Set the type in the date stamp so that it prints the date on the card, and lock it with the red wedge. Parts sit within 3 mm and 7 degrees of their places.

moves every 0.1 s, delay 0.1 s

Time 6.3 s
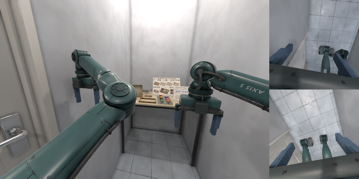C514 R555555326500600500594500467110e601527273 L442541356500600500594500466110e490519310 E520513

hold
R497507498498499502500 L501504506502502502500
R493518494496497506500e506509498 L501510516506505505500e507500495
R488533488493494512500e512521497 L503518530511509509500e513505493
R483546481490492518500e517535496 L505522541515513513500e516521497
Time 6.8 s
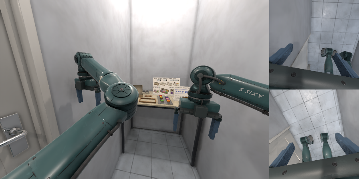C514 R552562323492600495595506471110e604531272 L442544362493599508591509460110e492520309 E520513

R479554474488491523500 L508526549517516516500e516549506
R478555470487492525500 L511525550517517517500e510565512
R477553464487493527500 L514525550517519518500e506568509
R478549461487495528500e512533488 L517524549516520519500e504562502
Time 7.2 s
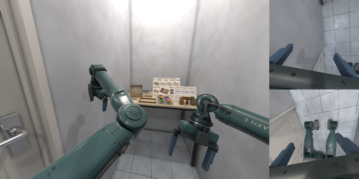C514 R544581313465591477593530478110e609546269 L446554380478593531577536447110e496537311 E520513

R481547458488498529500e518555469 L521525548515521519500e501558498
R484543456489501529500 L524525546515522519500e497557496
R488543453489503529500 L531528543514522519500e491561494
R490538455490506527500 L537530540513523519500e484561493
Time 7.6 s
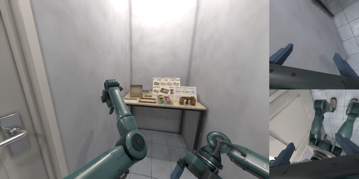C514 R537600295433564462574561472110e617569257 L454564399468576557546565439110e497560311 E520513

R493532460491507522500 L543534536511523518500e477559492
R496524469494506515500 L546538532511523518500e472555491
R499514482496504508500 L546543529510523519500e476546488
R500506493498502503500 L543546525510523520500e483537486
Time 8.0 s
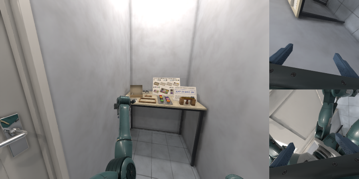C514 R534613280415538464551576459110e621583238 L472578414472557577508581442110e488584308 E520513

L540547522510523521500e485531486
R500500500 L536546519510522521500e483527488
L533545515510521522500e480523491
L530544512510521522500
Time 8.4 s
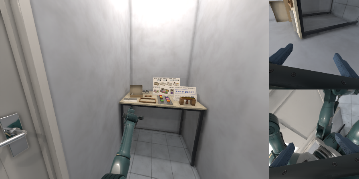C514 R534613280414537464550576458110e622583236 L488597422484539591467584458110e482597303 E520513

L527539509511522522500
L524536507511522521500
L521532505510522521500
L520527504510522521500
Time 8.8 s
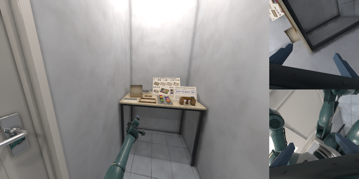C514 R534613280414537464550576458110e622583236 L499614426506521598430571489110e471604302 E520513

L519523502510523520500
L518520500509524519500
L516516498509525519500
L514513497508525518500
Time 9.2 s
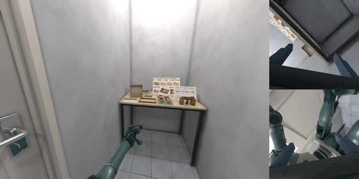C514 R535613280414537464550576458110e622583236 L507621426534512593416548524110e460603306 E520513

L512510495507525518500
L509506493507526518500
L507502492506526518500
L505497491505526518500
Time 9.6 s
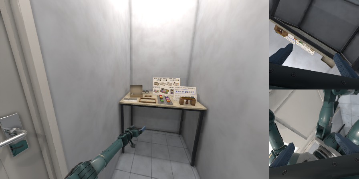C514 R535613280414537464550576458110e622583236 L512624424562516577422523558110e450595314 E520513

L503491490505526518500
L501487488504526518500
L500481487504525519500
L499474487504524520500
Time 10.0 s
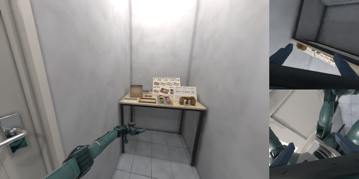C514 R534613280414537464550576458110e622583236 L513619419580530553445500583110e445584321 E520513

L500467486504524520500
L502462484504523520500
L505458481505522521500
L509453477506522522500
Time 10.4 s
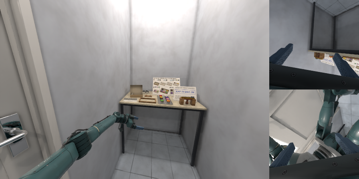C514 R534613280414537464550576458110e622583236 L513606414582548531473484595110e443573325 E520513

L513452473506522522500
L518453468507521522500
L522458461507521522500
L524463455507521522500
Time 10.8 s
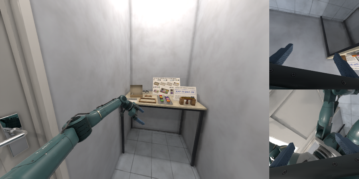C514 R534613280414537464550576458110e622583236 L519587402569571513510472595110e443557329 E520513

L525471450507521522500e511469500
L525479445506522522500e513471498
L521489441505521523500e515475498
L515497440504520523500e516480498
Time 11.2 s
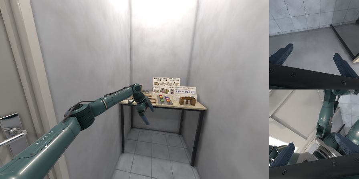C514 R534613280414537464550576458110e622583236 L529576380546589504547472584110e447544329 E520513

R500500500 L508505439503520523500e515485498
L502511440502519523500e513486497
L497514449501515521500e513488497
L495512462500511516500e511492498
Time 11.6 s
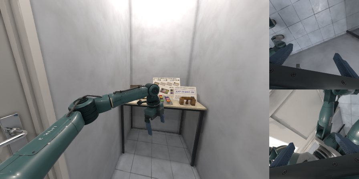C514 R534613280414537464550576458110e622583236 L531578356514599501574489566110e453536328 E520513

L496508477500507510500
L498504490
L499501498499501501500
hold
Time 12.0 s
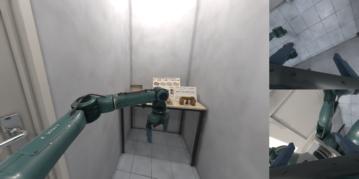C514 R534613280414537464550576458110e622583236 L530581348502600500580498560110e456535328 E520513

hold
R500497500 L501498500
R500491500e500492500 L500492500e500491500
R500483500e500483500 L500483500e499482500
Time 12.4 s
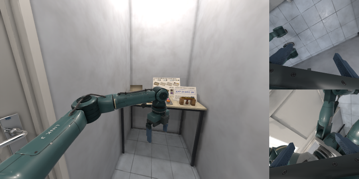C514 R534613280414537464550576458110e622583236 L530581348502600500580499560110e456534327 E520513

R500476500e500477500 L500475500e500476500
R500472500e501476500 L500472500e500475500
R500474500e501477500 L500474500e500476500
R500478500e500479500 L500478500e500479500
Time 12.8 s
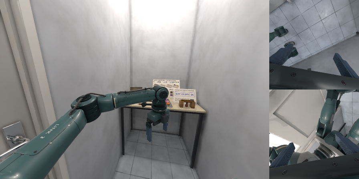C514 R535611280414537464550576458110e622583236 L529579348502600500580499560110e456534327 E520513

R500480500e500479500 L500480500e500479500
R500482500e500480500 L500482500e500480500
R500487500e499482500 L500486500e499483501
R500494500
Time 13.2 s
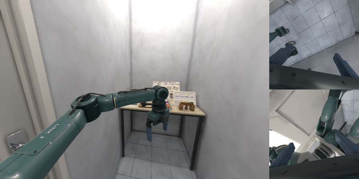C514 R535612280414537464550576458110e622583236 L529580348502600500580499560110e456534327 E520513

hold
hold
hold
hold
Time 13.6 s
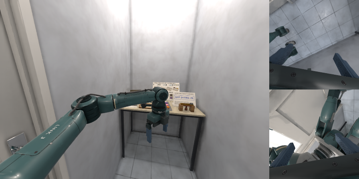C514 R534613280414537464550576458110e622584236 L529581348502600500580499560110e456535327 E520513

hold
B503502498
B507504496
B512507494
B517509492
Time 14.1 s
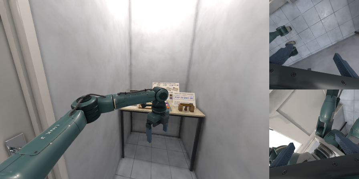C514 R535613280414537464550576458110e622583237 L529581348502600500580499560110e456534329 E520513

B522511489
B527514486
B531516483
B535518481
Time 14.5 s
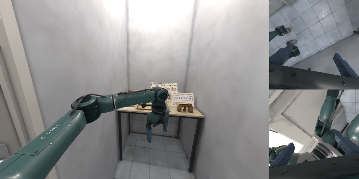C514 R534613280414537464550576458110e622583236 L529581348502600500580499560110e456534328 E520513

B539520480
B542523478
B546525476
B550526474
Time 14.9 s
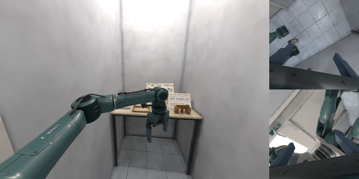C514 R535613280414537464550576458110e621583238 L529581348502600500580499560110e456534331 E520513

B554527472
B557529470
B559530469
B562531468
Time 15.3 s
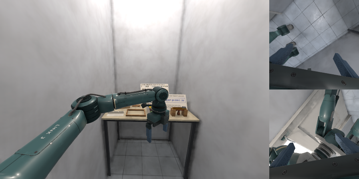C514 R535613280414537464550576458110e622583236 L529581348502600500580499560110e456534328 E520513

B564532467
B566533466
B567534465
B568535464
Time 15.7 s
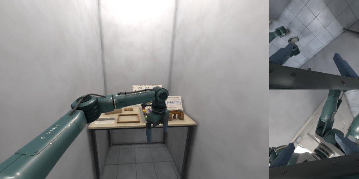C514 R535613280414537464550576458110e621583239 L530581348502600500580499560110e457534332 E520513

B569535464
B569535464
B570535464
B570535464
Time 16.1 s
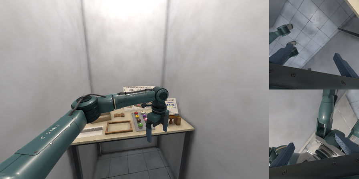C514 R535613280414537464550576458110e622583236 L530581348502600500580499560110e456534328 E520513

B569535464
B569535464
B568534465
B566533466
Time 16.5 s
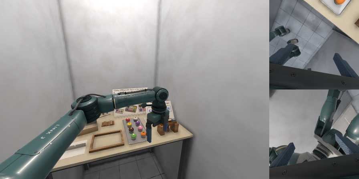C514 R535613280414537464550576458110e621583238 L530581348502600500580499560110e457534332 E520513

B564532467
B562532468
B559530469
B556529470
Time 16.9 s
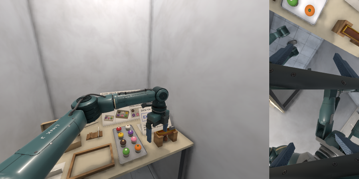C514 R535613280414537464550576458110e621583238 L529581348502600500580499560110e457534331 E520513

B553527472
B550526474
B546524476
B543523477
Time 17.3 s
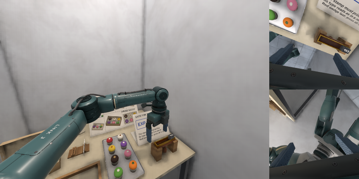C514 R535613280414537464550576458110e621583238 L529581348502600500580499560110e456534330 E520513

B539520480
B535518482
B530516484
B526514486
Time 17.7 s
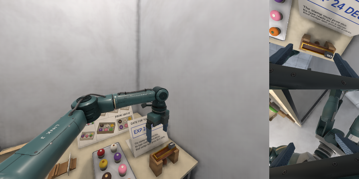C514 R535613280414537464550576458110e621583237 L529581348502600500580499560110e456534329 E520513

B522512489
B517509491
B512507493
B507504496
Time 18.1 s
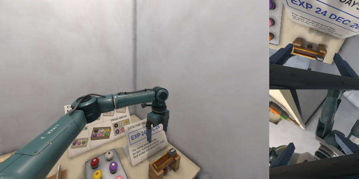C514 R535613280414537464550576458110e622583236 L529581348502600500580499560110e456534327 E520513

hold
hold
hold
hold
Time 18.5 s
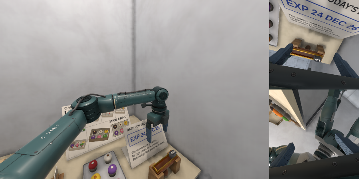C514 R535613280414537464550576458110e622583236 L529581348502600500580499560110e456534328 E520513

hold
E501503
E503521
E508550
E513578
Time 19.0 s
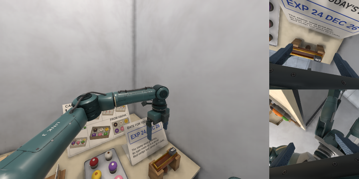C518 R535612279414537465549576457110e622582235 L531580347502600500581499559110e457533328 E521517

E515590
E513579
hold
hold
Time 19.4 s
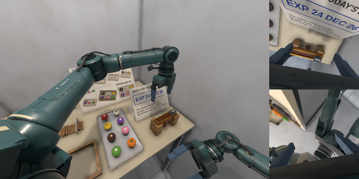C537 R538604280412537470547576454110e622575230 L538572348502600500584499554110e463526333 E524536

hold
hold
hold
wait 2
L490501499500500500460
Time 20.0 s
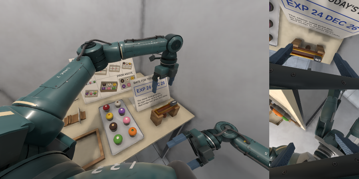C538 R538604280412537470547576454110e622574230 L538572348502600500585499553110e463525333 E524538

L479501498500500500460
L465501496500500500460
L456502493500500500460
L449502492500500500460
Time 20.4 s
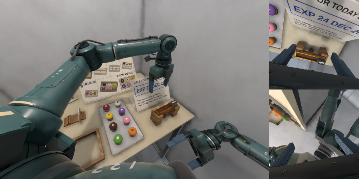C538 R538604280412537471547576454110e622574230 L528572346502600500585499553086e450526334 E524538

L445502492500499500460e444501495
L443502494499499501460
L441503496499500501466
L442503498
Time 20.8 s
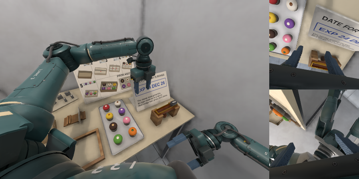C538 R538604280412537471547576454110e622574230 L505573344502600500584499554050e427528331 E524538

L442503499
L442502501500499501500
L442503502
L442504503
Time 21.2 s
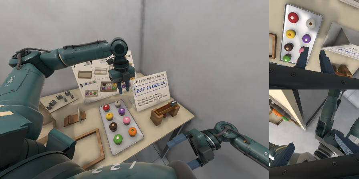C538 R538604280412537471547576454110e622574230 L481574344502600500584499554030e406532321 E524538

L442504504
L443503505
L444503505
L443503506500499501500
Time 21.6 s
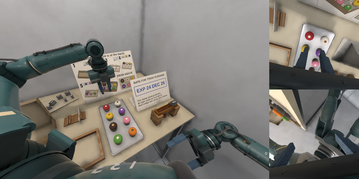C538 R538604280412537471547576454110e622574230 L460576345502600500584499554030e393535311 E524538

L443504507
L443504508
L443504508
L444504508
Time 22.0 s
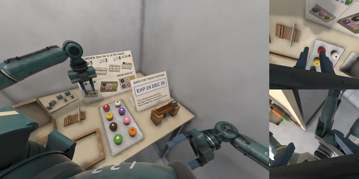C538 R538604280412537471547576454110e622574230 L436577348501600500583499555030e382538296 E524538

L443504509
L443505510500499501500
Re500500500 L443505510e494506485
L444506510
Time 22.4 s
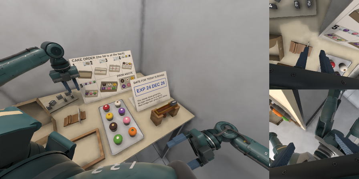C538 R538604280412537471547576454110e622574230 L410579353501600500583500556030e377540285 E524538

L445506511
L450508510
L455508509
L466508507
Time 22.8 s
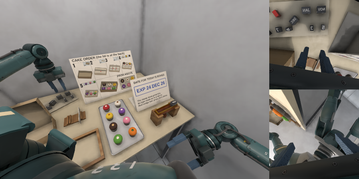C538 R538604280412537471547576454110e622574230 L390582356501600499583500556030e376541283 E524538

L477508505
L489506503
L496502501
hold
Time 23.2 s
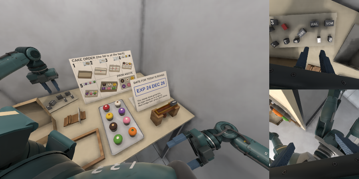C538 R538604280412537471547576454110e622574230 L379585358500600500583500556030e377541284 E524538

hold
hold
L492503497500496500500
L483507494500490500500
L476509491500479500500
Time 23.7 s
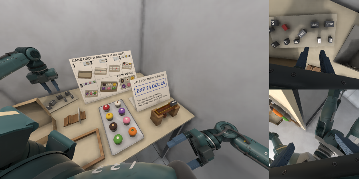C538 R538604280412537470547576454110e622574230 L377586358500600500581500559030e376541282 E524538

L475510491500469500500
L476509491500464500500e498504491
L478509491500462500500e499506493
L479508492500462500500
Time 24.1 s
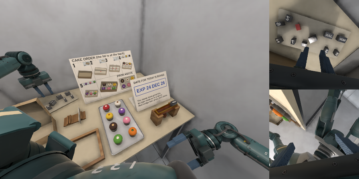C538 R538603280412537470547576454110e622574230 L367589354500600500548500588030e375542279 E524538

L479508492500463500500
L479509492500463501500
L479509492500463501500
L479509492500462500500
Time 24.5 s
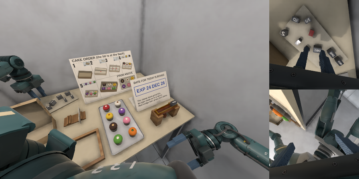C538 R538604280412537471547576454110e622574230 L359593351500600500502500600030e375543277 E524538

L478509492500463500500
L474512490500467500500
L472515490500473500500
L478517492500484500500
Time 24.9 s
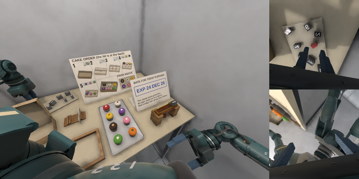C538 R538604280412537470547576454110e622574230 L348598347500600500448500585030e374542276 E524538

L489517496
L496511498
hold
hold
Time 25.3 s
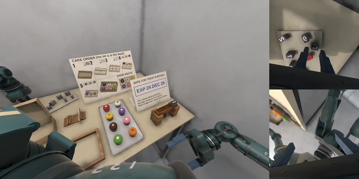C538 R538604280412537471547576454110e622574230 L343603345500600500440500580030e375543276 E524538

hold
L499500500
L498501499
L499504499
L500507499
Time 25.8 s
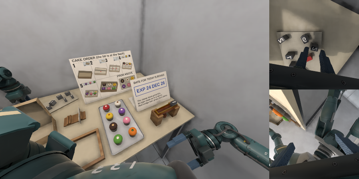C538 R538604280412537471547576454110e622574230 L343604345500600500441500581030e374543276 E524538

L500508500
L500507501
hold
L500501500
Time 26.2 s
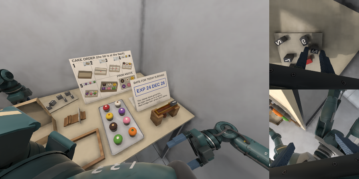C538 R538604280412537471547576454110e622574230 L343607345500600500441500581030e375543277 E524538

hold
L500500500500500500480
hold
hold
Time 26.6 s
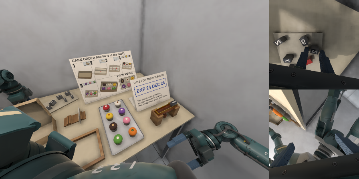C538 R538604280412537470547576454110e622574230 L343607345500600500441500581024e375543277 E524538

hold
hold
hold
L500495500
L500490500
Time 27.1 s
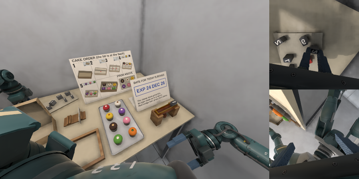C538 R538604280412537470547576454110e622574230 L343606345500600500441500581019e375543277 E524538

L500483499
L502478500500501500500e499502499
L515477502500504500500e499504494
L531479505499509500500
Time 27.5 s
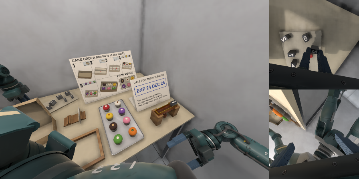C538 R538604280412537470547576454110e622574230 L345598345500600501443500582019e374543275 E524538

L543479507499517500500
L549478506500524500500
L552479505500528500500
L554481504500529499500
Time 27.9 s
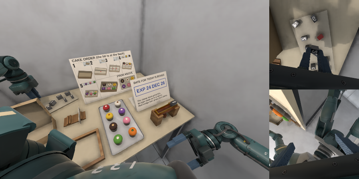C538 R538604280412537470547576454110e622574230 L362590347499600501465499594019e374543273 E524538

L555484503499528499500
L556486501499528499500
L557489500500529499500e502501508
L558491499500529499500e503502512
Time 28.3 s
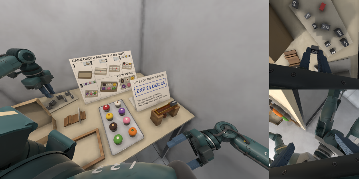C538 R538604280412537470547576454110e622574230 L384583348499600500505500600019e374542274 E524538

L557493497500528499500
L557494497499529500500
L557496496500529500500
L558497496500529499500
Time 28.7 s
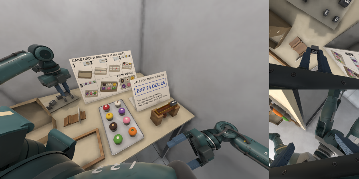C538 R538604280412537470547576454110e622574230 L411580347499600500550500587019e376541282 E524538

L557498495500528499500
L557498495499528499500
L557498494499528500500
L557498494500529500500
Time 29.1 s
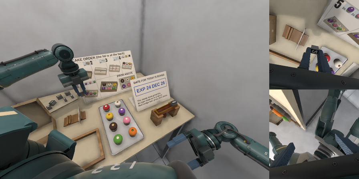C538 R538604280412537470547576454110e622574230 L435579344499600500580501560019e381539294 E524538

L557499493500528499500
L557499493500528499500e525491535
L557499493500528499500e529489536
L556498493500528500500e533488536
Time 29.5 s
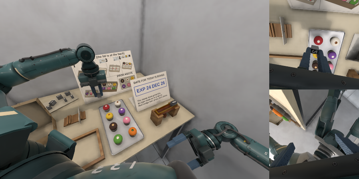C538 R538604280412537470547576454110e622574230 L456579342499600500596500528019e388537305 E524538

L557498493500528500500
L557497493500529499500
L557497493500529499500
L557498493500528499500
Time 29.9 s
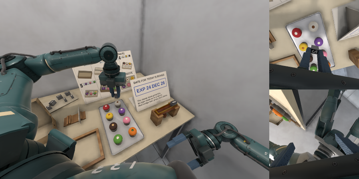C538 R538604280412537470547576454110e622574230 L482578338500600500598500481019e409532323 E524538

L556498493500528500500
L557497492500528500500e552493521
L557498492500528499500e552492516
L556499492500528499500e554495512
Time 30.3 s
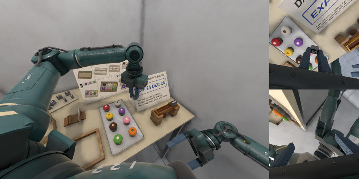C538 R538604280412537470547576454110e622574230 L503577335499600500586501448019e425530331 E524538

L556500492500528499500
L555502492500527499500
L552505492500524499500
L546506493501519500500
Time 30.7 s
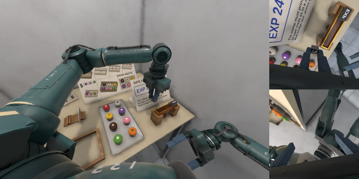C538 R538604280412537470547576454110e622574230 L529578331500600499556500417019e453530335 E524538

L535506494501511500500
L524506496
L512503498
L504501500500500499500
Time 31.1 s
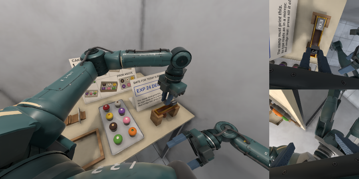C538 R538604280412537470547576454110e622574230 L540580329499600500547500412019e464531334 E524538

hold
hold
L504501503
L509503505
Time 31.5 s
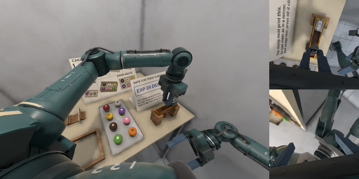C538 R538604280412537470547576454110e622574230 L540580329500600500547500412019e464531334 E524538

L513504507
L514504508
L513504507e512500497
L511505506e511499497
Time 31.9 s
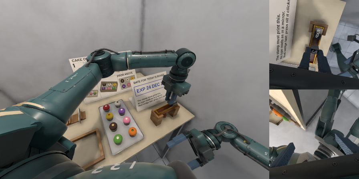C538 R538604280412537470547576454110e622574230 L545582332500600500547500412019e469532333 E524538

L508508504
L503511502
L501512501
L500511501
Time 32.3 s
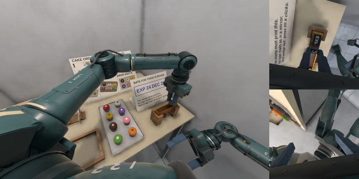C538 R538604280412537470547576454110e622574230 L548586334500600500547500412019e472533332 E524538

L501510501
L501508501
L501507500
L501506500
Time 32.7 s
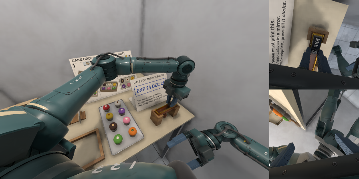C538 R538604280412537470547576454110e622574230 L548589334500600500547500412019e472535332 E524538

hold
hold
hold
L500500500
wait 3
L500500500500500500515
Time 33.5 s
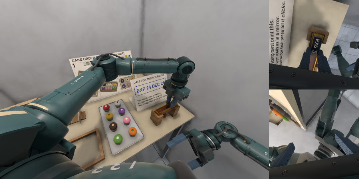C538 R538604280412537470547576454110e622574230 L548589334500600500547500412019e472535332 E524538

L500501500500500500511
hold
L500500500
L500497500
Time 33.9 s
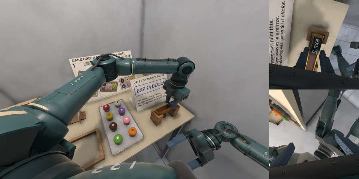C538 R538604280412537470547576454110e622574230 L548590334500600500547500412030e472536332 E524538

L500491500
L495488501
L483488502500502500500
L469490503500505500500
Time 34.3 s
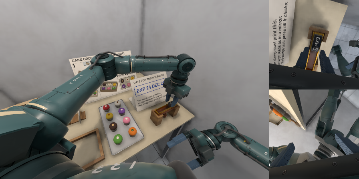C538 R538604280412537471547576454110e622574230 L545586334500600500546500411030e469534333 E524538

L456490505500510500500
L449490506500514500500
L446491506500516500500e449497503
L445493506500517500500e446496499
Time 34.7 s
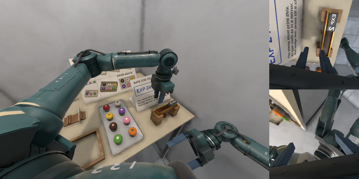C538 R538604280412537471547576454110e622574230 L529582336501600500533500405030e455533335 E524538

L445495506499517501500e446497495
L444496506499517501500
L445496506500517501500
L445497507500517501500
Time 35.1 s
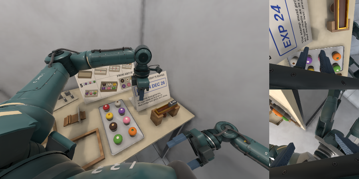C538 R538604280412537471547576454110e622574230 L503579339500600500506500400030e427533332 E524538

L445498507500517500500
L444499508499517500500
L445499508500516501500
L445500508500516501500
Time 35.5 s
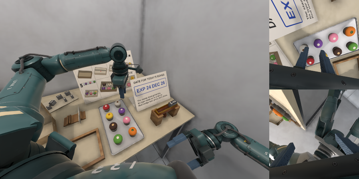C538 R538604280412537471547576454110e622574230 L483579342501600500484500401030e412535325 E524538

L445500508500517501500e460501469
L444500509500517500500
L446500509500517500500
L445501509500517501500
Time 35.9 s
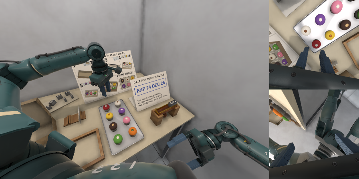C538 R538604280412537471547576454110e622574230 L460579346501600500461501408030e395536313 E524538

L446500509500517501500
L445501509500516500500
L445502509500515500500
L445502509500512500500
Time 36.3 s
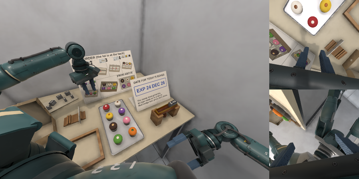C538 R538603280412537471547576454110e622574230 L434579350501600500439500421030e382539296 E524538

L445503509500507501500
L445504508
L445505507
L445506506
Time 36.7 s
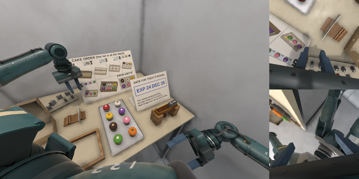C538 R538604280412537471547576454110e622574230 L411581354500600500434500425030e378539287 E524538

L446508504
L446510502
Re500499500 L446514499e495503485
L449518494e496504484
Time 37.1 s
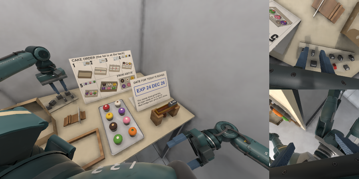C538 R538604280412537471547576454110e622574230 L388585355500600500434500425030e376540281 E524538

L453523488
L459527482
L468528479
L477527480
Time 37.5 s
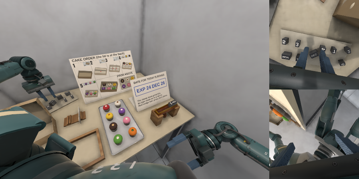C538 R538604280412537471547576454110e622574230 L371596348500600500434500425030e374541272 E524538

L488523487
L496517494
L499508498
L500502499
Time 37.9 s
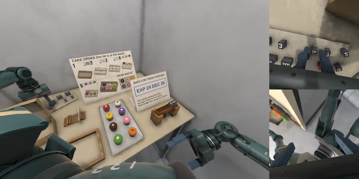C538 R538604280412537470547576454110e622574230 L368603344500600500434500425030e373541269 E524538

hold
hold
L501504500
L501508500
L501509500500501499500
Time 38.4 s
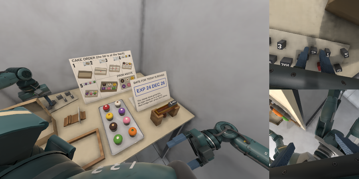C538 R538604280412537470547576454110e622574230 L368604344500600500434500425030e373541269 E524538

L500507500
hold
hold
L500500500500500501479
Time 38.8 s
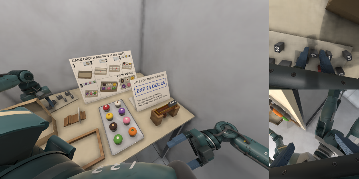C538 R538604280412537470547576454110e622574230 L368607344501600500434500425030e373541269 E524538

hold
hold
hold
hold
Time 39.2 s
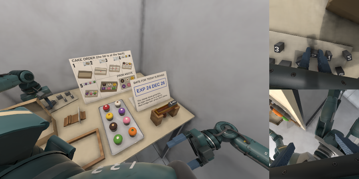C538 R538604280412537470547576454110e622574230 L368607344500600500434500425019e373540269 E524538

hold
L500495500
L500490500
L500483500
L501476500e500502497
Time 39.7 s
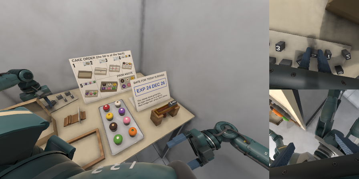C538 R538604280412537470547576454110e622574230 L368604344500600500434500425019e373540269 E524538

L506468499500502500500e499502498
L514463499500505499500e500501499
L525460498500511500500e500501502
L535459498500516500500
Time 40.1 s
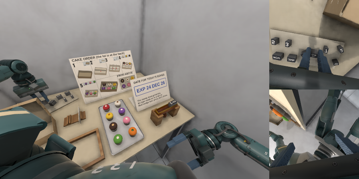C538 R538604280412537470547576454110e622574230 L371592344500600500431500427019e373541268 E524538

L543463497499518500500
L548468497499518499500
L550473497499518500500
L553476497500518500500
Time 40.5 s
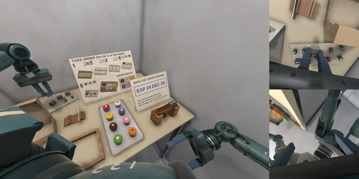C538 R538604280412537470547576454110e622574230 L390575343500600500414500448019e374540272 E524538

L555480497500518499500
L556484497500518499500
L557488497499517499500
L558490496499518500500
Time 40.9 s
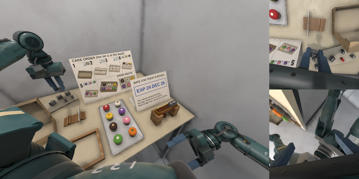C538 R538604280412537470547576454110e622574230 L413567341500600501404500472019e376539282 E524538

L557492496499518500500
L558494497500518499500
L558496497500517499500
L558498496500517499500
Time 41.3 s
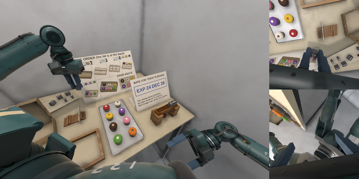C538 R538604280412537470547576454110e622574230 L437564340500600500400500497019e383537298 E524538

L558500496500518499500e528492538
L558501497500518499500e533489538
L558502497500518500500
L558503497500518500500
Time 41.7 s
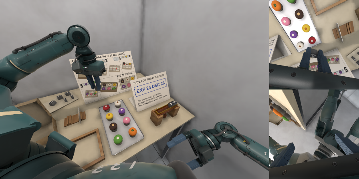C538 R538604280412537470547576454110e622574230 L461564338500600500403500523019e396534314 E524538

L558505496500518499500
L557506496500517499500
L557507497500517499500
L557508497500518500500e549496523
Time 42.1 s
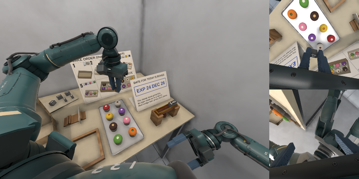C538 R538604280412537470547576454110e622574230 L485566336500600500412500547019e416533327 E524538

L557510497500518500500
L557510496501517499500
L557511496500518499500
L556512497500518499500
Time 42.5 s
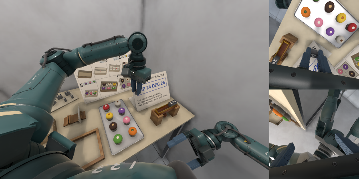C538 R538603280412537470547576454110e622574230 L509570334500600500426500568019e438532334 E524538

L556514497500518499500
L556515497501517499500
L551516497501515499500e548502497
L545515498500511499500
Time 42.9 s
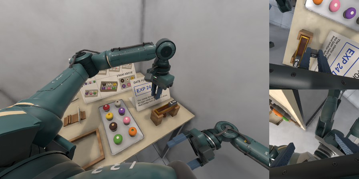C538 R538603280412537470547576454110e622574230 L532575333500600500446500584019e460534335 E524538

L534513499500506499500
L523511500500503500500
L511506501
L504502500
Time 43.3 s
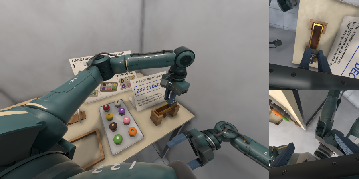C538 R538604280412537470547576454110e622574230 L545581332499600500453500588019e470536333 E524538

L500500500
hold
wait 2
L499503500
L499506500
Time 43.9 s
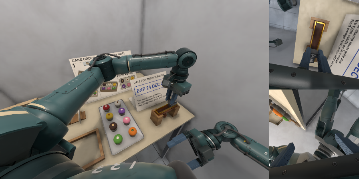C538 R538604280412537470547576454110e622574230 L545581332500600500453500588019e470536333 E524538

L499509500
L500511500
L500512500
L500511501
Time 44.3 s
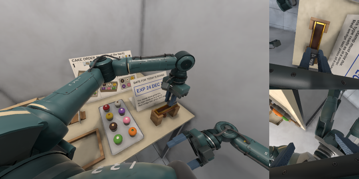C538 R538604280412537471547576454110e622574230 L545585332500600500453500588019e469539333 E524538

L501509501
L502508501
L502507500
L501506500
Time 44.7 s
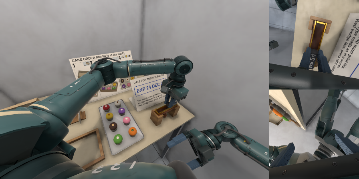C538 R538604280412537471547576454110e622574230 L545589332500600500453500588019e470541333 E524538

hold
L500503500
L500503500500499500500
hold
L500503500500500500500
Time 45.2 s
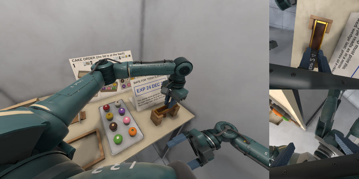C538 R538604280412537471547576454110e622574230 L545589332500600500453500588019e470541333 E524538

L500500500500500500500
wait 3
L500500500500500500514
L500500500500500500511
hold
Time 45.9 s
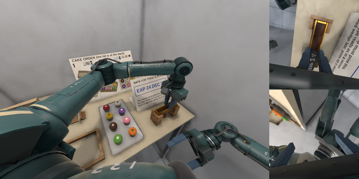C538 R538604280412537470547576454110e622574230 L545589332500600500452500588030e470541333 E524538

hold
hold
L500495500
L499489500
L491485501500498500500
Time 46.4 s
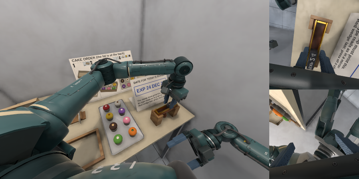C538 R538604280412537470547576454110e622574230 L545587332500600500452500588030e470540333 E524538

L479484503500493500500
L464486505500483500500
L454490506500472500500
L447492506500465500500
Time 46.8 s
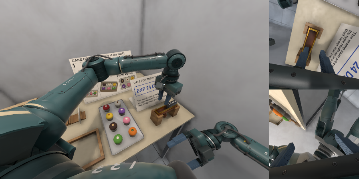C538 R538604280412537471547576454110e622574230 L532582334500600501434500575030e457538335 E524538

L445494506499463500500e446496500
L445495506499463501500
L445496507499463501500
L446496507500462501500
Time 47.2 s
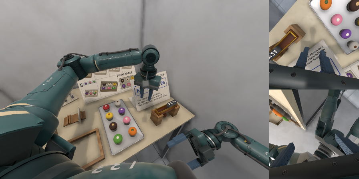C538 R538603280412537471547576454110e622574230 L510579337500600500405500531030e434537334 E524538

L445496507500462501500
L446495506500463500500
L445496506500463500500
L445497506499463501500
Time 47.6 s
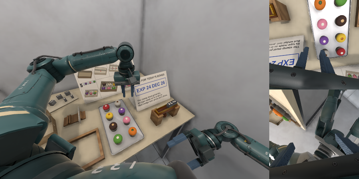C538 R538603280412537471547576454110e622574230 L490577339501600501401501484030e418537329 E524538

L446496507499463501500e457497472
L445496507500463501500
L446497506500463500500
L446498506500463500500
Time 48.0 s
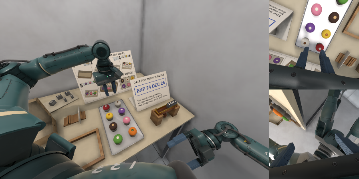C538 R538604280412537471547576454110e622574230 L467576342500600500424500435030e400537317 E524538

L446497507500463501500
L445498507500463501500
L445499507500463500500
L445500507500463500500
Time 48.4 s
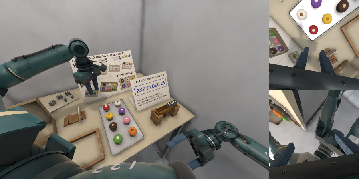C538 R538604280412537471547576454110e622574230 L444575345500600500468500405030e386538302 E524538

L446500506499463501500
L446502506499463501500
L446503507500463500500
L445505507501463500500
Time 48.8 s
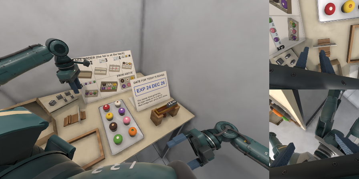C538 R538604280412537471547576454110e622574230 L421576348500600500521499402030e379539289 E524538

L446507507500463501500
L447510507500463501500e494502485
L447513507500463501500e495502487
L448516506500463500500e496502490
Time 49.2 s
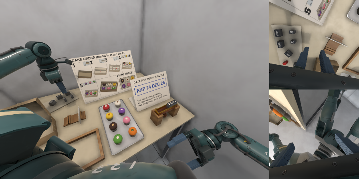C538 R538603280412537471547576454110e622574230 L396580351500600500573500431030e375539280 E524538

L450520506500463500500
L452526506500463501500
L454530506500463501500
L461531505500470501500
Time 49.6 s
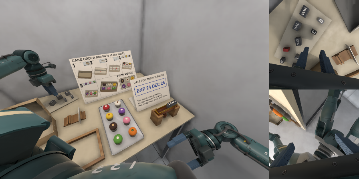C538 R538604280412537471547576454110e622574230 L376590354500600499598500479030e375539278 E524538

L468532504501480501500
L479528503501490500500
L488522502
L496513502
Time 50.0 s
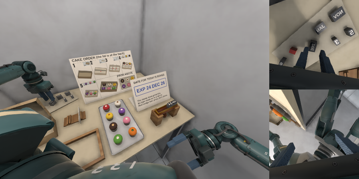C538 R538604280412537471547576454110e622574230 L366602355501600500600499498030e375539280 E524538

hold
hold
hold
L500504500
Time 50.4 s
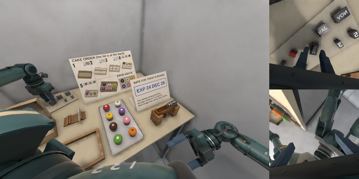C538 R538604280412537470547576454110e622574230 L366603355500600500600500498030e376539280 E524538

L501509501
L501510501
L500507500
hold
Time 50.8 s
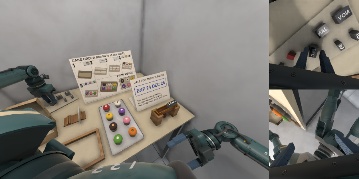C538 R538604280412537470547576454110e622574230 L366606355500600500600500497030e376539281 E524538

hold
L500500500
L500500500500499500479
hold
hold
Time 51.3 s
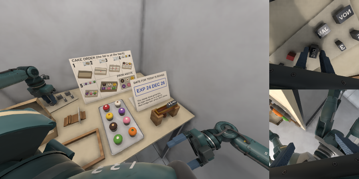C538 R538604280412537470547576454110e622574230 L366607355500600500600500498023e376539281 E524538

hold
hold
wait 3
L500496500
L500490500
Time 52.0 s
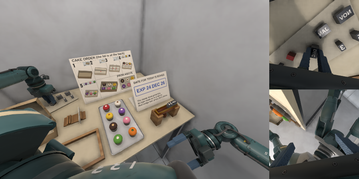C538 R538604280412537470547576454110e622574230 L366606355500600500600500498019e376539281 E524538

L500483500
L502477500500501500500
L510472499500502500500
L520470497500503500500
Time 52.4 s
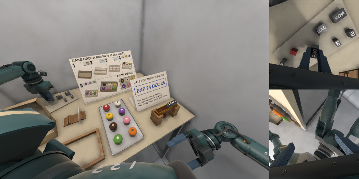C538 R538604280412537470547576454110e622574230 L366599355500600500600500498019e375539280 E524538

L534473495500506500500e497502494
L545478494499508500500e498504496
L551483493499509500500
L553486493499510500500
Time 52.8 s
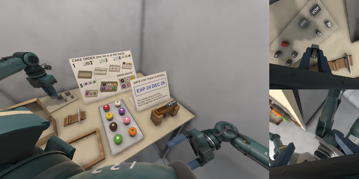C538 R538604280412537470547576454110e622574230 L384587353500600500599500487019e375539277 E524538

L554489493500510500500
L555490493500510499500
L555492492500510499500
L554493492499510499500
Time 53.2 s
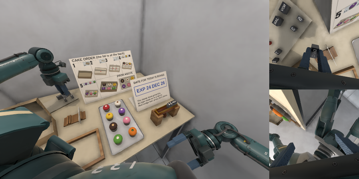C538 R538604280412537470547576454110e622574230 L406583349500600501596501473019e376539281 E524538

L555493493499510500500
L555493493500510500500
L554495493500510499500
L554495492500510499500
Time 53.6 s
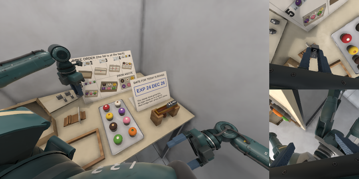C538 R538604280412537470547576454110e622574230 L427580347499600501592501461019e378539288 E524538

L554496493499510500500
L555496493500510500500
Re500500500 L555496493500510499500e525496536
L554496492500510499500e528495535
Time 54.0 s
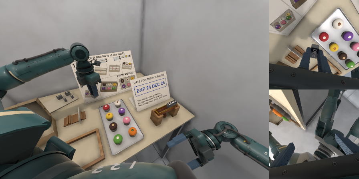C538 R538604280412537470547576454110e622574230 L452578343500600500585500447019e388539305 E524538

L554496493500509500500e533494536
L555498492500509500500
L555498493500510499500
L555498493500510499500
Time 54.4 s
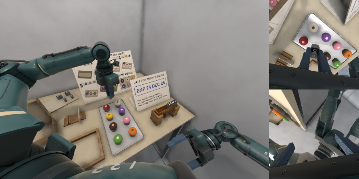C538 R538604280412537470547576454110e622574230 L472577340499600500578501437019e399537316 E524538

L555499493500510499500
L555499492500510500500
L555499492500510500500e549494521
L555500493500510499500
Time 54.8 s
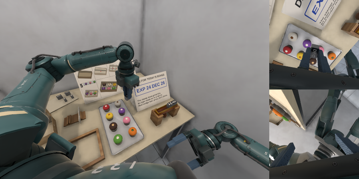C538 R538604280412537470547576454110e622574230 L498577336499600500566500425019e424535331 E524538

L555501493500510499500
L555502492500510499500
L555503492500510500500
L554504493500509500500
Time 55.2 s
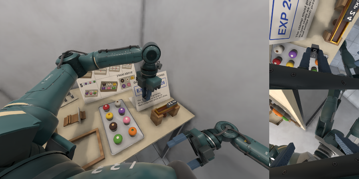C538 R538603280412537470547576454110e622574230 L518577333500600500556500417019e440534335 E524538

L549505494500508499500
L542506494500506499500e540497496
L532507496e530499496
L523506497501501499500
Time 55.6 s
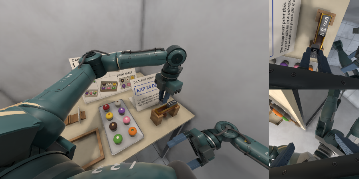C538 R538603280412537470547576454110e622574230 L537579331499600499548500412019e460534335 E524538

L512504499
hold
L500500501500500500500
hold
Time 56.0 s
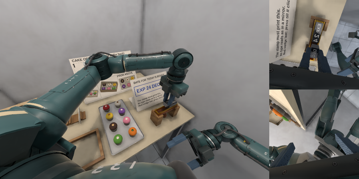C538 R538604280412537470547576454110e622574230 L542581330500600500547500412019e466535334 E524538

hold
L499501500
L499504500
L499509500
L500512500
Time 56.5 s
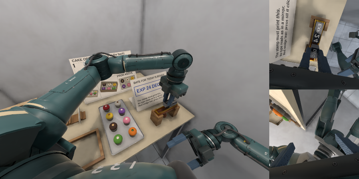C538 R538604280412537470547576454110e622574230 L541583330500600500547500412019e466536334 E524538

L500512500
L500511501
L501509501
L502508501
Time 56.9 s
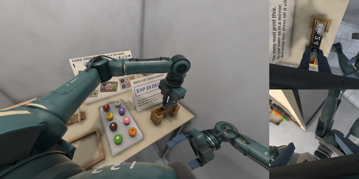C538 R538604280412537471547576454110e622574230 L541587330500600500547500412019e466538334 E524538

L501507500
L500506500
L500503500
hold
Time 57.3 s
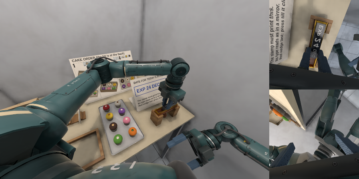C538 R538604280412537471547576454110e622574230 L542589330500600500547500412019e466540334 E524538

hold
L500500500
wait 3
L500500500500500500514
L500500500500500500511
hold
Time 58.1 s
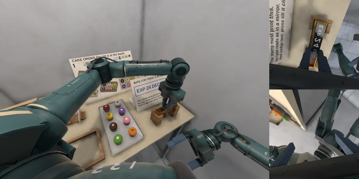C538 R538604280412537470547576454110e622574230 L542589330500600500547500412028e466540334 E524538

hold
L500498500
L500492500
L495487501
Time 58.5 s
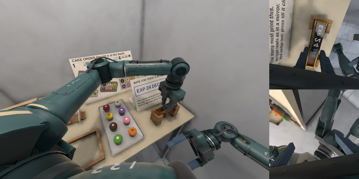C538 R538604280412537470547576454110e622574230 L542588330500600500547500412030e466539334 E524538

L482488503
L467490505
L454490507
L448489508
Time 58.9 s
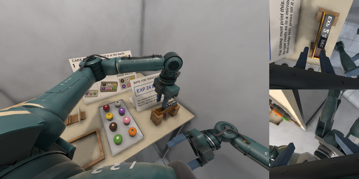C538 R538604280412537471547576454110e622574230 L533584332500600500547500412030e459538335 E524538

L444489508e445494498
L444491507500498501500
L443494507500495501500
L442497507499492501500
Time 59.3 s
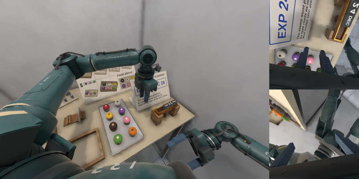C538 R538603280412537471547576454110e622574230 L507579336500600501550500413030e431536333 E524538

L442501507499490501500
L442503506499490502500
L442504506499491502500
L442505506498491502500e455502472
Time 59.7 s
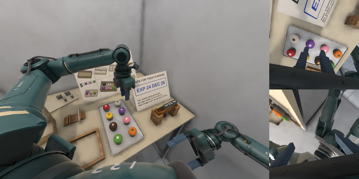C538 R538603280412537471547576454110e622574230 L485579338499600500560500420030e415537327 E524538

L443506506498490503500e458501470
L443507505497490503500e461499467
L442508505497491503500
L442507506497491503500
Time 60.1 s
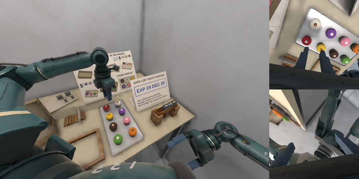C538 R538604280412537470547576454110e622574230 L461583340497600496570499429030e397539314 E524538

L442507506497490503500
L443507505497490503500
L442507504496490504500
L443507504496491504500
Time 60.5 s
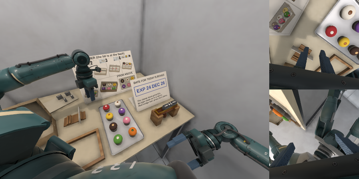C538 R538604280412537471547576454110e622574230 L437586343494599491580499440030e385539300 E524538

L443507505496491503500
L443506504496491503500
L443506503495491503500
L443507503495490503500
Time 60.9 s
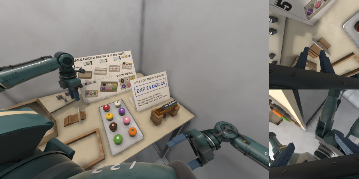C538 R538604280412537471547576454110e622574230 L410589345491598482588499452030e378539288 E524538

L443507502495490503500
L443507500494491503500
L443507498494491503500
L444507496494491503500
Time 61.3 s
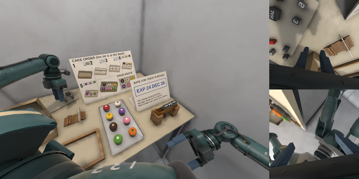C538 R538604280412537471547576454110e622574230 L389592345491596474593499463030e377539286 E524538

L444507491494490503500
L447508484494491503500
L452510473493491503500e496502490
L460511465493492502500e494501485
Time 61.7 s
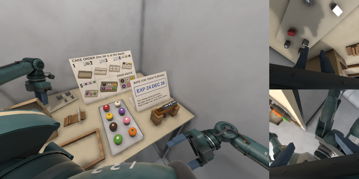C538 R538604280412537471547576454110e622574230 L367595340492593464597499476030e377538285 E524538

L469510461492493502500e493501482
L478510465493496502500e495498483
L488513477e497498489
L495513489
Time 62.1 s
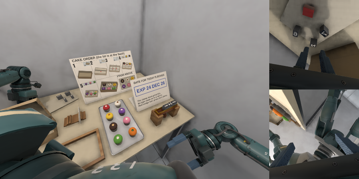C538 R538604280412537471547576454110e622574230 L354600325493588454599500485030e375538277 E524538

L499507497500500500500
L500502499
hold
L500500500
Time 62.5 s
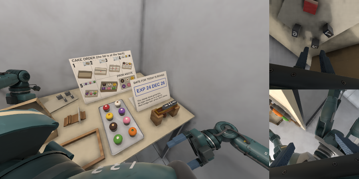C538 R538604280412537470547576454110e622574230 L354602324493588454599500485030e375538277 E524538

L500502500
L500506500
L500509499
L500508500
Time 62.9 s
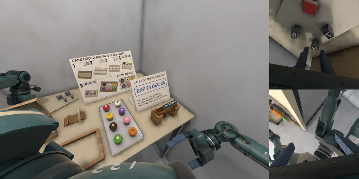C538 R538604280412537470547576454110e622574230 L354604324493588454599500485030e375538277 E524538

L500506500
hold
hold
L500500500500500500479
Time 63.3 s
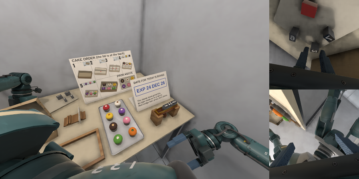C538 R538604280412537471547576454110e622574230 L354606323493588454599500485030e375538277 E524538

hold
hold
hold
hold
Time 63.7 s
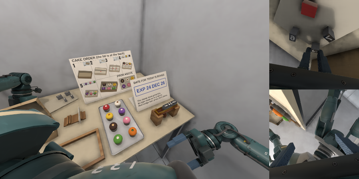C538 R538604280412537471547576454110e622574230 L354606323493588454599500485019e375538277 E524538

hold
L500496500
L500490500
L500482500
L501478503502500500500
L509482515504500499500
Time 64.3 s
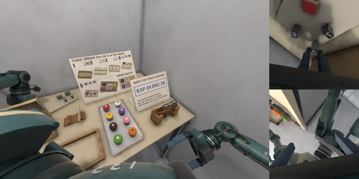C538 R538604280412537470547576454110e622574230 L354601324493588454599500485019e374537276 E524538

L520488529507500499500
L532490538509500499500
L540488537510500498500
L547487530510500498500
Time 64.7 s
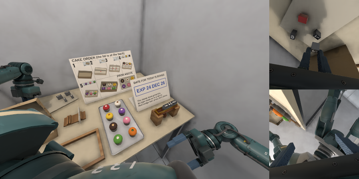C538 R538604280412537470547576454110e622574230 L361596334494592462599500485019e375538279 E524538

L552488522509500498500
L555489512506500499500
L556490505
L557492499
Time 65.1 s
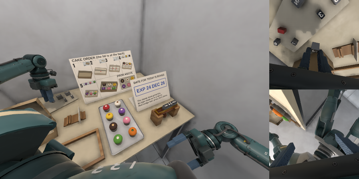C538 R538604280412537470547576454110e622574230 L385590343496596474599500485019e376538283 E524538

L557493494
L557494490
L557495488
L556497487
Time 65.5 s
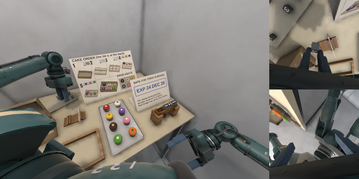C538 R538604280412537470547576454110e622574230 L409587341496597474599500485019e378539288 E524538

L556497486
L556497485
L556497484
L555497484e517500528
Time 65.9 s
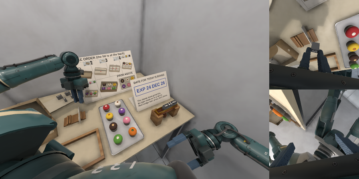C538 R538604280412537470547576454110e622574230 L432585335496597474599500485019e382540296 E524538

Re500497500 L556497484498500500500e521498532
L556497485497500500500
L556497486497501500500
L555496487497505500500
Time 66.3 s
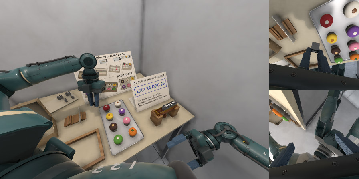C538 R538605280412537470547576454110e622574230 L456585328495596472599500484019e393540311 E524538

Re501500500 L554496489496511500500e544498539
L551496491495516501500
L548495493496519501500
Re500500501 L547494494496520501500e554493528
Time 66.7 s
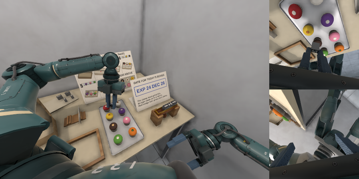C538 R538604280412537471547576454110e622574230 L475583324490594468596500471019e407539323 E524538

L547494496496520501500e555480522
L547494499496520501500e559473517
L547493501496519502500e560472511
L547494503496520502500e563471505
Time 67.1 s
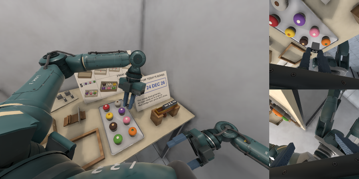C538 R538604280412537470547576454110e622573230 L494580322478592467583500445019e431532333 E524538

L547495505497520502500e563475499
L547496506498520502500e563478493
L547498507499519502500e563483488
L545501507499517501500e559487484
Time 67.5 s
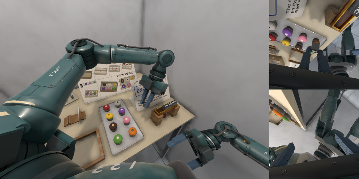C538 R538604280412537470547576454110e622574230 L517578324464589472561500421019e465521332 E524538

L542504507500514500500e552497484
L534506505500509500500e540504486
L525507503
L512505502
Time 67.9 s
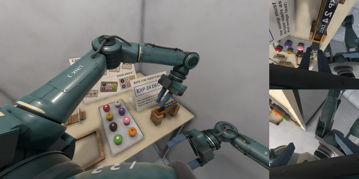C538 R538604280412537470547576454110e622574230 L533579326458588478547500412019e482521326 E524538

hold
L500500500
hold
L500500500
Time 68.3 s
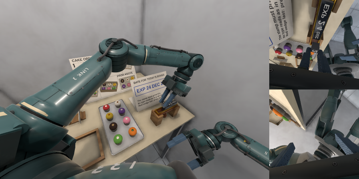C538 R538604280412537470547576454110e622573230 L535580327459588478547500412019e484521326 E524538

L499502501
L498505501
L498509501500501500500
L500512501
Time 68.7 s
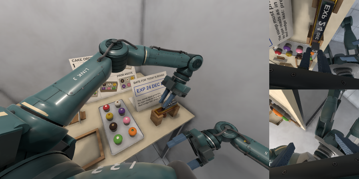C538 R538604280412537471547576454110e622573230 L534582327458588478547500412019e483522326 E524538

L501512501
L501511500
L501509500
L501508501
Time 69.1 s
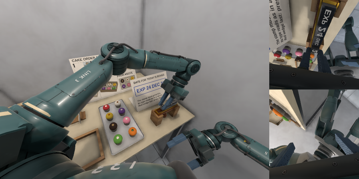C538 R538604280412537471547576454110e622573230 L535587327458588478546500411019e484525326 E524538

L501507501
L501506500
hold
L500502500
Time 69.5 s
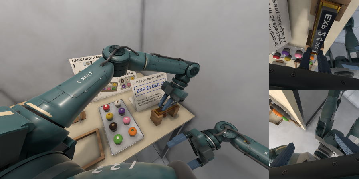C538 R538604280412537471547576454110e622573230 L535588327458588478546500411019e484526326 E524538

hold
hold
L500500500
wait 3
L500500500500500500514
L500500500500500500511
hold
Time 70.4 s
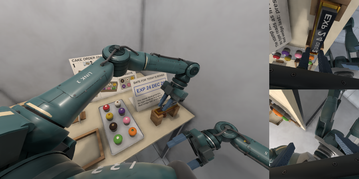C538 R538604280412537470547576454110e622573230 L535588327458588478546500411030e484526326 E524538

hold
L500498500
L500492500
L496486499
L485482498
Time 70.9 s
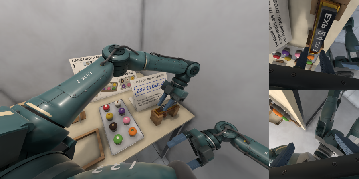C538 R538604280412537470547576454110e622573230 L535586327459588478546500411030e483525326 E524538

L471479498
L460476499500502499500e458473508
L455475500501506497500e453466504
L454478502502514495500e449471502
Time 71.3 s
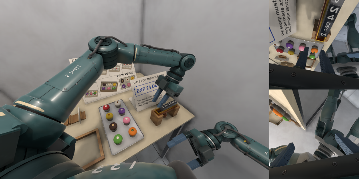C538 R538604280412537471547576454110e622573230 L522577327459589480544500410030e467515329 E524538

L455483504503520493500e446481501
L455487507502523491500e443489499
L456491508502524491500
L457494509501524491500
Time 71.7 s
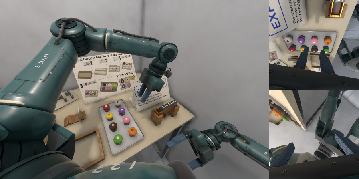C538 R538604280412537471547576454110e622573230 L503571329466594494518500402030e444509329 E524538

L457496510500524491500
L456498511499523491500
L455500512499521492500e439515483
L450502513499515494500e442517478
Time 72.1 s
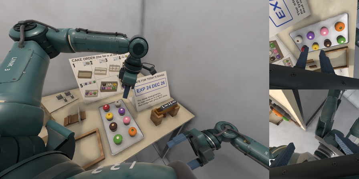C538 R538604280412537471547576454110e622573230 L485569333479598503484500401030e418514324 E524538

L447504514499509497500e447519475
L445505515
L445505515500501500500
L445506515
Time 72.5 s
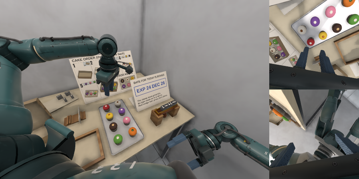C538 R538604280412537471547576454110e622573230 L463571339484599505472500404030e398524313 E524538

L445507515
L445507516
L446507516
L445508515
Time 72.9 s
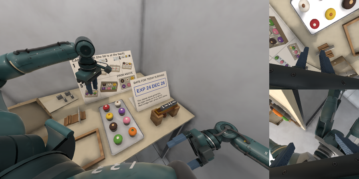C538 R538604280412537471547576454110e622573230 L443573345484599505472500404030e388531304 E524538

L445509515
L445508515
L445508514
L444509512
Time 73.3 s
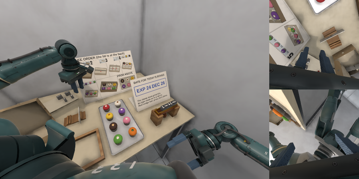C538 R538604280412537471547576454110e622573230 L418577352484599505472500404030e379541291 E524538

L444509510
L445509509e495512484
L444510507
L444511504
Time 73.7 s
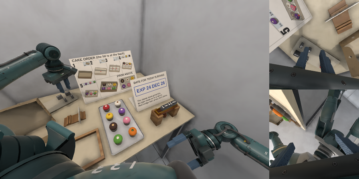C538 R538604280412537471547576454110e622573230 L394581356484599505472500404030e377545284 E524538

L445512499
L446513494
L446514489e497512485
L449516484e497512482
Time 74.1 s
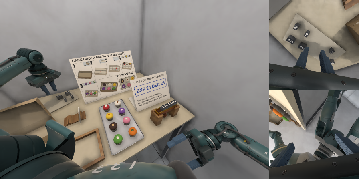C538 R538604280412537471547576454110e622573230 L371586354483599504472500404030e375549277 E524538

L452519479e497512479
L455520473e497511476
L459521470e498512475
L465520470e499511475
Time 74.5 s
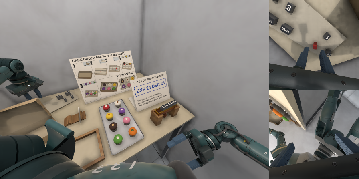C538 R538604280412537471547576454110e622573230 L351594345483599505472500404030e374554268 E524538

L473519475
L484518484
L492515492
L497508497
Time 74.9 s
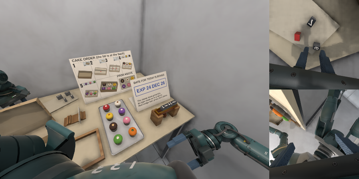C538 R538604280412537470547576454110e622573230 L341602336483598505472500404030e374556262 E524538

hold
hold
hold
L500505501
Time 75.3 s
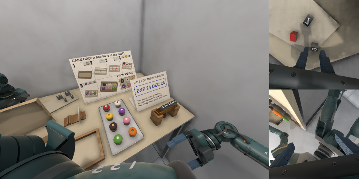C538 R538604280412537471547576454110e622573230 L341603335483598505472500404030e374556261 E524538

L500509501
L500509501
L500506501
L500503500
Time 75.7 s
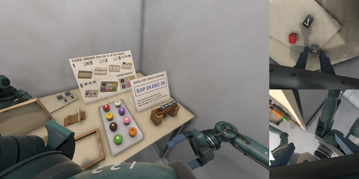C538 R538604280412537471547576454110e622573230 L341606336483598505472500404030e374557261 E524538

hold
L500500500500500500479
L500500500
hold
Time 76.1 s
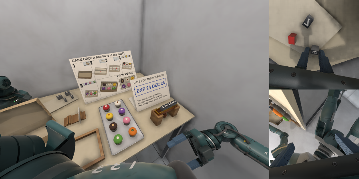C538 R538604280412537471547576454110e622573230 L341606336483598505472500404022e374557261 E524538

hold
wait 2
L500496500
L500491500
L500483500
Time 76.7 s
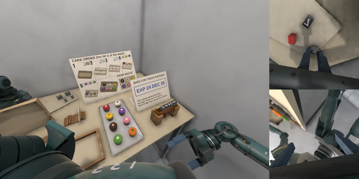C538 R538604280412537470547576454110e622573230 L341605336483598505472500404019e374556261 E524538

L502477501e500499502
L511474508
L522473516
L533472521
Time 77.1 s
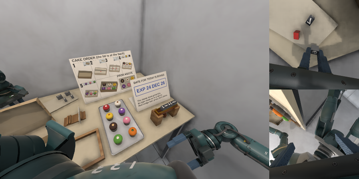C538 R538604280412537470547576454110e622573230 L344596338483598505472500404019e374555264 E524538

L541472521
L546475519
L550479515500499499500e502495517
L552483511500497499500e502494516
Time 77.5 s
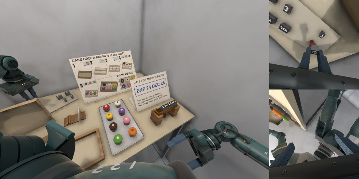C538 R538604280412537470547576454110e622573230 L361585346483598505472500404019e374551271 E524538

L554486507500495500500e501489513
L556491503499494500500e502489515
L557494500499493499500
L557496499500492499500
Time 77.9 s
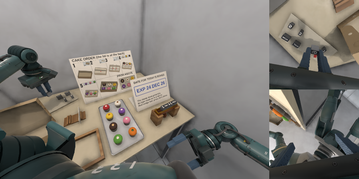C538 R538604280412537470547576454110e622573230 L384580348482598503479500402019e375548277 E524538

L557498496500492499500
L557499495500492499500
L556500494499492499500
L557500493499492500500
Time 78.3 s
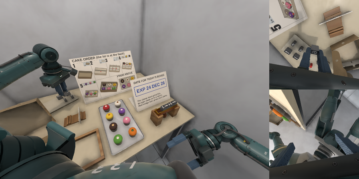C538 R538604280412537470547576454110e622574230 L405579347482598502489500401019e376544283 E524538

L557500493500492500500
L557500492500492499500
L556500492500492499500
L557499492500492499500e523482534
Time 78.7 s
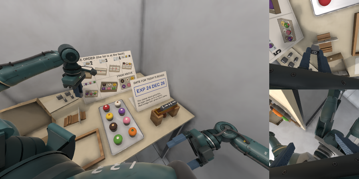C538 R538604280412537470547576454110e622574230 L431579343482598500502500400019e384537298 E524538

L556499491500492499500e527479534
L556498491500492499500
L556498491500492500500
L556498491500492499500
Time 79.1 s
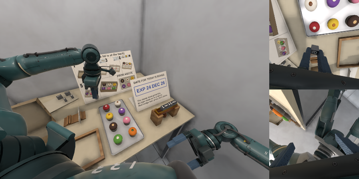C538 R538604280412537470547576454110e622573230 L454578339482598498513500401019e396528313 E524538

L557498491500492499500
L556498491500492499500e547484528
L556498491500492499500e549483524
L557498491500492499500
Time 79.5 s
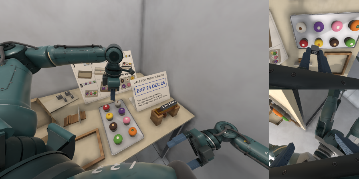C538 R538604280412537470547576454110e622573230 L478578335483598496525500403019e415521325 E524538

L557498490500492499500
L556499490500492500500
L556500490500492500500e554492510
L556501491500492499500
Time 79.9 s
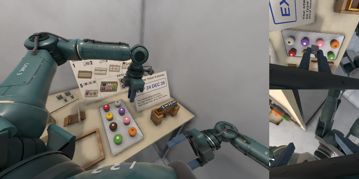C538 R538604280412537470547576454110e622573230 L498577331483598494535500406019e432519330 E524538

L555503491500493499500
L551505492500494499500
L544507492500495499500
L534506494
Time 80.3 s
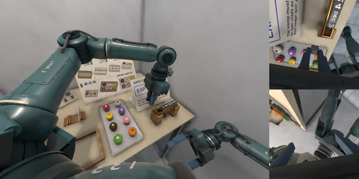C538 R538604280412537470547576454110e622573230 L523579327484598492545500411019e458518332 E524538

L524505496e525499496
L513503499e513497497
L504501500e505499499
Le500502501
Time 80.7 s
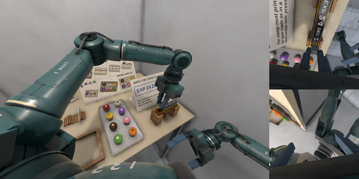C538 R538604280412537471547576454110e622573230 L532581325485598492546500411019e465518331 E524538

hold
hold
L500502500
L500505500
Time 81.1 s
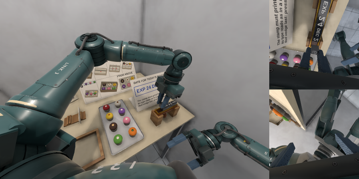C538 R538604280412537471547576454110e622574230 L532581326485599492546500411019e465519331 E524538

L499509500
L500511500
L500512501
L501511501
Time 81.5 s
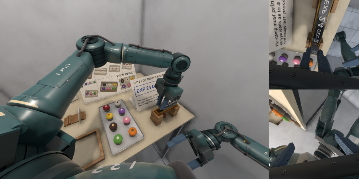C538 R538604280412537470547576454110e622574230 L532584326485599492546499411019e465521332 E524538

L501510501
L501508500
L501506500
L501505500
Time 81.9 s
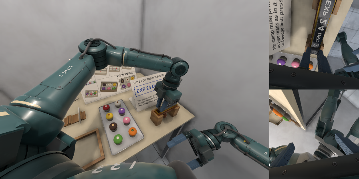C538 R538604280412537470547576454110e622574230 L532589326485599492546499411019e466523332 E524538

hold
hold
L500500500
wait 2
L500501500
L500502500
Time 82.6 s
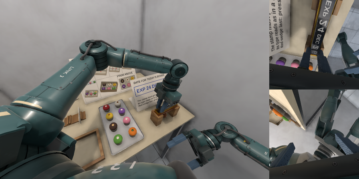C538 R538604280412537471547576454110e622574230 L532590326485599492546500411019e466524332 E524538

hold
hold
L500502500
L500503500
hold
hold
L500500500
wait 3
L500500500500500500514
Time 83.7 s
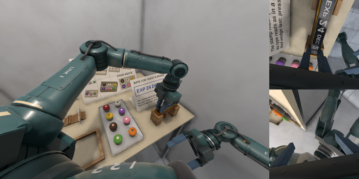C538 R538604280412537470547576454110e622574230 L533590326485599492546500411019e466524332 E524538

L500500500500500500511
hold
hold
L500498500
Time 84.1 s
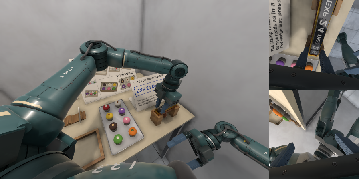C538 R538604280412537470547576454110e622574230 L532590326485599492546500411030e466524332 E524538

L500492500
L496486501500499500500
L487481502
L475481503500498500500
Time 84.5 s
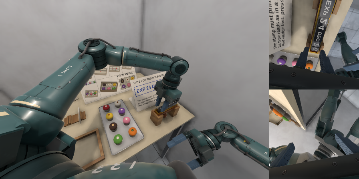C538 R538604280412537471547576454110e622574230 L530585326485599492547500412030e463522332 E524538

L462484504501495500500
L451488505501493499500e449491500
L446491505501493499500e443493497
L445493505500493499500e441497493
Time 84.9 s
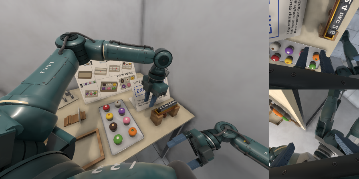C538 R538604280412537471547576454110e622574230 L512579328487599492554500416030e443518332 E524538

L445494506500492499500
L444495506501492499500
L444495506501492500500
L445496506500493500500
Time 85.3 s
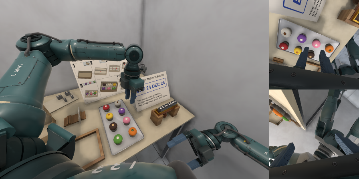C538 R538604280412537471547576454110e622573230 L489577331490599492563500422030e419520326 E524538

L445496507501493500500
L444496507501492499500e450512469
L444497506501492499500
L445497506501493500500
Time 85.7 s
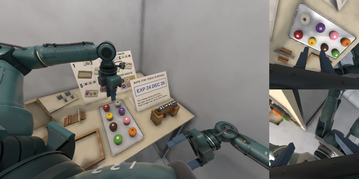C538 R538604280412537471547576454110e622573230 L466575333493599492571499430030e398526314 E524538

L444498506501493500500
L444499506501492500500
L444500506501492500500
L444500507501492500500
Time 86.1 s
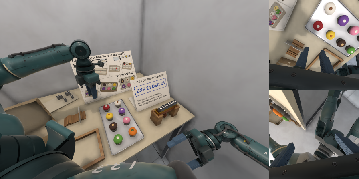C538 R538604280412537471547576454110e622574230 L443575336495600493579500438030e384536298 E524538

L444500507501492500500
L444501507501493500500
L444503507501493500500
L444504507501492500500e491518473
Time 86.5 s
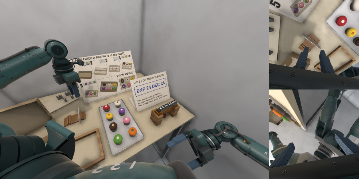C538 R538604280412537471547576454110e622574230 L420575339497600494585499447030e377543285 E524538

L444505507501492500500e493514476
L444507507502492500500e494504478
L444509507502492500500e494494479
L444510506502492500500e495491482
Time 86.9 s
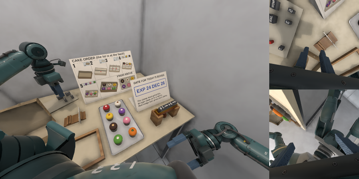C538 R538604280412537471547576454110e622574230 L397578341499600496590499457030e374546275 E524538

L445511507502493500500e497494488
L446514507502493501500
L447518507502492501500
L449522507502492500500
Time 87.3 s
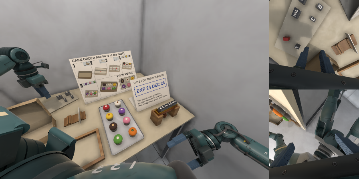C538 R538604280412537471547576454110e622574230 L374584344500600498594500467030e373544271 E524538

L450527507502492500500
L455530507501493500500
L461531506501495501500
L471529505501497501500
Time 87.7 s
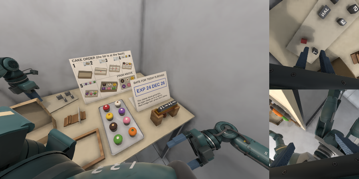C538 R538604280412537471547576454110e622574230 L356596346501600499597499476030e374544273 E524538

L482525503
L492518503
L498509501
hold
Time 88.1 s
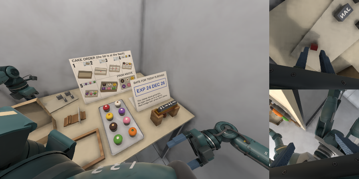C538 R538604280412537471547576454110e622574230 L351603347500600500597500477030e374543275 E524538

L500500500
hold
L500502501
L500506501
L500508501500499500500
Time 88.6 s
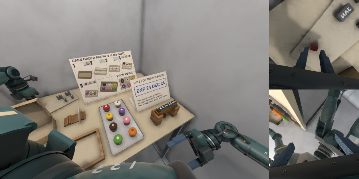C538 R538604280412537471547576454110e622574230 L351604347500600500597500477030e374543275 E524538

L500508500
L500506501
hold
hold
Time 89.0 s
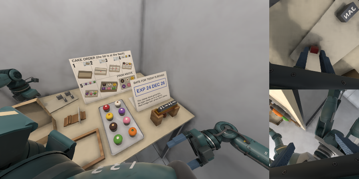C538 R538604280412537471547576454110e622574230 L351607347500600500598500478030e374543276 E524538

L500500499500500500479
hold
L500500500
hold
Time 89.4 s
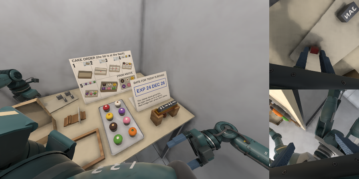C538 R538604280412537470547576454110e622574230 L351607347500600500598500478030e374543275 E524538

hold
hold
hold
hold
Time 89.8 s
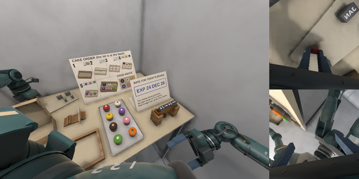C538 R538604280412537471547576454110e622574230 L351607347500600500598500478019e374543276 E524538

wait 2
L500496500
L500490500
L500482500
L502476500e500504498
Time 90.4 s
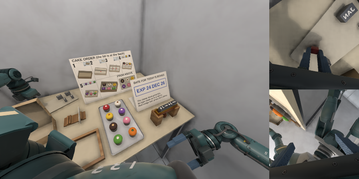C538 R538604280412537470547576454110e622574230 L351604347500600500598500478019e374543275 E524538

L508470499500501500500e499502496
L517468498500503500500e499501492
L531469495500505500500e498502490
L543472495500507500500
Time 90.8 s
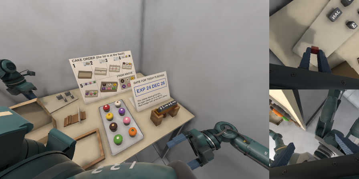C538 R538604280412537470547576454110e622574230 L354593347500600500597500476019e374544273 E524538

L550478494499508500500
L553483494499508499500
L555488493499508499500
L556491493500508499500
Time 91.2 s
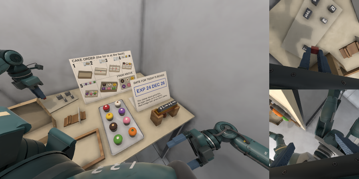C538 R538604280412537470547576454110e622574230 L376583344499600500594501465019e373544270 E524538

L557493493500508499500e501502505
L557494493499508499500
L557496493499508499500
L557497493499508499500
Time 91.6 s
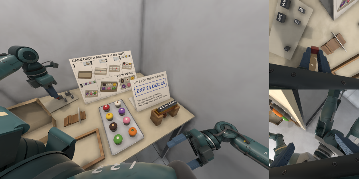C538 R538604280412537470547576454110e622573230 L399580341499600500589501455019e374544273 E524538

L558498493500509499500
L558499494500509499500
L558499494500508500500
L557499494499508500500
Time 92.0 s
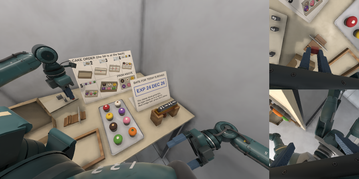C538 R538604280412537470547576454110e622573230 L423579338500600500583501444019e376541283 E524538

L557500493499508499500
L556501493500508499500
L557500493500508499500
L557500493500508499500e528487541
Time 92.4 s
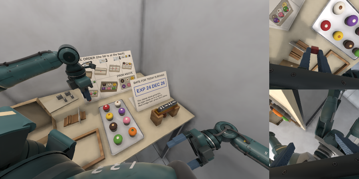C538 R538604280412537470547576454110e622573230 L446579335499600500576501435019e384538299 E524538

L557501494500508499500e532485541
L556500494500508500500
L556501493500508500500
L556500493500508499500
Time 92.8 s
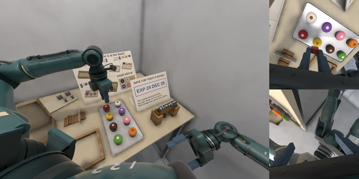C538 R538604280412537470547576454110e622574230 L470579332499600500568501427019e399532316 E524538

L556501494500508499500
L556501494500508499500e552491529
L556501494500508499500e553490524
L556500493500508499500
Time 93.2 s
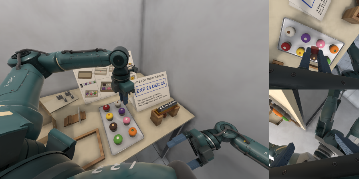C538 R538604280412537470547576454110e622574230 L493580329499600500559500419019e421529329 E524538

L556500493500508500500
L555501494500508500500
L551502494500507499500
L544503495500505499500
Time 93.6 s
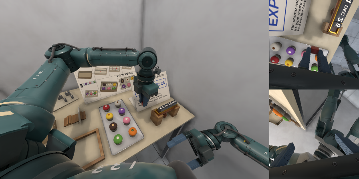C538 R538604280412537470547576454110e622573230 L516580326499600500550500413019e444527334 E524538

L534504496501503499500
L524504498
L512503499e512497499
hold
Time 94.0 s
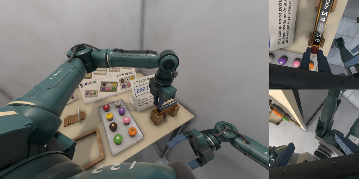C538 R538604280412537470547576454110e622573230 L530581325500600500546500411019e455528335 E524538

L500500500
hold
hold
L499503500
L499505500
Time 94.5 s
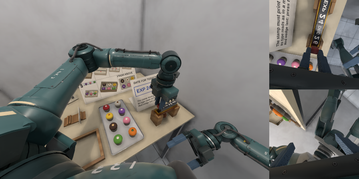C538 R538604280412537471547576454110e622574230 L530582324500600500546500411019e455527334 E524538

L499508500
L500509500
L501509500
L501508501
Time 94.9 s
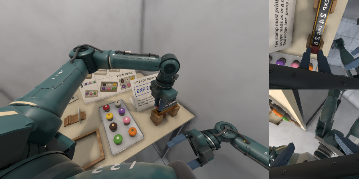C538 R538604280412537470547576454110e622574230 L530585324500600500546500411019e454529335 E524538

L501507501
L500507500
L500507500
L500506500
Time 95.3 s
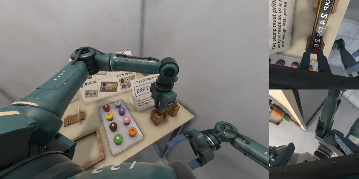C538 R538604280412537470547576454110e622574230 L530587325500600500546500411019e455530335 E524538

L500505500
L500505500
L500504501
L500504501
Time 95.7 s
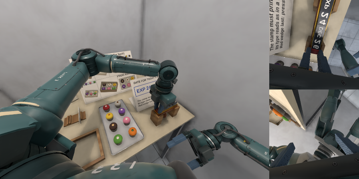C538 R538604280412537471547576454110e622574230 L530590325500600500546500411019e455532335 E524538

hold
hold
L500500501
hold
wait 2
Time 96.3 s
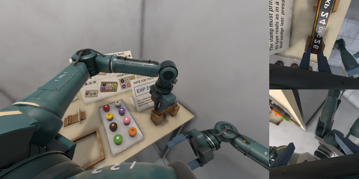C538 R538604280412537470547576454110e622574230 L530590324500600500547500411019e455532335 E524538

L500500500
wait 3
L500500500500500500514
L500500500500500500513
hold
hold
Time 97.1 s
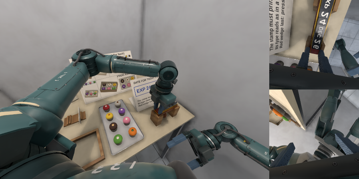C538 R538604280412537471547576454110e622574230 L530590324500600500547500412028e455532335 E524538

hold
L500493500
L500483501
L496469499
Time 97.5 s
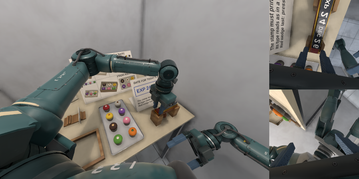C538 R538604280412537471547576454110e622574230 L530587325500600500547500411032e455530335 E524538

L491458494
L482454489
L475459485
L475469484e478483496
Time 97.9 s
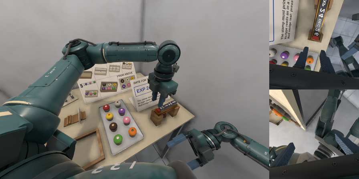C538 R538604280412537471547576454110e622574230 L523569321500600501547500412032e449523334 E524538

L479478487e483487496
L487488492e490492497
L495495497
L499499499
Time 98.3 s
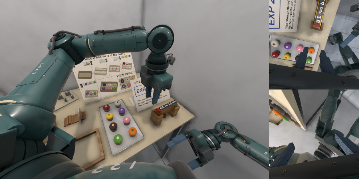C538 R538604280412537470547576454110e622574230 L517563317500600500547500412032e444519332 E524538

hold
hold
hold
hold
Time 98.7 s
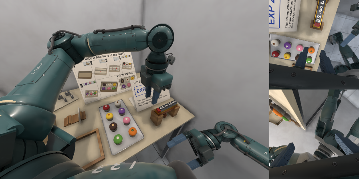C538 R538604280412537470547576454110e622574230 L517563317500600500547500412032e444519332 E524538

hold
hold
hold
hold
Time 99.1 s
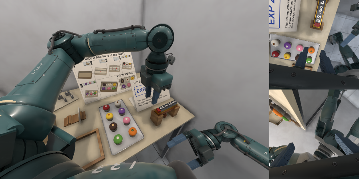C538 R538604280412537471547576454110e622574230 L517563317500600500547500412032e444519332 E524538

done
